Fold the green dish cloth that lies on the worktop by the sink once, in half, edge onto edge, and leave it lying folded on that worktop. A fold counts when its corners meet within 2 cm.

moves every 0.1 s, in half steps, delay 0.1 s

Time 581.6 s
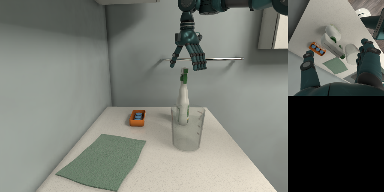C515 R545517442500600500565500424126t500424645i535574647m512574647r488574647l465574647

hold
R498494501500502500500t500503500i500496500m500496500r500496500l500496500
R498486501500506500500t500507500i500493500m500493500r500493500l500493500
R501478498500510500500t500510500i500490500m500490500r500490500l500490500
R501474496500512500500t500510499i500490499m500490499r500490499l500490499
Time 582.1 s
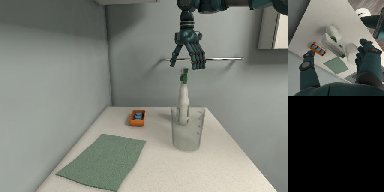C515 R545516442500600501563500422121t500429645i535568647m512568647r488568647l465568647

R499472496500512500500t500509499i500490499m500490499r500490499l500490499
R494462492498518501500t500508500i500489500m500489500r500489500l500489500
R489450485499528502500t500507499i500489500m500489500r500489500l500489500
R483454469500536500500t500507499i500489500m500489500r500489500l500489500
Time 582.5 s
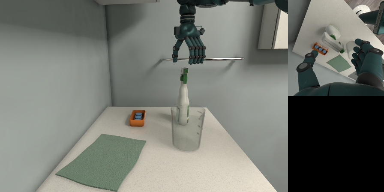C515 R545510441500600500555500416099t500438645i535555646m512555646r488555646l465555646

R479468455501540498500t500507499i500488500m500488500r500488500l500488500
R470486442500540500500t500508500i500488500m500488500r500488500l500488500
R463500435500538500500t500509500i500495500m500495500r500495500l500495500
R460512430500538500500t500510500i500495500m500495500r500495500l500495500
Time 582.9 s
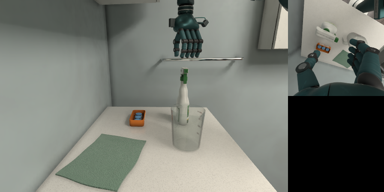C515 R540504432500600501531501405079t500445645i535542647m512542647r488542647l465542647

R458518429498540499500t500511500i500497500m500497500r500497500l500497500
R459526434498540501500t500512500
R458534437500540500500t500504500i500498500m500498500r500498500l500498500
R459540444500538500500t500499500i500499500m500499500r500499500l500499500
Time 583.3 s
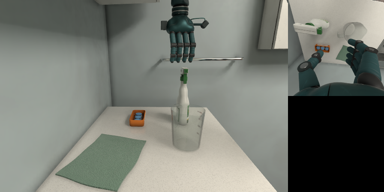C515 R532508418500600500505500400065t500455645i535539647m512539647r488539647l465539647

R457546450500538500500t500501500
R456554453500538500500t500504500
R457558458500538500500t500508499i500497500m500497500r500497500l500497500
R456562462500538500500t500500499i500499500m500499500r500499500l500499500
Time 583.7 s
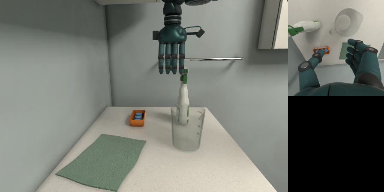C515 R524518409500600500479500402064t500456645i535538647m512538647r488538647l465538647

R455566466499540502500t500502500
R452566469499540502500i500501500m500501500r500501500l500501500
R451564473499538502500
R449564474500538500500
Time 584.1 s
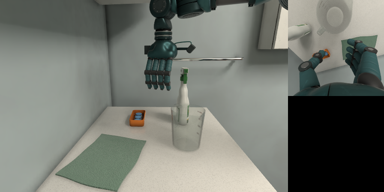C515 R515531402500600500453500412060t500459644i535537647m512537647r488537647l465537647

R446562476500538500500
R441562480500538500500
R439560482499538502500
R438560486499538502500
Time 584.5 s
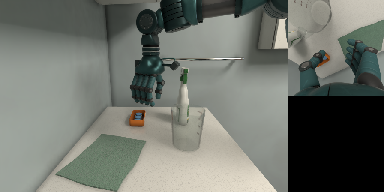C515 R504543397501600500432501427060t500459644i535538647m512538647r488538647l465538647

R438558486499538502500
R441554487500536500500
R449546489500532500500
R465532493499522502500
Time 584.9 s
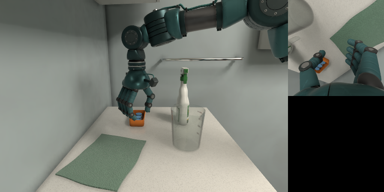C515 R492554395501600500416501446060t500459644i535538647m512538647r488538647l465538647

R484516498499510502500
hold
hold
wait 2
R500514500
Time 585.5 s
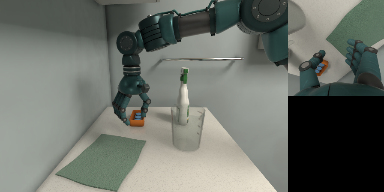C515 R489557394500600500412500452060t500459644i535538647m512538647r488538647l465538647

R502534501499500502500
R502558499
R502574499499500504500
R502584499
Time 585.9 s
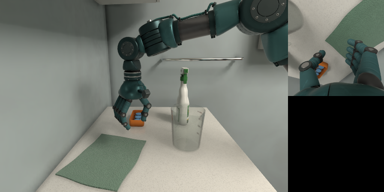C515 R489562394499600500412499452060t500459644i535538647m512538647r488538647l465538647

R504584501
R502574501498500501500
R500558500
R500536500
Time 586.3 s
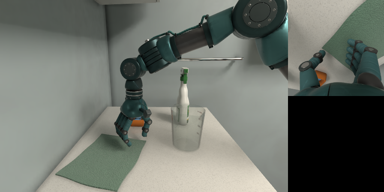C515 R489578394498600499412498452060t500459644i535538647m512538647r488538647l465538647

R498520499
R500510500
hold
R500508500t500501500
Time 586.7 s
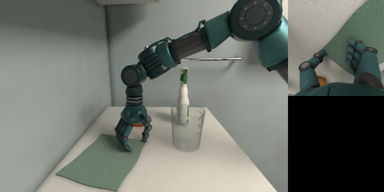C515 R489583394498600499412497452060t500459644i535538647m512538647r488538647l465538646

R500506500500500500500l500501500
Ri500501500r500501500
Rm500501500
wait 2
Rt500503500i500498500m500498500r500498500l500498500
Rt500505500i500495500m500495500r500495500l500495500
R500504500
Rt500505500i500495500m500495500r500495500l500495500
R500506500t500505500i500495500m500495500r500495500l500495500
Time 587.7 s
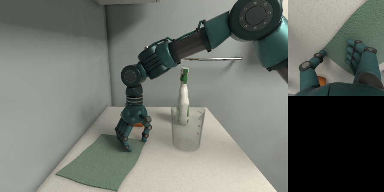C515 R489582394498600499412497452056t500461644i535535646m512535647r488535647l465535646

Rt500505500i500495500m500495500r500495500l500495500
Rt500505500i500495500m500495500r500495500l500495500
Rt500505500i500495500m500495500r500495500l500495500
Rt500505500i500495500m500495500r500495500l500495500
Rt500505500i500495500m500495500r500495500l500495500
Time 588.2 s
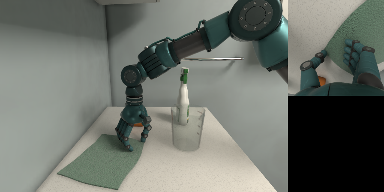C515 R489582394497600499412497452047t500465644i535530647m512530647r488530647l465530647

Rt500505500i500495500m500495500r500495500l500495500
Rt500505500i500495500m500495500r500495500l500495500
Rt500505500i500495500m500495500r500495500l500495500
Rt500505500i500495500m500495500r500495500l500495500
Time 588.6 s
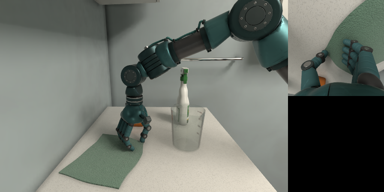C515 R489582394497600499412497452039t500468644i535526647m512525647r488525647l465525647

Rt500505500i500495500m500495500r500495500l500495500
Rt500505500i500495500m500495500r500495500l500495500
R502504499t500505500i500495500m500495500r500495500l500495500
Rt500505500i500495500m500495500r500495500l500495500
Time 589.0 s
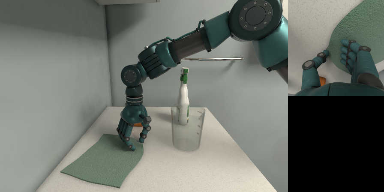C515 R489582394497600499412497452030t500471644i535521647m512520647r488520647l465521647

R502506501t500505500i500495500m500494500r500495500l500495500
R500506500t500505500i500495500m500494500r500495500l500495500
Rt500505500i500495500m500494500r500495500l500495500
Rt500505500i500495500m500494500r500495500l500495500
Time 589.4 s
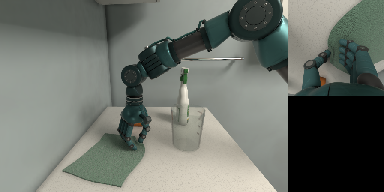C515 R489582394497600499412497452021t500476644i535516647m512515647r488515647l465515647

Rt500505500i500495500m500494500r500495500l500495500
Rt500505500i500495500m500494500r500494500l500495500
Rt500505500i500495500m500494499r500494500l500495500
Rt500505500i500495500m500493499r500494500l500495500
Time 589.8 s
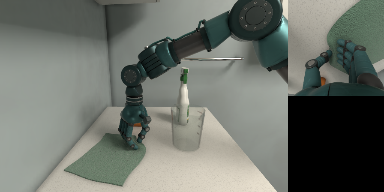C515 R489582394497600499412497452011t500480644i535511647m512509647r488509647l465510647

Rt500505500i500495500m500494500r500494500l500495500
Rt500505500i500495500m500494500r500494500l500495500
Rt500501500i500495500r500494499l500494500
Ri500495500r500497499l500494500
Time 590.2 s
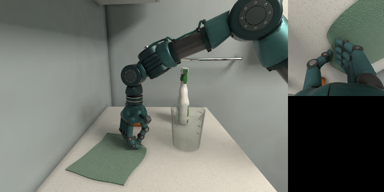C515 R489582394497600499412497452005t500482645i535506647m512505648r488505648l465506647

Rt500506498i500499499m500496498r500495498l500498499
R504506501t500511496i500498498m500494497r500494497l500498498
Rt500514495i500497498m500493497r500492497l500497498
Rt500514495
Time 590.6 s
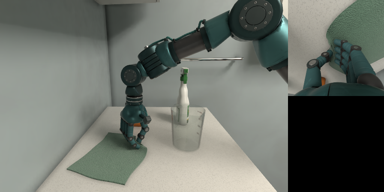C515 R489582394497600499412497452004t500482645i535503647m512503648r488504648l465502647

Rl500498499
hold
hold
R515500506501502496500
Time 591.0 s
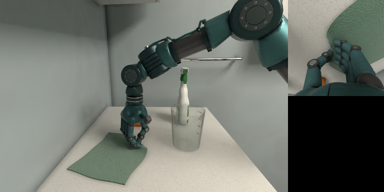C515 R489582394497600499412497452003t500483645i535501645m512504648r488505648l465499645

R528494513503502495500
R540492521503502495500
R540490521
R536480522501506498500
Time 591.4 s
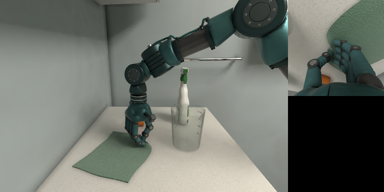C515 R495581397500600500412500453002t500484645i535501645m512504648r488505648l465499645

R526470519501512498500
R508464517500524500500
R493464513499534502500
R485468511501540502500
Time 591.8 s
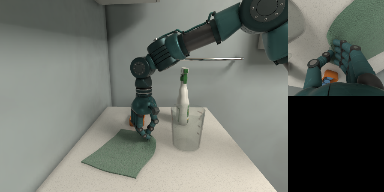C515 R498576400500600500407500463002t500484645i535500645m512504648r488505648l465499645

R483474510501542502500
R483478510501542502500m500492497
R482482512499540502500
R480482511501540504500
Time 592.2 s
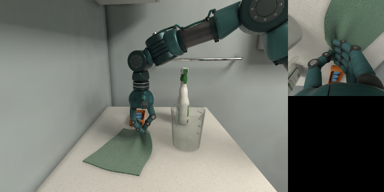C515 R495570402498600501401498490001t500485645i535500645m512504648r488504648l465499645

R480486511501540504500
R479486511501540504500
R478490513499542504500
R478490515499542504500i500499500
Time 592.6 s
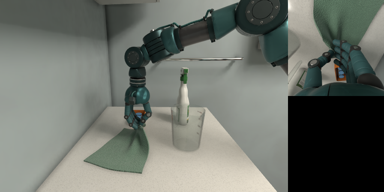C515 R491568405496600502402496517000t500486644i535500645m512503648r488503648l465499645

R478494515499540504500
R478496513499540504500r500493497
R478498513499540504500t500511496
R478502515499542504500
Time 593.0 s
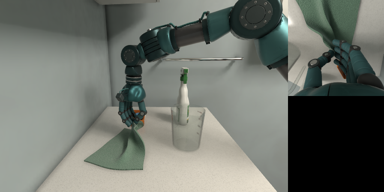C515 R487566407494600503410494544000t500486644i535499645m512503648r488503648l465499645

R478506515499540504500l500499500
R478508513499540504500
R478510513499540504500
R478512513499540504500
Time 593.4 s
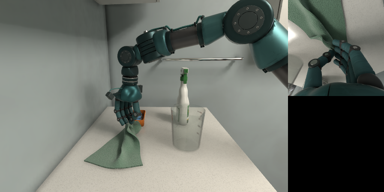C515 R482567410493600504426492566000t500486644i535499645m512504648r488503648l465498645

R478512513497540503500
R480512511497540503500
R480512511499538504500
R488506507499524504500
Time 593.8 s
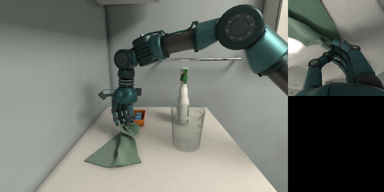C515 R478570413492600504446492584000t500487644i535499645m512503648r488503648l465498645

R495502503499510502500
R499502502i500499500
hold
hold
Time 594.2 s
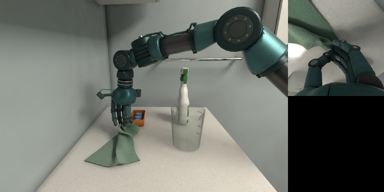C515 R477571413491599505453492588000t500487644i535499645m512503648r488503648l465498645

hold
R505508514499504498500
R509516529497508495500
R513526538495512495500
R511528536497512495500
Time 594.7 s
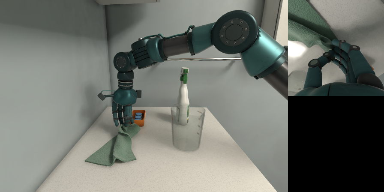C515 R478573417493600504456494589000t500487644i535498645m512503648r488503648l465498645

R508532525497508495500
R505532514499504498500
R503522505
R501510502
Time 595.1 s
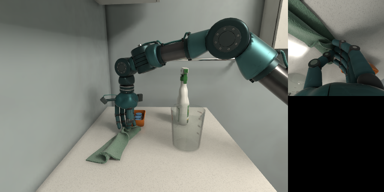C515 R479578421495600502460496592000t500487644i535498645m512503648r488503648l465498645

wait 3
Ri500501500
Rt500504498i500507501m500500498r500500498l500507501
Rt500497500i500516502m500510499r500510499l500516502
Rt500492500i500513501m500517500r500510499l500514501
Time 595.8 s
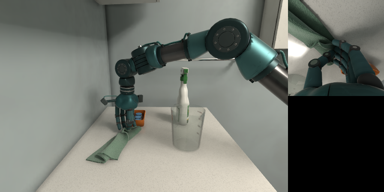C515 R480579421495600502460496592000t500487644i535499645m512504648r488504648l465499645

Rt500490501i500513501m500514499r500512499l500513501
Ri500510500m500509499r500510500l500510500
Rt500496500m500503499
hold
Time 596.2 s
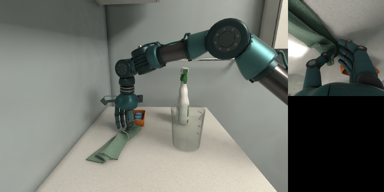C515 R480579421495600502460496592018t500481644i535515646m512519647r488515646l465515646

R500494500
R500472500
R501446498500498500500
R503422495501494498500
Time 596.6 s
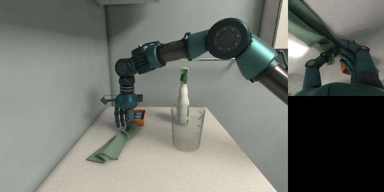C515 R480577421495600502460496592022t500479644i535519646m512519647r488519647l465519646

R509416490501486498500t500497500i500502500m500502500r500502500l500503500
R517426484501476498500t500494500i500506500m500506500r500506500l500506500
R522446479501466496500t500491500i500509500m500508500r500509500l500509500
R523464475499462496500i500507500m500507500r500507500
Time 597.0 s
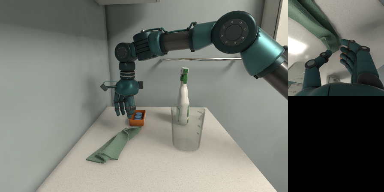C515 R481563419496600502452496588025t500478644i535521646m512521647r488521647l465521646

R523476475499460496500
R523482475499460496500
R524484473499460496500
R524486473499462498500
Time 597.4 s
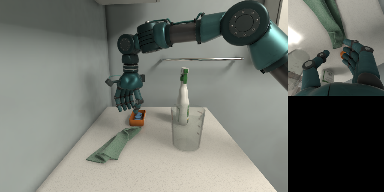C515 R486557415498600502431497572039t500471644i535528646m512528647r488528647l465528646

R523486475499462498500
R521488474499460498500
R522490473501460498500
R524490473501462498500
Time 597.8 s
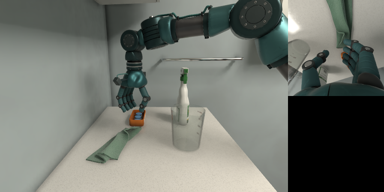C515 R490554410499600500414499552039t500470644i535528646m512528647r488528647l465528646

R524490473501462498500
R522490471499460498500
R520490470498460499500
R520492470500462500500
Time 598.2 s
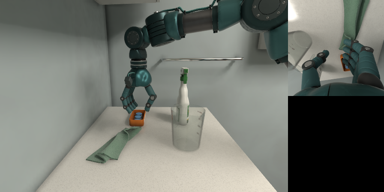C515 R494552405500600501405500530040t500470644i535528646m512528647r488528647l465528646

R522492471500462500500
R522492471500462500500
R522492471500460500500
R520492470500460500500
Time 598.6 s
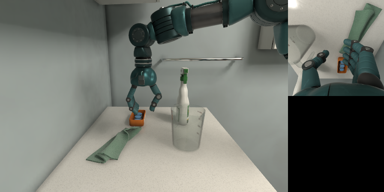C515 R499551398500600500400500501040t500470644i535528646m512528647r488528647l465528646

R517494473499466498500
R510496484499480498500
hold
hold
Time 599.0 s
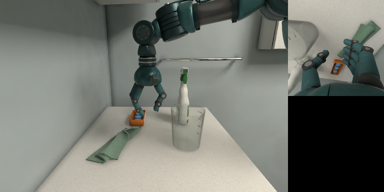C515 R502549393500600500402500479040t500470644i535528646m512528647r488528647l465528646

hold
R487512511499500502500
R472526520499500504500
R455544532498500506500
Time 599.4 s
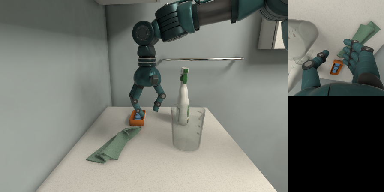C515 R501551394500600500402500478040t500470644i535528646m512528647r488528647l465528646

R445550537498500506500
R437556542498500506500
R436558541500500508500
R439560538499500510500
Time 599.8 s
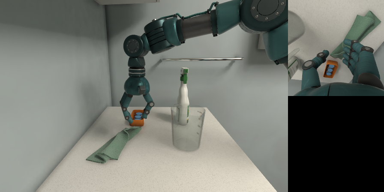C515 R490560401497600499402496478040t500470644i535528646m512528647r488528647l465528646

R444562533499500510500
R457562522498500508500
R472558511498500506500
R486550505
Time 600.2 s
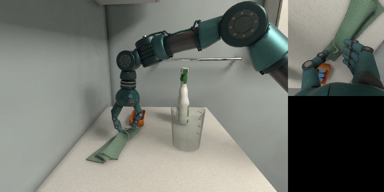C515 R480572407491600498403491478040t500470644i535528646m512528647r488528647l465528646

R493540502501500504500
R498524499
hold
hold
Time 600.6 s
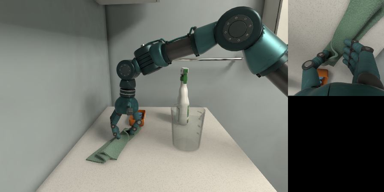C515 R479579407489599498403489478040t500470644i535528646m512528647r488528647l465528646

hold
Rt500501500i500499500m500499500r500498500l500499500
Rt500505500i500496500m500495500r500495500l500496500
hold
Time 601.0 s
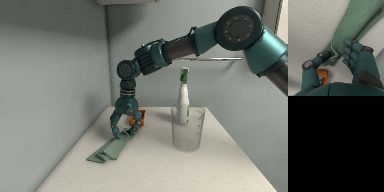C515 R479579407489599498403489478039t500470644i535527646m512527647r488527647l465528646

Rt500505500i500496500m500495500r500495500l500496500
Rt500505500i500496500m500495500r500495500l500496500
Rt500505500i500496500m500495500r500495500l500496500
Rt500505500i500496500m500495500r500495500l500496500
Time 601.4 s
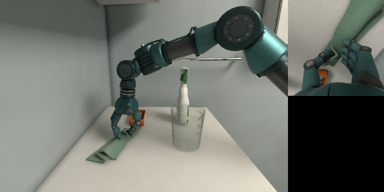C515 R479579407489599498403489478029t500475644i535523646m512522647r488522647l465524646

Rt500505500i500496500m500495500r500494500l500496500
Rt500505500i500496500m500495500r500495500l500496500
Rt500505500i500496500m500495500r500494500l500496500
Rt500505500i500496500m500495500r500494500l500496500
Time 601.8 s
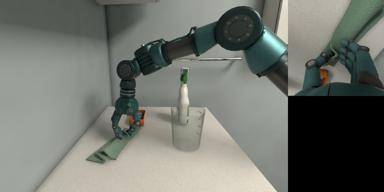C515 R479579407489599498403489478017t500480644i535518646m512516647r488515647l465519646

Rt500505500i500496500m500495500r500494500l500496500
Rt500505500i500496500m500495500r500494500l500496500
Rt500505500i500496500m500495500r500494499l500496500
Rt500505500i500496500m500495500r500494499l500496500
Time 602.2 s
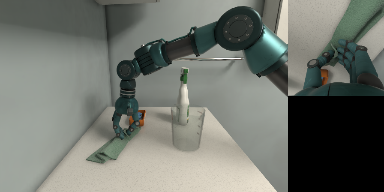C515 R479579407489599498403489478007t500485644i535514646m512511647r488509647l465514646

Rt500505500i500496500m500495500r500494500l500496500
Rt500505500i500496500m500494500l500496500
Rt500506499i500495500m500494499r500494499l500496500
Rt500502499i500495500m500493499r500494499l500496500
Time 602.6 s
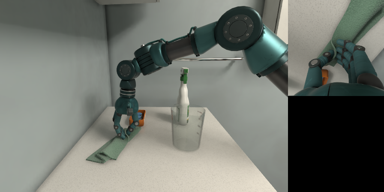C515 R479579407489599498403489478002t500486646i535509646m512507648r488506648l465510646

Ri500495500r500496498l500496500
Ri500495500m500494499l500496500
Ri500495500l500496500
Ri500496500r500497499l500496500
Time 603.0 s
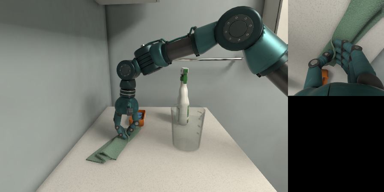C515 R479579407489599498403489478002t500485646i535504647m512505648r488505648l465506646

Rl500495500
Rt500505498i500499500l500500499
Rt500509497i500499499m500494498r500495498l500500499
Rt500512495i500498498m500493497r500494497l500499499
Rt500513495
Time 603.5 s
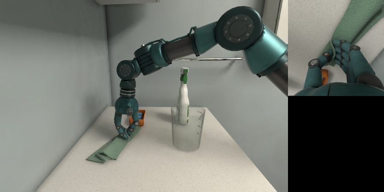C515 R479579407489599498403489478002t500485646i535500646m512504648r488505648l465503646

hold
Rt500512495m500493497
hold
hold
R502480501501510496500
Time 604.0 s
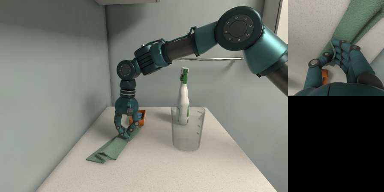C515 R479579407489599498403489478001t500486645i535499645m512504648r488506648l465501645

R501460502502520492500
R498448501500530492500
R495452503499534489500
R493460504498538491500
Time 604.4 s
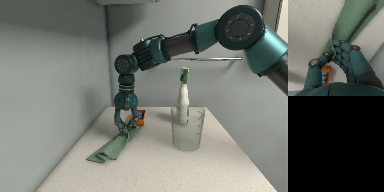C515 R479573408493600500401493489001t500486645i535499645m512504648r488505648l465501645

R489470503500538492500
R484484506500538494500
R480496507500538494500
R477506510499538496500
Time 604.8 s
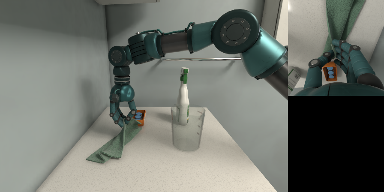C515 R477567408498600500401498515000t500486645i535499645m512504648r488505647l465501645

R475512508499534498500
R484510506501522498500
R493504504
R498500499500502500500
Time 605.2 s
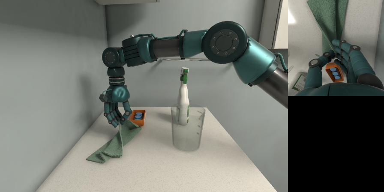C515 R473568410500600500407501536000t500487645i535499645m512504648r488505647l465501645

hold
R500500500
hold
hold
hold
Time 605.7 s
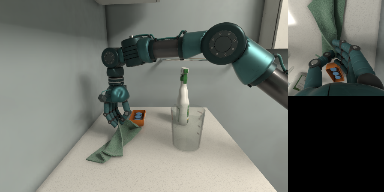C515 R473568410500600500407501537000t500487645i535499645m512504648r488505647l465501645

hold
R511490497500488500500
R525478492502474501500
R534468490501466502500
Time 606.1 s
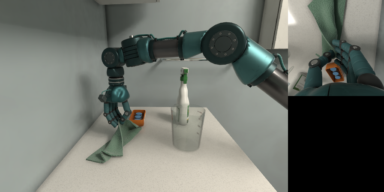C515 R473568410501600499406501535000t500487645i535499645m512504648r488505647l465501645

R534470488500464500500
R536474491500464500500
R534478488500464500500
R533478492500464500500
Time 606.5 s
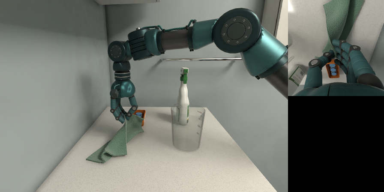C515 R480563408500600500401500512000t500487645i535499645m512504648r488505647l465501645

R526484494501464498500
R508494500501464498500
R491506504500466500500
R475522510500472500500
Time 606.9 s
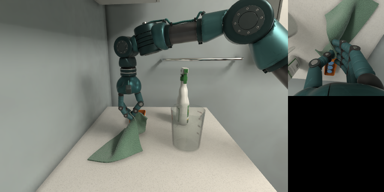C515 R485559407500600500401500488000t500488645i535499645m512504648r488505647l465501645

R468530512500480500500
R466534512500488500500
R470530511500494500500
R482520506
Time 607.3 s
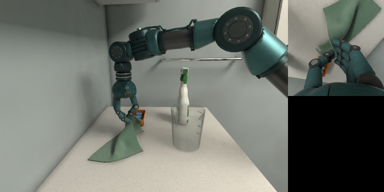C515 R479564409500600500404500473000t500488644i535499645m512505648r488505647l465501645

hold
hold
hold
hold
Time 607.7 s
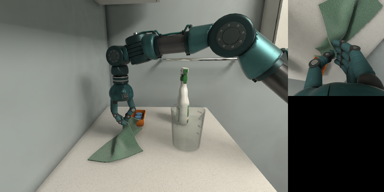C515 R477567409500600500404500472000t500488644i535499645m512505648r488505647l465501645

hold
hold
hold
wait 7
R502498499
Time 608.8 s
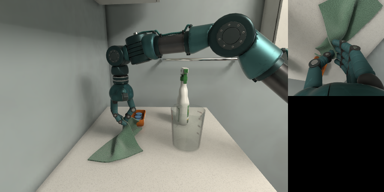C515 R477567409500600500404500472000t500488644i535499645m512505648r488505647l465501645

R517488492500508500500
R536478482498520499500
R552470474498528499500
R561470471500534500500
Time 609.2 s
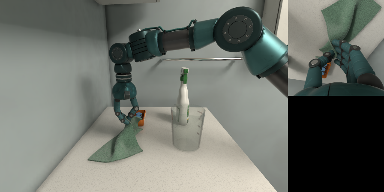C515 R481564407500600500402500480000t500488644i535499645m512504648r488505647l465501645

R566480468500536500500
R568498468500536500500
R556518475500536500500
R535530484500536500500
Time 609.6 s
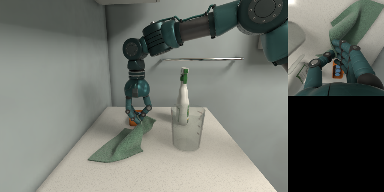C515 R492561402499600500400499501000t500488644i535499645m512504648r488505647l465501645

R502540499499538498500
R473542509499538498500
R452542518500538500500
R446538523500538500500
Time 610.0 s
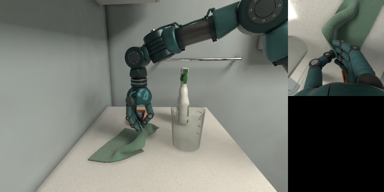C515 R493569401500600500404500529000t500488644i535499645m512504648r488505647l465501645

R444534525500538500500
R444532525500538500500
R446526523500532500500
R451524522500528500500
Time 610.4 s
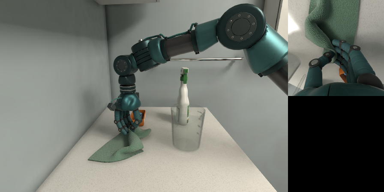C515 R482576406500600500415501552000t500488644i535499645m512504648r488505647l465501645

R456520519499520502500
R462516517501514502500
R477508510502508501500
hold
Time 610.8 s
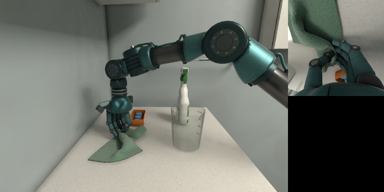C515 R475579409500600499422500562000t500488644i535499645m512504648r488505647l465501645

hold
hold
R500496500499486502500
R498492501499472502500
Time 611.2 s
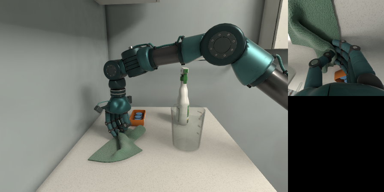C515 R474579410500600500422500563000t500488644i535499645m512504648r488505647l465501645

R497490503500464500500
R496490501500462500500
R496492501500462500500
R496492501500462500500
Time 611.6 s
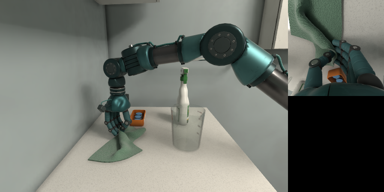C515 R473577410499600500410500543000t500488644i535499645m512505648r488504647l465501645

R496496501500464500500
R496496501500462500500
R496500501500462500500
R496502501500462500500
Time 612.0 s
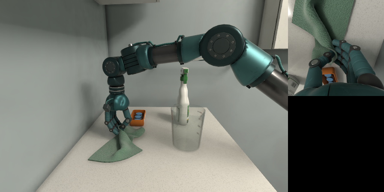C515 R472576410500600500402500519000t500488644i535499645m512505648r488504647l465501645

R496504501500464500500
R496506501500464500500
R496514501500464500500
R496520501500468500500
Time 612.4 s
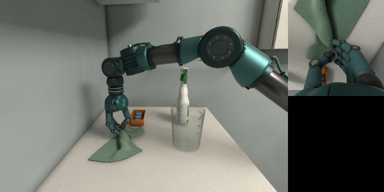C515 R471577410500600500400500497000t500488644i535499645m512505648r488504647l465501645

R496516501500480500500
hold
R500500500
hold
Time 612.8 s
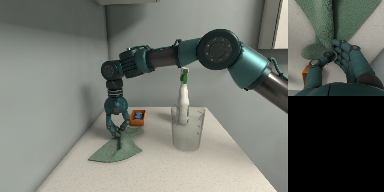C515 R471580411500600500402500482000t500488644i535499645m512505649r488504647l465501645

hold
Rt500508497i500501501m500493497r500496498l500501500
Rt500502499i500508502m500500498r500503500l500507501
Rt500493500i500513501m500510499r500511500l500513501
Rt500489500i500517501m500513498r500514499l500512500
Rt500488500i500516500m500515498r500513499l500513500
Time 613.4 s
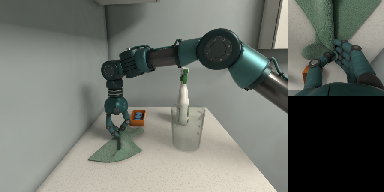C515 R471580411500600500402500482000t500489644i535504646m512507648r488507647l465506646

Ri500511501m500509500r500509500l500509501
Rt500495500m500504500
Rt500498500
R500492500
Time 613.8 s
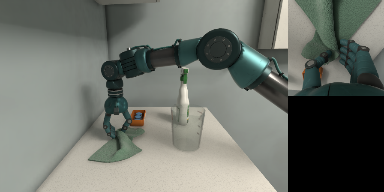C515 R471580411500600500402500482023t500478644i535519646m512520647r488520646l465518647

R500470500502500501500l500501500
R502446499503498503500
R506424493503494503500
R517418490501488502500t500497500i500503500m500503500r500503500l500503500
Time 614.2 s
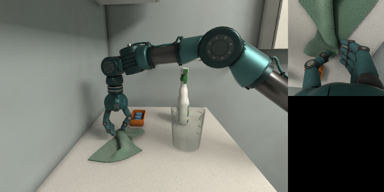C515 R471575411499600501402499482024t500478644i535520647m512520647r488520647l465520647

R532424479499478502500t500495500i500505500m500505500r500505500l500505500
R546440473500468500500i500505500
R552458468501462498500
R552470466501462496500
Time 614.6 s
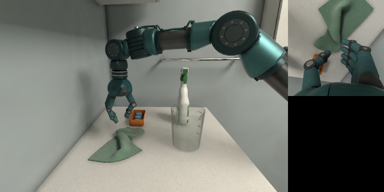C515 R476560407497600501405498469031t500475644i535523647m512524647r488524647l465523647

R554476467499462496500
R554478467499462496500
R549480471499466498500
R540484475499472498500
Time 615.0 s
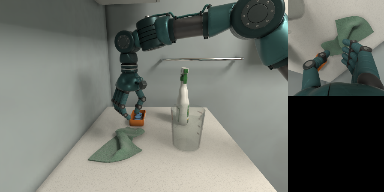C515 R487555401499600501416499445034t500473644i535525647m512525647r488525647l465525647

R524492486
hold
R500500500
R499500502500500500500
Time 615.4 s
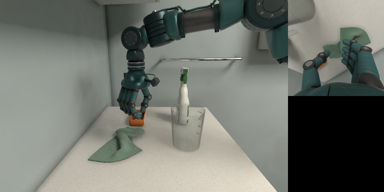C515 R492553397500600500424500435034t500473644i535525647m512525647r488525647l465525647

hold
R500500500
hold
R488512505495494505500
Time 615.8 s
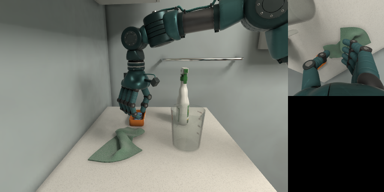C515 R492553397500600500424500435034t500473644i535525647m512525647r488525647l465525647

R476526512489486512500
R466540518483480516500
R462546519481476518500
R460550520478476519500
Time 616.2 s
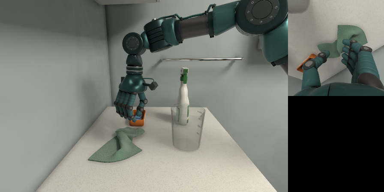C515 R488557399494600494429492430034t500473644i535525647m512525647r488525647l465525647

R460554520476476521500
R462558517476478521500
R467564516475480518500
R475560510480484513500
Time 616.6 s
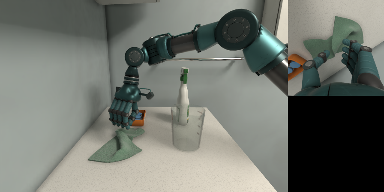C515 R480569403483596476445471422034t500473644i535525647m512525647r488525647l465525647

R484554504485490509500
R486538490
R487522486495500503500
R489508485
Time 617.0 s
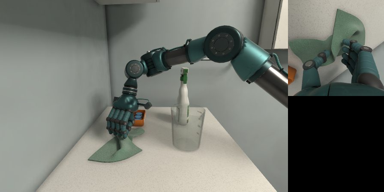C515 R476578403480592467452462421034t500473644i535525647m512525647r488525647l465525647

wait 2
R500500500
hold
Rt500502500i500497500m500497500r500497500l500496500
Rt500505500i500495500m500495500r500495500l500494500
Ri500495500m500495500r500495500
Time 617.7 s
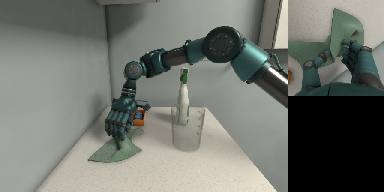C515 R475578401480592467452461422034t500473644i535525647m512525647r488525647l465524647

Ri500495500m500495500r500495500l500494500
Rt500505500i500495500m500495500r500495500l500494500
Ri500495500m500495500r500495500l500494500
Rt500505500i500494500m500495500r500495500l500494500
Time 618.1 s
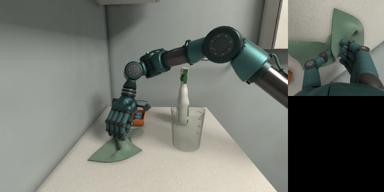C515 R475578401480592467452461422024t500477644i535519647m512519647r488519647l465517647

Rt500505500i500494500m500495500r500495500l500494500
Ri500494500m500495500r500495500l500494500
Rt500505500i500494500m500495500r500495500l500494500
Rt500505500i500494500m500495500r500495500l500494500
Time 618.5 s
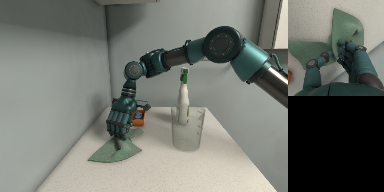C515 R475578401480592467452461422015t500481644i535513647m512514647r488514647l465511647

Rt500505500i500494500m500495500r500495500l500494500
Rt500505500i500494500m500494500r500495500l500494500
Rt500505500i500494500m500494500r500494500l500494500
Rt500505500i500494499m500494499r500494499l500496499
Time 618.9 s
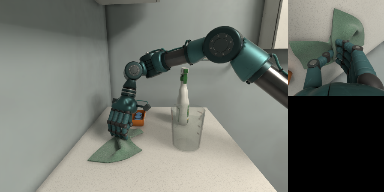C515 R475578401480592467452461422005t500485644i535506647m512508647r488508647l465504647

Rt500505500m500494499r500494499
Rt500506499r500494499
Rt500504499m500497499r500497499l500499500
Rt500508497i500497499m500495498r500495498l500498499
Rt500511495i500496498m500494497r500494497l500497498
hold
Ri500498499l500498499
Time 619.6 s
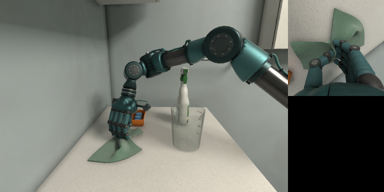C515 R475578401480592467452461422000t500487645i535498646m512505648r488505648l465498645

hold
hold
R501492498506512500500
R501484496513526499500
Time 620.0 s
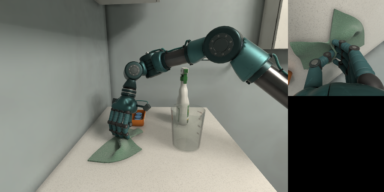C515 R475578401480592467452461422000t500488645i535498645m512505648r488505648l465497645

R502480492514534495500
R500484494511538490500
R498488493507538487500
R498490493507538487500
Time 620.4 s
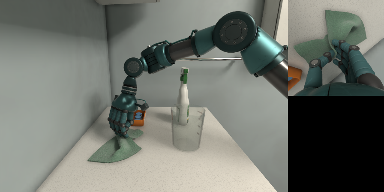C515 R475575400477595479433469433000t500488645i535497645m512505647r488505647l465497645

R498496493507538487500
R496496493507538489500
R496498493507538489500
R496498493507538489500
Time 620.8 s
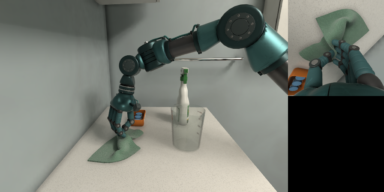C515 R475574399480597488416477451000t500488645i535497645m512505647r488505647l465497645

R494500492505538489500
R494502492505538489500
R491504494503538488500
R491502494503538488500
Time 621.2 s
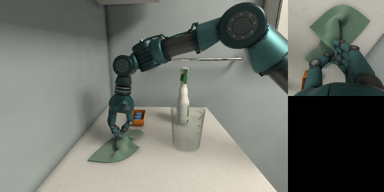C515 R474574398485599495406484471000t500488645i535497645m512505647r488505647l465497645

R489504495503538490500
R487506495503538490500
R485510496501538490500
R485510496501538490500
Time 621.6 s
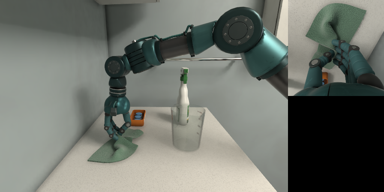C515 R472575397491600500400491496000t500488645i535497645m512505647r488505647l465497645

R484510498500538492500
R483512495500538492500
R480516497498536493500
R480518499499532496500
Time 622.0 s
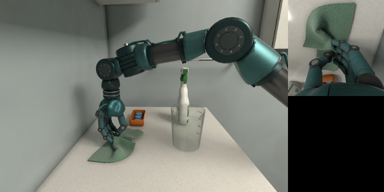C515 R468577396498600501403498525000t500489644i535497645m512505647r488504647l465497645

R487514501499520498500
hold
R499500502500502500500
R500500500
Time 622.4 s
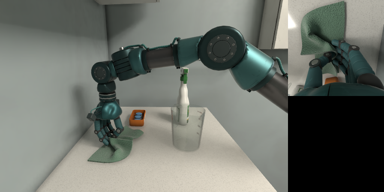C515 R466579396500600500407500536000t500489644i535497645m512505647r488505647l465497645

hold
hold
hold
hold
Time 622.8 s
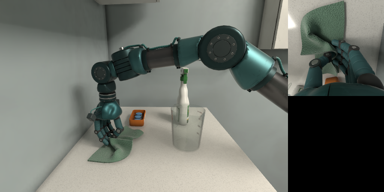C515 R466579396500600500407500536000t500489644i535497645m512505647r488505647l465497645

Rt500508496m500495498r500496498l500501500
Rt500503498i500507501m500500499r500501499l500507501
Rt500495500i500512501m500509500r500510500l500516502
Rt500490500i500517501m500510499r500511499l500520502
Rt500489500m500513499r500514499l500516501
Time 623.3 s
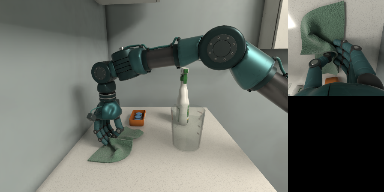C515 R466579396500600500407500536003t500488644i535504646m512509647r488509647l465505646

Rt500492500i500512501r500509500l500510500
Ri500508501m500505500r500505501l500505500
hold
R500494500
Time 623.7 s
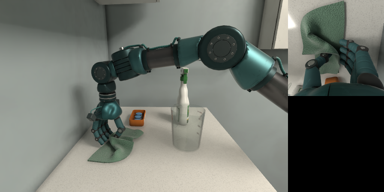C515 R466579396500600500407500536022t500479644i535518647m512519646r488519647l465518646

R500474500
R500450500499498502500
R506426500501494504500
R513420499501486504500t500497500i500503500m500503500r500502500l500503500
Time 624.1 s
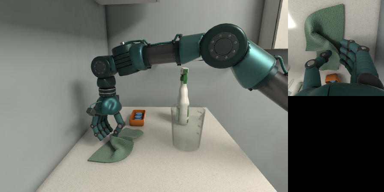C515 R466573396499600500407499536022t500479644i535519647m512519646r488519647l465519646

R523428498501476502500t500494500i500506500m500506500r500506500l500506500
R529450499500468500500l500506500
R533466498501462498500
R533476498501462498500
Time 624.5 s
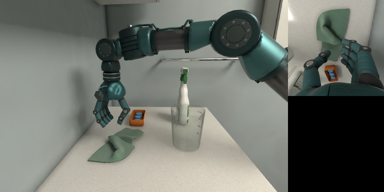C515 R471561396497600501402497519031t500475644i535524647m512524646r488524647l465524647

R532482496501462498500
R534482496501464498500
R532486496501462498500
R533486498501462498500
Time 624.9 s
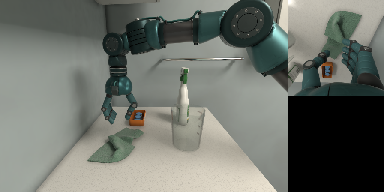C515 R477557396498600500400498494034t500473644i535525647m512525646r488525647l465525647

R533488498501462498500
R533488498501464498500
R532488496499464498500
R533488498499462498500
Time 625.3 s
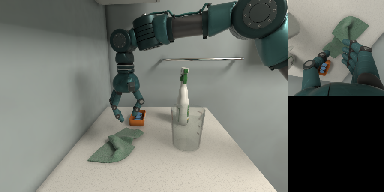C515 R484555395499600500405499469034t500473644i535525647m512525646r488525647l465525647

R533488498501462498500
R530490497501468498500
R517494498500480500500
R506498500
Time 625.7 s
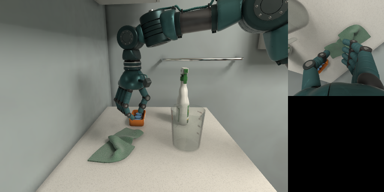C515 R490552395500600500415500448034t500473644i535525647m512525646r488525647l465525647

hold
hold
R489510501497490503500
R479520501494478509500
R472530503489468512500
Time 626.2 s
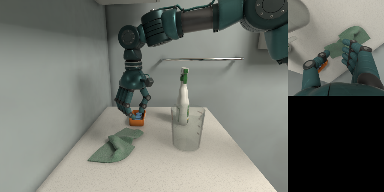C515 R490553395499600500417499445034t500473644i535525647m512525646r488525647l465525647

R471530501488468513500
R470530503487468511500
R471530501487468511500
R470532503487468511500
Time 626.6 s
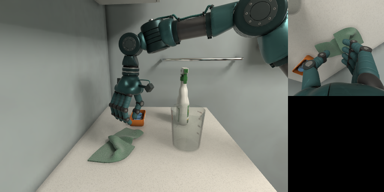C515 R485558395493599493429490431034t500473644i535525647m512525646r488525647l465525647

R470532503484468512500
R470534505482468512500
R470538505483470510500
R470546505481474510500
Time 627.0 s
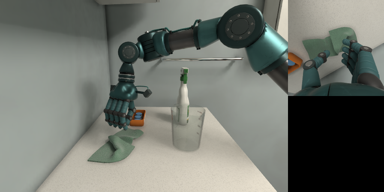C515 R478564395488597480449477417034t500473644i535525647m512525646r488525647l465525647

R473554507479478511500
R482556506481484508500
R488548499486490505500
R491532487
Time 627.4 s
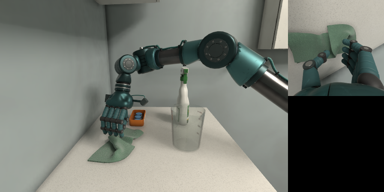C515 R473574396486593467464464414034t500473644i535525647m512525646r488525647l465525647

R492518483
R495506486
hold
hold
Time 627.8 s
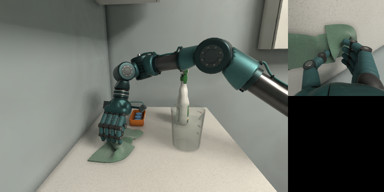C515 R471578393486592464466461414034t500473644i535525647m512525646r488525647l465525647

hold
R497500495
R496500493t500501500i500498500m500499500r500497500l500498500
R498500493t500505500i500495500m500495500r500494500l500495500
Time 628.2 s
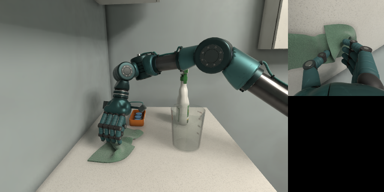C515 R471578393486592464466461414034t500473644i535525647m512525646r488525647l465525647

hold
Ri500495500m500495500r500494500l500495500
Rt500505500i500494500m500495500r500494500l500495500
Rt500505500i500494500m500495500r500494500l500495500
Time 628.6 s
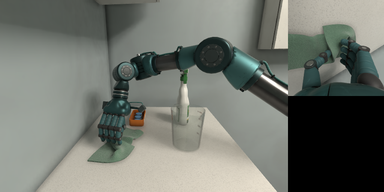C515 R471578392486592464466461414025t500477644i535520647m512520646r488519647l465520647

Ri500494500m500495500r500494500l500495500
Rt500505500i500494500m500495500r500494499l500495500
Rt500505500i500494500m500495500r500494499l500495500
Ri500494500m500495500r500494500l500495500
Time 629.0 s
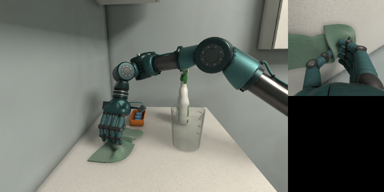C515 R471578392486592464466461414014t500481644i535513647m512514646r488512647l465514647

Rt500505500i500494500m500495500r500495500l500495500
Ri500494500m500495500r500495500l500495500
Rt500505500i500494500m500495500r500494500l500495500
Rt500505500i500494500m500495500r500494500l500495500
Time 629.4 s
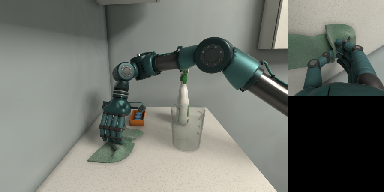C515 R471578392486592464466461414004t500485644i535506647m512509647r488507647l465509647

Ri500495499m500495500r500494500l500495500
Rt500505500m500495500l500495500
Rt500506500m500494500l500495500
Rt500505499i500498500m500498499r500495498l500499500
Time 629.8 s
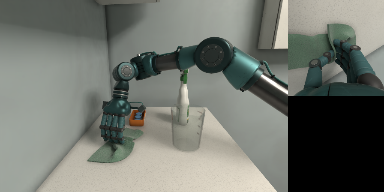C515 R471578392486592464466461414000t500487645i535501646m512506648r488504648l465503647

Rt500509496i500497499m500496498r500493497l500498499
Rt500512495i500496499m500494497r500492497l500497499
Rl500497499
hold
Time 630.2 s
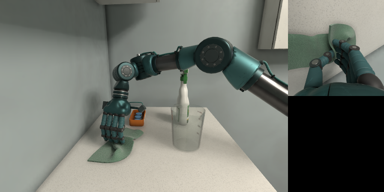C515 R471578392486592464466461414000t500488645i535498646m512505648r488504648l465500646

Rl500499499
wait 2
R503492497504514501500
R507486496510528503500
R514478493515538500500
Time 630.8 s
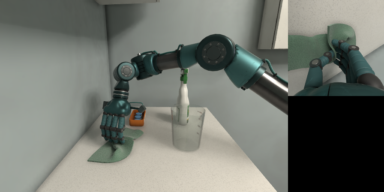C515 R471577392484593466461462416000t500488645i535497645m512505648r488504649l465499645

R515482498514540493500
R514480495513540491500r500492496
R513480497511538490500
R512480495509538490500
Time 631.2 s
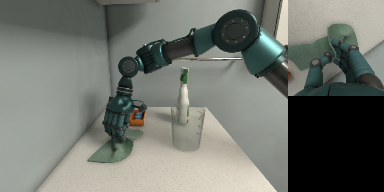C515 R474574391480596478439471426000t500489645i535497645m512505648r488504648l465499645

R509482496509540490500
R508484494507540489500
R510484494506540491500
R507486496504540491500
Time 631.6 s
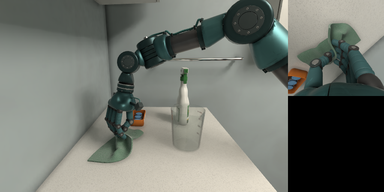C515 R476571391482598488420478444000t500489645i535497645m512505648r488504648l465499645

R505486495504540493500
R503488495503540495500
R504490493501540496500
R503492495501540496500
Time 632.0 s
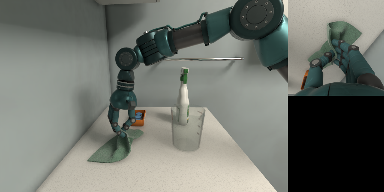C515 R477568390484599494407483467000t500489645i535497645m512505648r488504648l465499645

R502492494501540496500
R502492494501540498500
R502494494500540500500
R500494494500540500500
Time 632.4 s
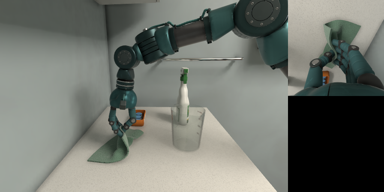C515 R477567389485599498401485493000t500489645i535497645m512505648r488505648l465499645

R500494494502540501500
R499494496502540501500
R499496496499536502500
R499498498500522500500
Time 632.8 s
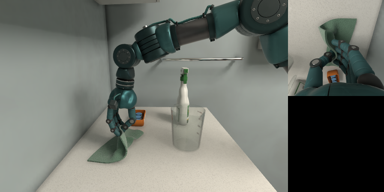C515 R477565388485599503403484520000t500489645i535497645m512505648r488505648l465499645

R501498498500510500500
hold
R500500500
hold
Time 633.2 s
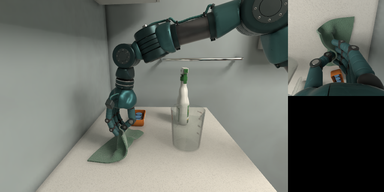C515 R477565387485599504405484527000t500489645i535497645m512505648r488505649l465499645

hold
R486502498497512495500
R470506496496526491500
R460512494495534488500
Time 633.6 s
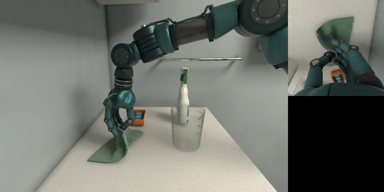C515 R475565387487599504406486531000t500489645i535497645m512505648r488505649l465499645

R461512492495536488500
R463522490495536488500
R463530490495536488500
R467540491494534490500
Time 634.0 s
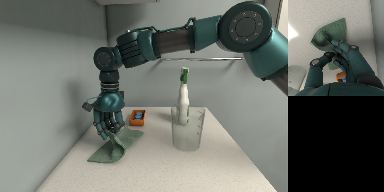C515 R468569386495600502416495553000t500489645i535497645m512505647r488505648l465499645

R470544494496528493500
R476544498497520497500
R481536501498512499500
R489522503
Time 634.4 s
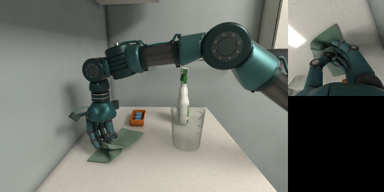C515 R463577385500600500426500567000t500489645i535497645m512505647r488505648l465499645

R495510503500502500500
hold
hold
R500500500
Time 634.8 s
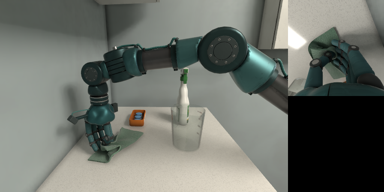C515 R462579385500600500427500569000t500489645i535497645m512505647r488505648l465499645

hold
hold
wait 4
R507492498502514501500
R515486498502528501500
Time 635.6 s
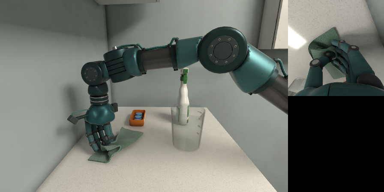C515 R462579385500600500427500569000t500489645i535497645m512505647r488505648l465499645

R520480495501536502500
R519482497499538502500
R518478494502538501500
R518480494502538501500
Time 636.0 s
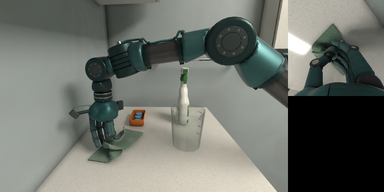C515 R465575384499600501446499584000t500489645i535497645m512505647r488505649l465499645

R519478492502538501500
R519480497500538500500
R518480494500536500500
R520478495502536501500
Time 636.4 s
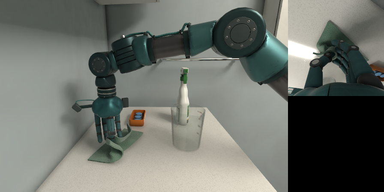C515 R469571383499600502469498595000t500489645i535497645m512505647r488505649l465499645

R520480495502538501500
R520478495502538501500
R518480496501536498500
R516482496501532498500
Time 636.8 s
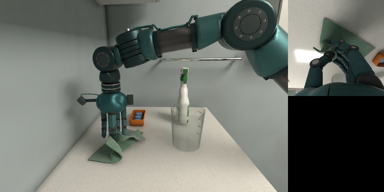C515 R473567382499600503494497600000t500489645i535497645m512505647r488505649l465499645

R511490499501522498500
hold
hold
R500500500
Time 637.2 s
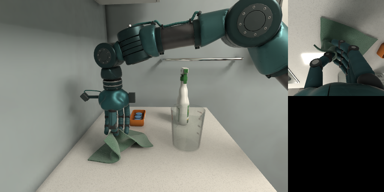C515 R475565382501600503506497600000t500489645i535497645m512505647r488505649l465499645

hold
R502498499499492502500
R505496497499480502500
R507494496499468502500
R508494494500462500500
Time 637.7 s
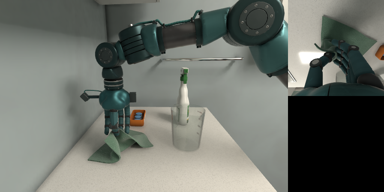C515 R475565382500600503498497600000t500489645i535497645m512505648r488505649l465499645

R510494494500462500500
R508494494500462500500
R508494494498462499500
R508494494498462499500
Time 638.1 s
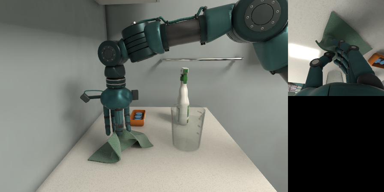C515 R477564380499600503472497596000t500489645i535497645m512505648r488505648l465499645

R510494494498462499500
R510494494500462500500
R510494494498462499500
R508494494499462498500
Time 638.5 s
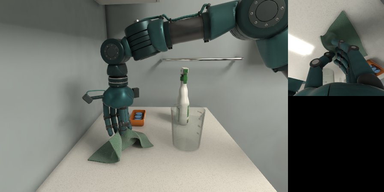C515 R479562379498600502449497586000t500489645i535497645m512506648r488504648l465499645

R509494496499462498500
R508494494500462500500
R510494494500462500500
R508494494500462500500
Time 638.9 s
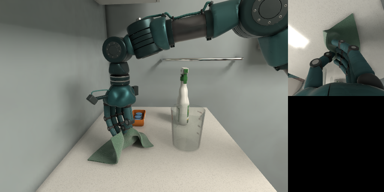C515 R480561378499600501428498570000t500489645i535497645m512506648r488504648l465499645

R508494494499462498500
R507496496499464498500
R507496496501472498500
R504498499500484500500
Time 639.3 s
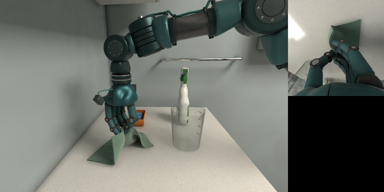C515 R482560377500600500413500550000t500489645i535497645m512506648r488504648l465499645

hold
hold
hold
hold
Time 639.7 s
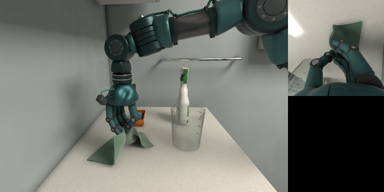C515 R482560377499600500411499546000t500490645i535497645m512506648r488504648l465499645

hold
hold
R487512503500516500500
R475526508500530500500
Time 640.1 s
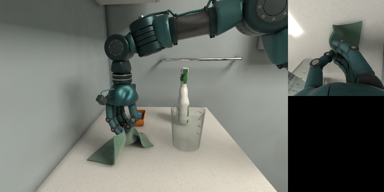C515 R482560377499600500411499547000t500490645i535497645m512506648r488504648l465499645

R466536512500538500500
R465536514500540500500
R461540515500540500500
R459542514500536500500
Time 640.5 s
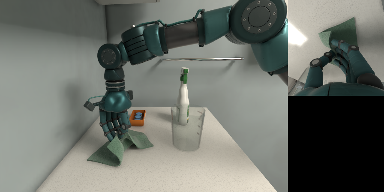C515 R476567379500600500426500567000t500490645i535497645m512506648r488504648l465499645

R457540516500526500500
R454538517500514500500r500492497
R454534517
R457528516
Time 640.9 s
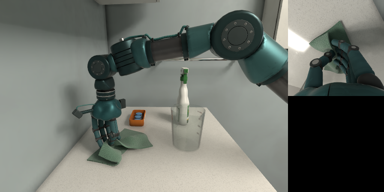C515 R467575382500600500437500578000t500490645i535497645m512505648r488504648l465499645

R461522515500496500500
R465518514500494500500
R477512509
hold
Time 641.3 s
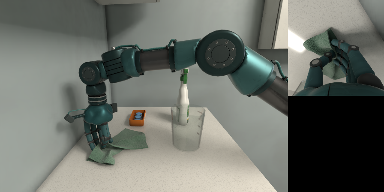C515 R460579385501600500436500577000t500489645i535497645m512505648r488504648l465499645

hold
hold
hold
Rt500509496i500501500r500493497
Rt500503497i500507501m500500498r500499498l500506501
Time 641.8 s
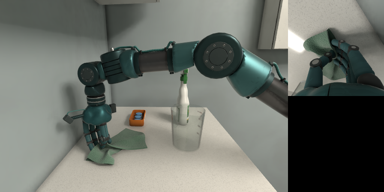C515 R459579385500600500435500576000t500489645i535497645m512505648r488504648l465499645

Rt500494499i500515501m500509499r500510499l500515502
Rt500490499i500519501m500513499r500513499l500513500
Rt500488500m500513499r500514498l500512500
Ri500511500r500509499l500510500
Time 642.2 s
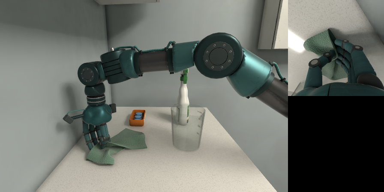C515 R459579385500600500436500576006t500487644i535508646m512511647r488511647l465509646

Rt500495500i500506500m500504500
Rr500501500
R500494500501500502500
R500472500501500504500m500499500
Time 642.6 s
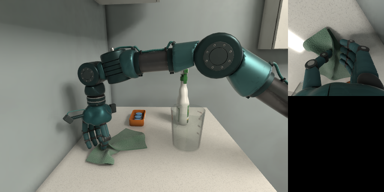C515 R459579385500600500435500576022t500479644i535518646m512520646r488519646l465518646

R504448499500500506500
R512428501502498507500
R528424505502496507500t500497500i500503500m500503500r500503500l500503500
R551436509501490504500
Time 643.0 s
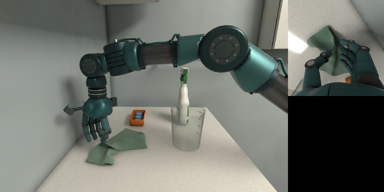C515 R460571385497600501435497576022t500479644i535519646m512519646r488519646l465519646

R575458515500486500500
R591480517501484496500
R595492516499484496500
R599500517500484494500
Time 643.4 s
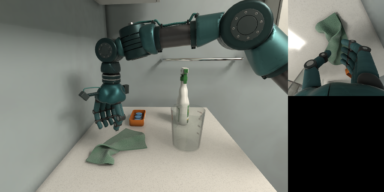C515 R473561388495600501429496571027t500476644i535522646m512522646r488522646l465522646

R594502518500484494500
R581504515500486494500
R561502512499490496500
R532502504
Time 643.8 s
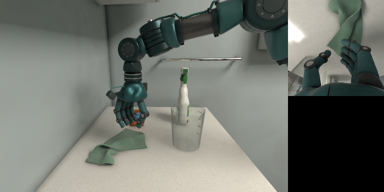C515 R491562391499600501422498563028t500476644i535522646m512522646r488522646l465522646

hold
hold
hold
Rt500499500i500501500m500501500r500501500l500502500
R498516501499498502500t500495500i500505500m500505500r500505500l500505500
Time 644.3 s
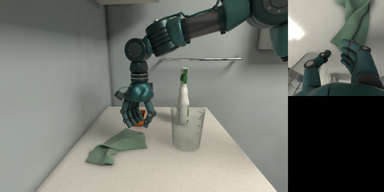C515 R495562392500600500421499561028t500476644i535522646m512522646r488522646l465522646

R495540505501496502500
R492566506503496503500
R492582506503496503500l500502500
R495578505
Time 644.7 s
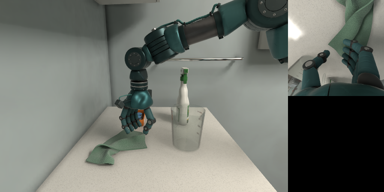C515 R494571393498600502420498559036t500472644i535526646m512527646r488526646l465526646

R497566503
R500544500
R500524500
R500512500
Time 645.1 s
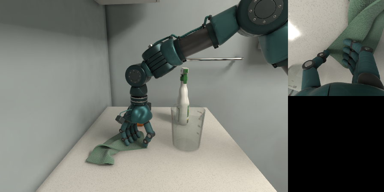C515 R493582393497600502419497559037t500471644i535527646m512527646r488527646l465527646

R500508500500500500500
R502506499
Ri500501501m500501501r500501501
hold
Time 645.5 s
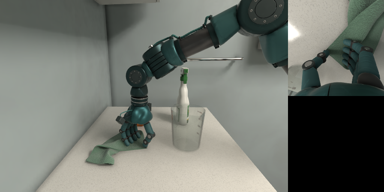C515 R493582393496600502419496559037t500471644i535527646m512526646r488527646l465527646

R500506500t500499501l500500501
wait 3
Rt500502500i500498500m500498500r500498500l500497500
R499506502500500500500t500505500i500495500m500495500r500495500l500495500
R497506503m500495500l500494500
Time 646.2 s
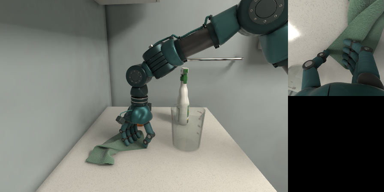C515 R493582393496600503419496559037t500471645i535526647m512526647r488526647l465527647

R495506503500500500500t500506500i500495500m500495500r500495500
R495506503500500500500t500505500i500495500m500495500r500495500l500494500
R495506503502500501500t500505500i500495500m500495500r500496500l500495500
R495506503t500505500i500495500m500495500r500496500l500495500
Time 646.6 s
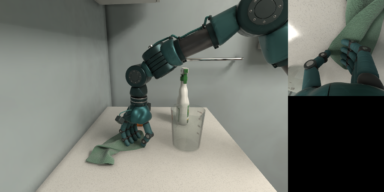C515 R492582394495600503419495559026t500476644i535521646m512520647r488520646l465521647

R495506503t500505500i500495500m500495500r500496500l500494500
R495506505499500502500t500505500i500496500m500495500r500496500l500495500
R495506505501500502500t500505500i500496500m500495500r500496500l500495500
Rt500505500i500496501m500495500r500496501l500495500
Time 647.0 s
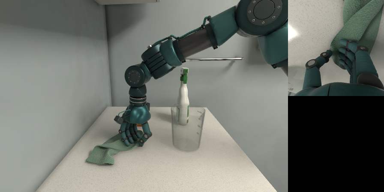C515 R491582395495600504419493559016t500480644i535516646m512515647r488515646l465516647

R495506503t500505500i500496501m500495500r500497501l500495500
R495506505499500502500t500505500i500496500m500495500r500496500l500495500
R495508505501500502500t500505500i500495500m500495500r500495500l500495500
R497506503t500505500i500495500m500495500r500496500l500495500
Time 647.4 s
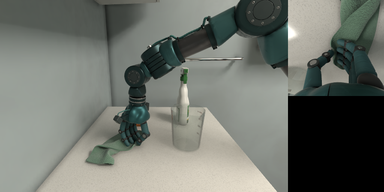C515 R490582395493600505419492558006t500485644i535510646m512509647r488510646l465510647

Rt500505500m500495500r500496500l500495500
Rt500505500i500496500m500495500r500496500l500495500
Rt500501500i500495500m500494500r500495500l500494500
Ri500495500r500495500l500494500
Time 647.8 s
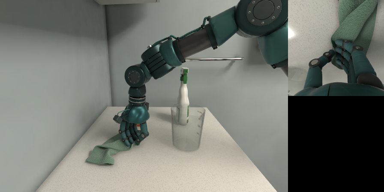C515 R489582396492600505419490558001t500487645i535506646m512506647r488507647l465506647

Rt500501499i500496500m500497499r500494499
Rt500508497i500500499m500496497r500497498l500497498
Rt500512495i500499499m500494497r500496498l500496497
Rt500516494i500498498m500493497r500495497l500496497
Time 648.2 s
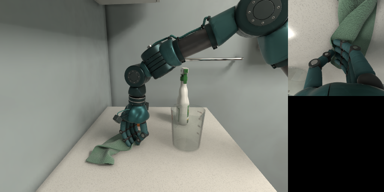C515 R489582396492600506419490558000t500486646i535501646m512504648r488504647l465503648

Rt500515494
hold
hold
R499488502497504497500
R499474504495506497500
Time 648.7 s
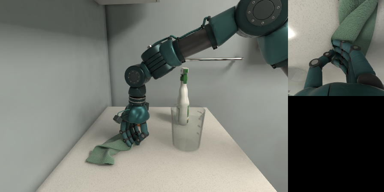C515 R490582396492600505419491558000t500488645i535500645m512505648r488506647l465499645

R498464508495512495500
R499460512496518493500
R497462518496528493500
R496464524496534493500
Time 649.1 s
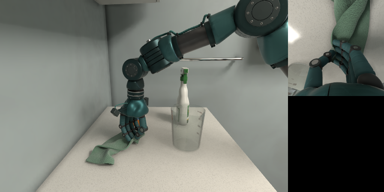C515 R489576397496600503424495565000t500488645i535500645m512505648r488506647l465499645

R495470528495536495500
R495474526497532495500
R497486518497522497500
R498494506
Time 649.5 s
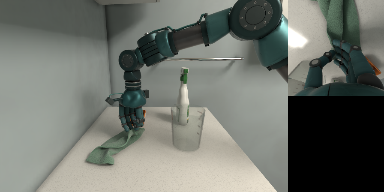C515 R489570402500600500440500580000t500489645i535500645m512505648r488506647l465499645

R501500502500502500500
hold
hold
hold
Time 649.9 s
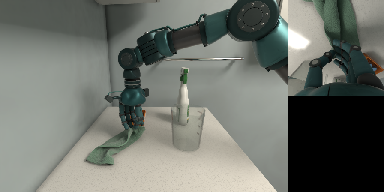C515 R489569403501600500444501583000t500489645i535500645m512505648r488506647l465499645

R490504514500510500500
R482510528500520500500
R477516540500528500500
R477516540499528502500
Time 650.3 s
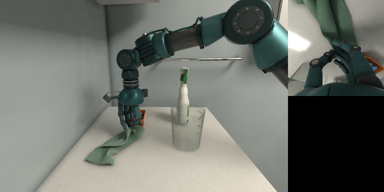C515 R487570406501600500451501587000t500489645i535500645m512505648r488506647l465499645

R477518540501528502500
R480522536502528501500
R481526532504526501500
R484530529504524501500
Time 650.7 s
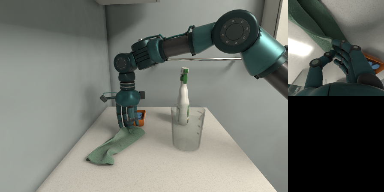C515 R482574414500600500468500595000t500489645i535500645m512505648r488506647l465499645

R486528521504520501500
R489526518504518501500
R493516511
hold
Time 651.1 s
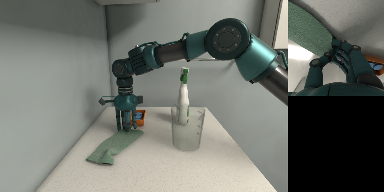C515 R480579418500600503481497598000t500489645i535500645m512505648r488506647l465499645

R500500500502500501500
hold
hold
hold
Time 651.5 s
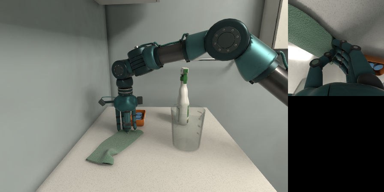C515 R480580418499600504481496598000t500489645i535500645m512505648r488506647l465499645

Rt500510495i500502500m500494497r500495497l500501500
Rt500503497i500508501m500501498r500501498l500508501
Rt500494500i500514502m500509499r500508500l500513502
Rt500491500i500514502m500511499r500510500l500513501
Rt500490500i500511501m500511499r500510500l500512501
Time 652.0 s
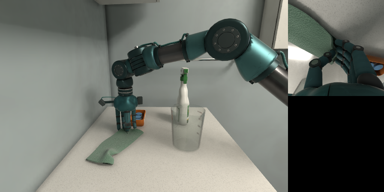C515 R480580418499600504481496598003t500488644i535508646m512510647r488510647l465507646

Rm500506500r500506500
Rt500494500r500502500
Rt500495500
R500490500499500502500t500496501l500501500
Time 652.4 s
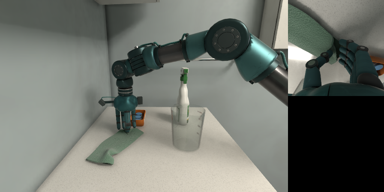C515 R480580418499600504481496598019t500481644i535516646m512517646r488518647l465516646

R500472500497500503500i500501500
R502448501t500500501
R503432497498498501500t500502500
R507422487498496499500t500498500i500505500m500504500r500505500l500505500
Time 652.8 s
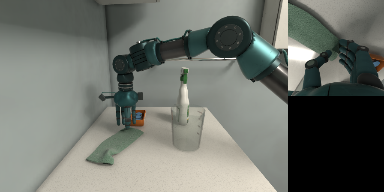C515 R480573418498600502481497598021t500478645i535517646m512518647r488517647l465517646

R515424475496490499500t500494500i500508500m500508500r500508500l500509500
R525432459496484499500t500490500i500511500m500511500r500511500l500512500
R533442445499478498500t500488500i500512500m500512500r500512500l500512500
R539452436499476498500t500490500i500510500m500509500r500509500l500509500
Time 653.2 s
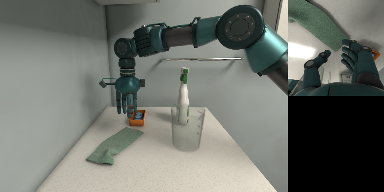C515 R483559412498600500474499597034t500473645i535525646m512526647r488525647l465526647

R540460432499474498500i500506500
R538466440499476498500
R532472448501480498500
R522480464501486498500
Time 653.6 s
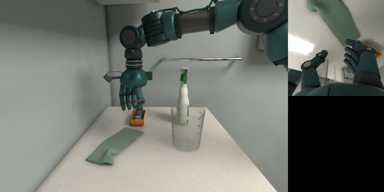C515 R491551400499600500458500591048t500466645i535533646m512532647r488532647l465532647

R511490482
R503498497498498499500
hold
hold
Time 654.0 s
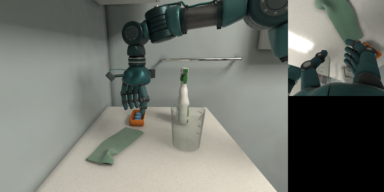C515 R493549397500600500454500589049t500465645i535533646m512533647r488533647l465533647

hold
R485510488502500501500t500500499i500499500m500499500r500499500l500499500
R465522474506502502500
R443534458510504503500
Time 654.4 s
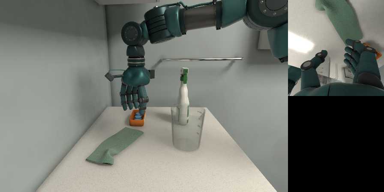C515 R491551395499600500454499589049t500465644i535533646m512532647r488532647l465532647

R430540451511504505500
R423546445511504505500
R423548445511504507500
R423552445513504505500
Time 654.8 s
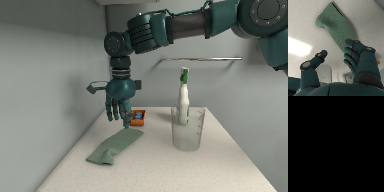C515 R478559386497600507457492590048t500466644i535532646m512532647r488532647l465532647

R427554448513504505500
R441562458514502508500
R458566470513500507500
R478564482509500504500
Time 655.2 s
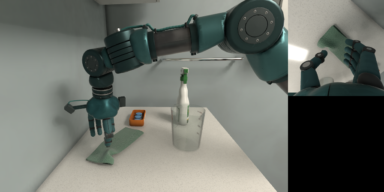C515 R465570377493598516459483590048t500465644i535532646m512532647r488532647l465532647

R489552493
R498530499
hold
R500500500t500500501
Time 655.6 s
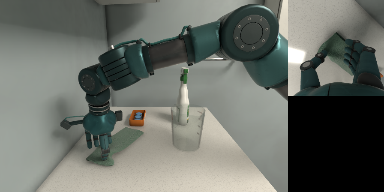C515 R463578375492598519459480589048t500466644i535532646m512532647r488532647l465532647

R500500500
hold
R500504500
R500510500
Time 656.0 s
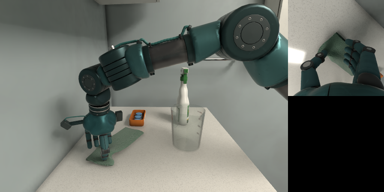C515 R463578375492598519459480589048t500465645i535532646m512532647r488532647l465532647

R500512500
R500510500
hold
hold
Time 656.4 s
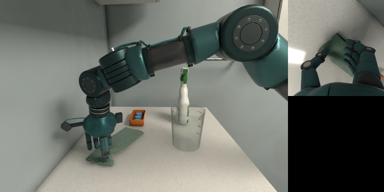C515 R463580375492598518459480589048t500466645i535532646m512532647r488532647l465532647

R502502501
R502502501502500501500
R498504499
R495504495t500499500
R492504490
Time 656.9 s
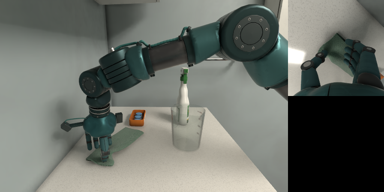C515 R463580375492598519459479589048t500466645i535532646m512532647r488532647l465532647

R490502483
R488504482
R488504482t500499500
R491504487t500498500
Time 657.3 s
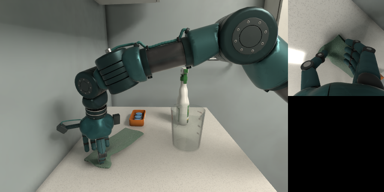C515 R461580373492598519459479589047t500467644i535532646m512532647r488532647l465532647

hold
R499502498
Rt500497500
hold
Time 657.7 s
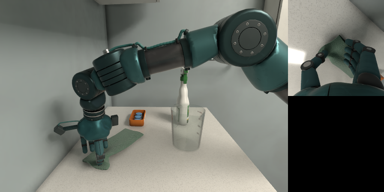C515 R460580371492598519459479589047t500467644i535532646m512532647r488532647l465532647

R500496500t500495500i500501500m500501500r500501500l500501500
R500480500496500507500t500491500i500505500m500505500r500505500l500505500
R502460501495500513500t500489500i500506500m500506500r500506500l500506500
R509444506496500507500t500489500
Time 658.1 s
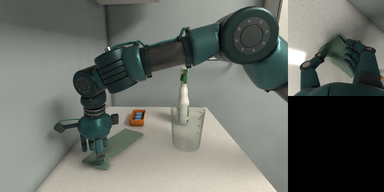C515 R460578371489598518460479589052t500463644i535534646m512534647r488534647l465534647

R514438508499500498500t500496500
R524440519498500491500t500500501
R534444528496498491500
R544452536496498493500t500502500
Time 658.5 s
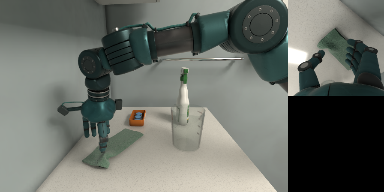C515 R463566374490598516459481590062t500458644i535538646m512538647r488537647l465537646

R550458540493498494500
R557460542491498494500
R558460546489498493500t500501500
R562460547489498493500
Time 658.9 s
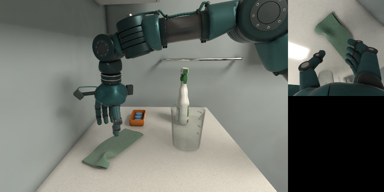C515 R474558381494599511457487590060t500459644i535538646m512538647r488538647l465538646

R564458550489496495500
R567460551489496495500
R565460550489496495500
R555468543491498494500
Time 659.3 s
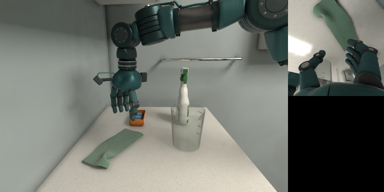C515 R486550391497600504455495589060t500460644i535538646m512538647r488538647l465538646

R541476533493498496500
R522486518
hold
hold
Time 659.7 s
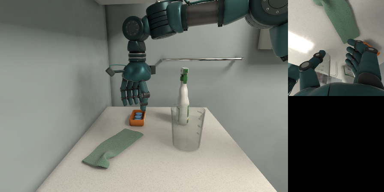C515 R493546396499600500454499589060t500460644i535538646m512538647r488538647l465538646

hold
R492508490501516498500t500498500i500502500m500502500r500502500l500502500
R483516479501530498500
R478522472501540498500m500502500r500502500l500502500
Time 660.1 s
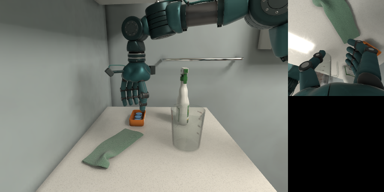C515 R492547395500600500459500591061t500459644i535538646m512538647r488538647l465538646

R478520472500542500500
R478520474500542500500
R476520473500540500500
R477522471500540500500
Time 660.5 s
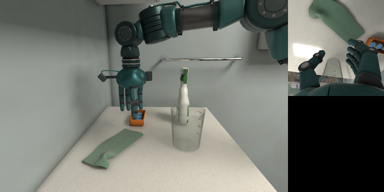C515 R488551390500600500486500599063t500458644i535539646m512539647r488539647l465539646

R477522471500540500500
R477524469500542500500
R477526469500542500500
R479530470502540501500
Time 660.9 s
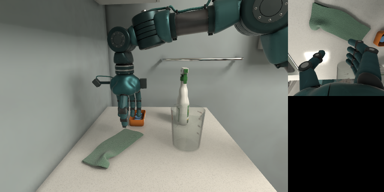C515 R483555384501600500514500599063t500458644i535539646m512539647r488539647l465539646

R477532469502540501500
R477534469502540499500
R477536469502540499500
R478538465502540499500
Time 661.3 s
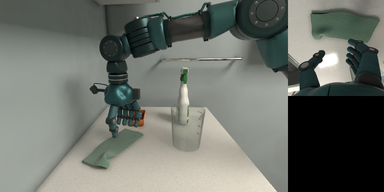C515 R479561378501600501540498592063t500458644i535539646m512539647r488539647l465539646

R478538467502540501500
R478536467502538499500
R480534472502534499500
R489520480500522500500
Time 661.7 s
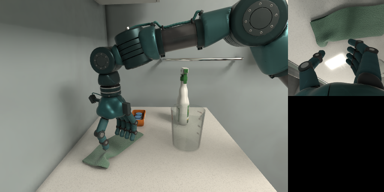C515 R475569372503600502563496578063t500458644i535539646m512539647r488539647l465539646

hold
hold
hold
R498510501502502501500
R494530500502508499500
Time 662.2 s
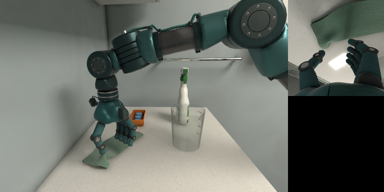C515 R474571370503600502568497573063t500458644i535539646m512539647r488539647l465539646

R492546498502510499500
R496550499501508498500
R500538500500504500500
R500524500
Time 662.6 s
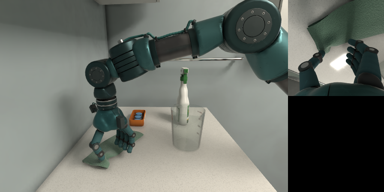C515 R473578370504600503572495570063t500458644i535539646m512539647r488539647l465539646

R500510500
R500506500
R500506500
hold
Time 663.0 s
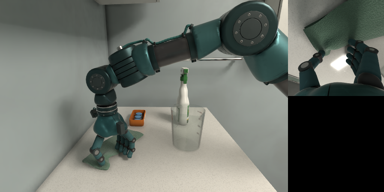C515 R473581370503600503572495569063t500458644i535539646m512539647r488539647l465539646

R500504500t500499500
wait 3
R500504500t500498500i500501500
Rt500495500i500504500m500503500r500503500l500503500
R499504498t500490500i500509500m500507500r500507500l500507500
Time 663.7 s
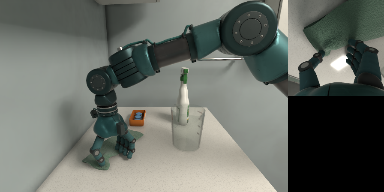C515 R473581370503600503572496569063t500458644i535539646m512539647r488539647l465539646

R497504495t500485500i500514500m500510500r500510500l500510500
R496506493t500482500i500516500m500511500r500511500l500511500
R493504494t500482499i500510500
R493504494t500485499i500502500
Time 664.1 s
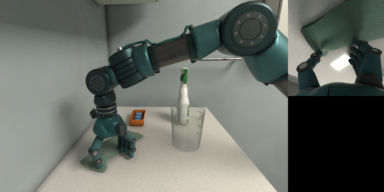C515 R472582369503600503572496569083t500448644i535554647m512550647r488550647l465550647

R495506495t500488499i500498500
R496506493t500492499i500497500
R495506495t500495499
R493506494t500498499
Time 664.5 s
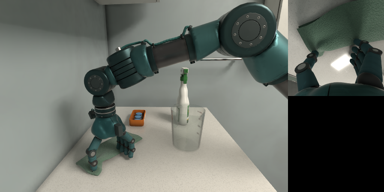C515 R471582369503600503572496569096t500439644i535553647m512552647r488552647l465552647

R495506495t500499500
Rt500506501i500499500m500499500l500499500
Rt500511501i500498500m500498500r500498500l500497500
R501504498t500512501i500497500m500497500
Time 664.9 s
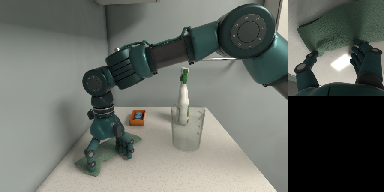C515 R470582368503600503572496569095t500439644i535553647m512552647r488552647l465552647

hold
Rr500498500
Rt500504501l500499500
hold
Rt500501500
R502508501498500501500i500499500m500499500l500499500
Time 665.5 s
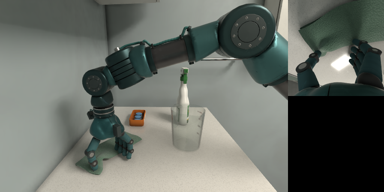C515 R470582368503600503572496569085t500447644i535551647m512550647r488550647l465549647

R502512501493500502500
R502510501493500502500
R500508500496500501500i500499500
Rr500499500
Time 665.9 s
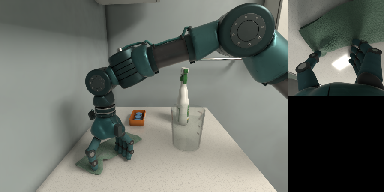C515 R470582368501600500572500569084t500447644i535551646m512549647r488550647l465549647

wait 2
R502506501
Rt500497501i500502501m500504500r500504500l500504500
R503506503499500498500t500492501i500508501m500509500r500510500l500510500
R505508503t500489500i500511500m500512500r500512500l500513500
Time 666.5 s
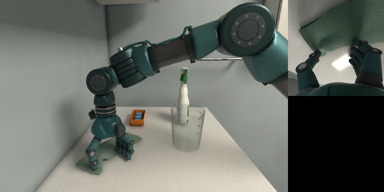C515 R471582368500600499572500569086t500446644i535550646m512551647r488551647l465550647

R507508506t500489500i500512500m500510500
Rt500489499i500511500
R505508503t500491499i500510500
R505508503i500508499r500501500
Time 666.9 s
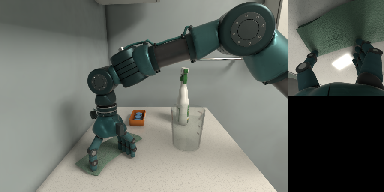C515 R471582369501600499572500569105t500438645i535560647m512562647r488561647l465562647

R507508504t500494498
R505508503t500495498
Ri500507498
hold
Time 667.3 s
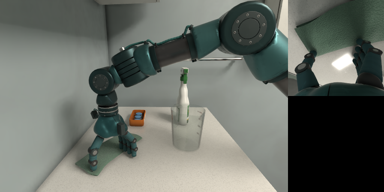C515 R472582370501600499572500569110t500434644i535561647m512562647r488562647l465562647

hold
R502480501500500500500t500498500
R502458501t500499501
R504436499499502502500t500500501
R509430496t500503501i500497501
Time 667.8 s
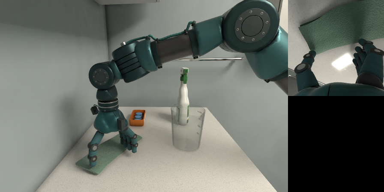C515 R473577370501600500572500569112t500431643i535567646m512562647r488562647l465562647

R519422490t500504501i500495501
R529422485
R540426480
R548428475
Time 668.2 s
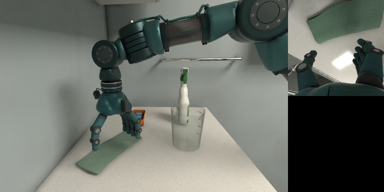C515 R477562368500600499573500569109t500434644i535563646m512562647r488562647l465562647

R555426473i500499500
R557428471t500501500
R550438476
R538454481
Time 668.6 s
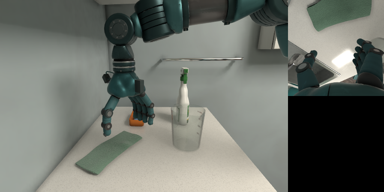C515 R487548362500600499573500569109t500435644i535562646m512562647r488562647l465562647

R521476491
R507490496
hold
hold
hold
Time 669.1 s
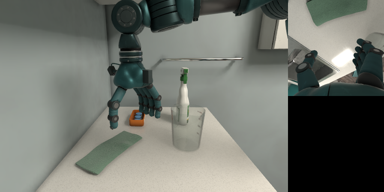C515 R491544361500600499573500569108t500436644i535562646m512562647r488562647l465562647

hold
hold
hold
hold
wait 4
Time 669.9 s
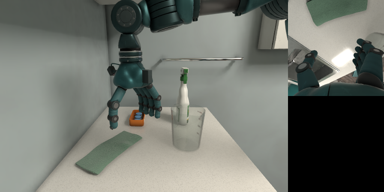C515 R491544361500600499573500569108t500436644i535562646m512562647r488562647l465562647

hold
hold
hold
hold
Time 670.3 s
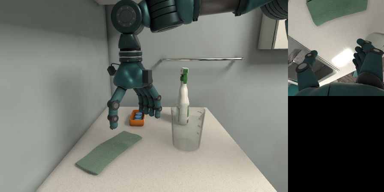C515 R491544361500600499573500569108t500436644i535562646m512562647r488562647l465562647

done
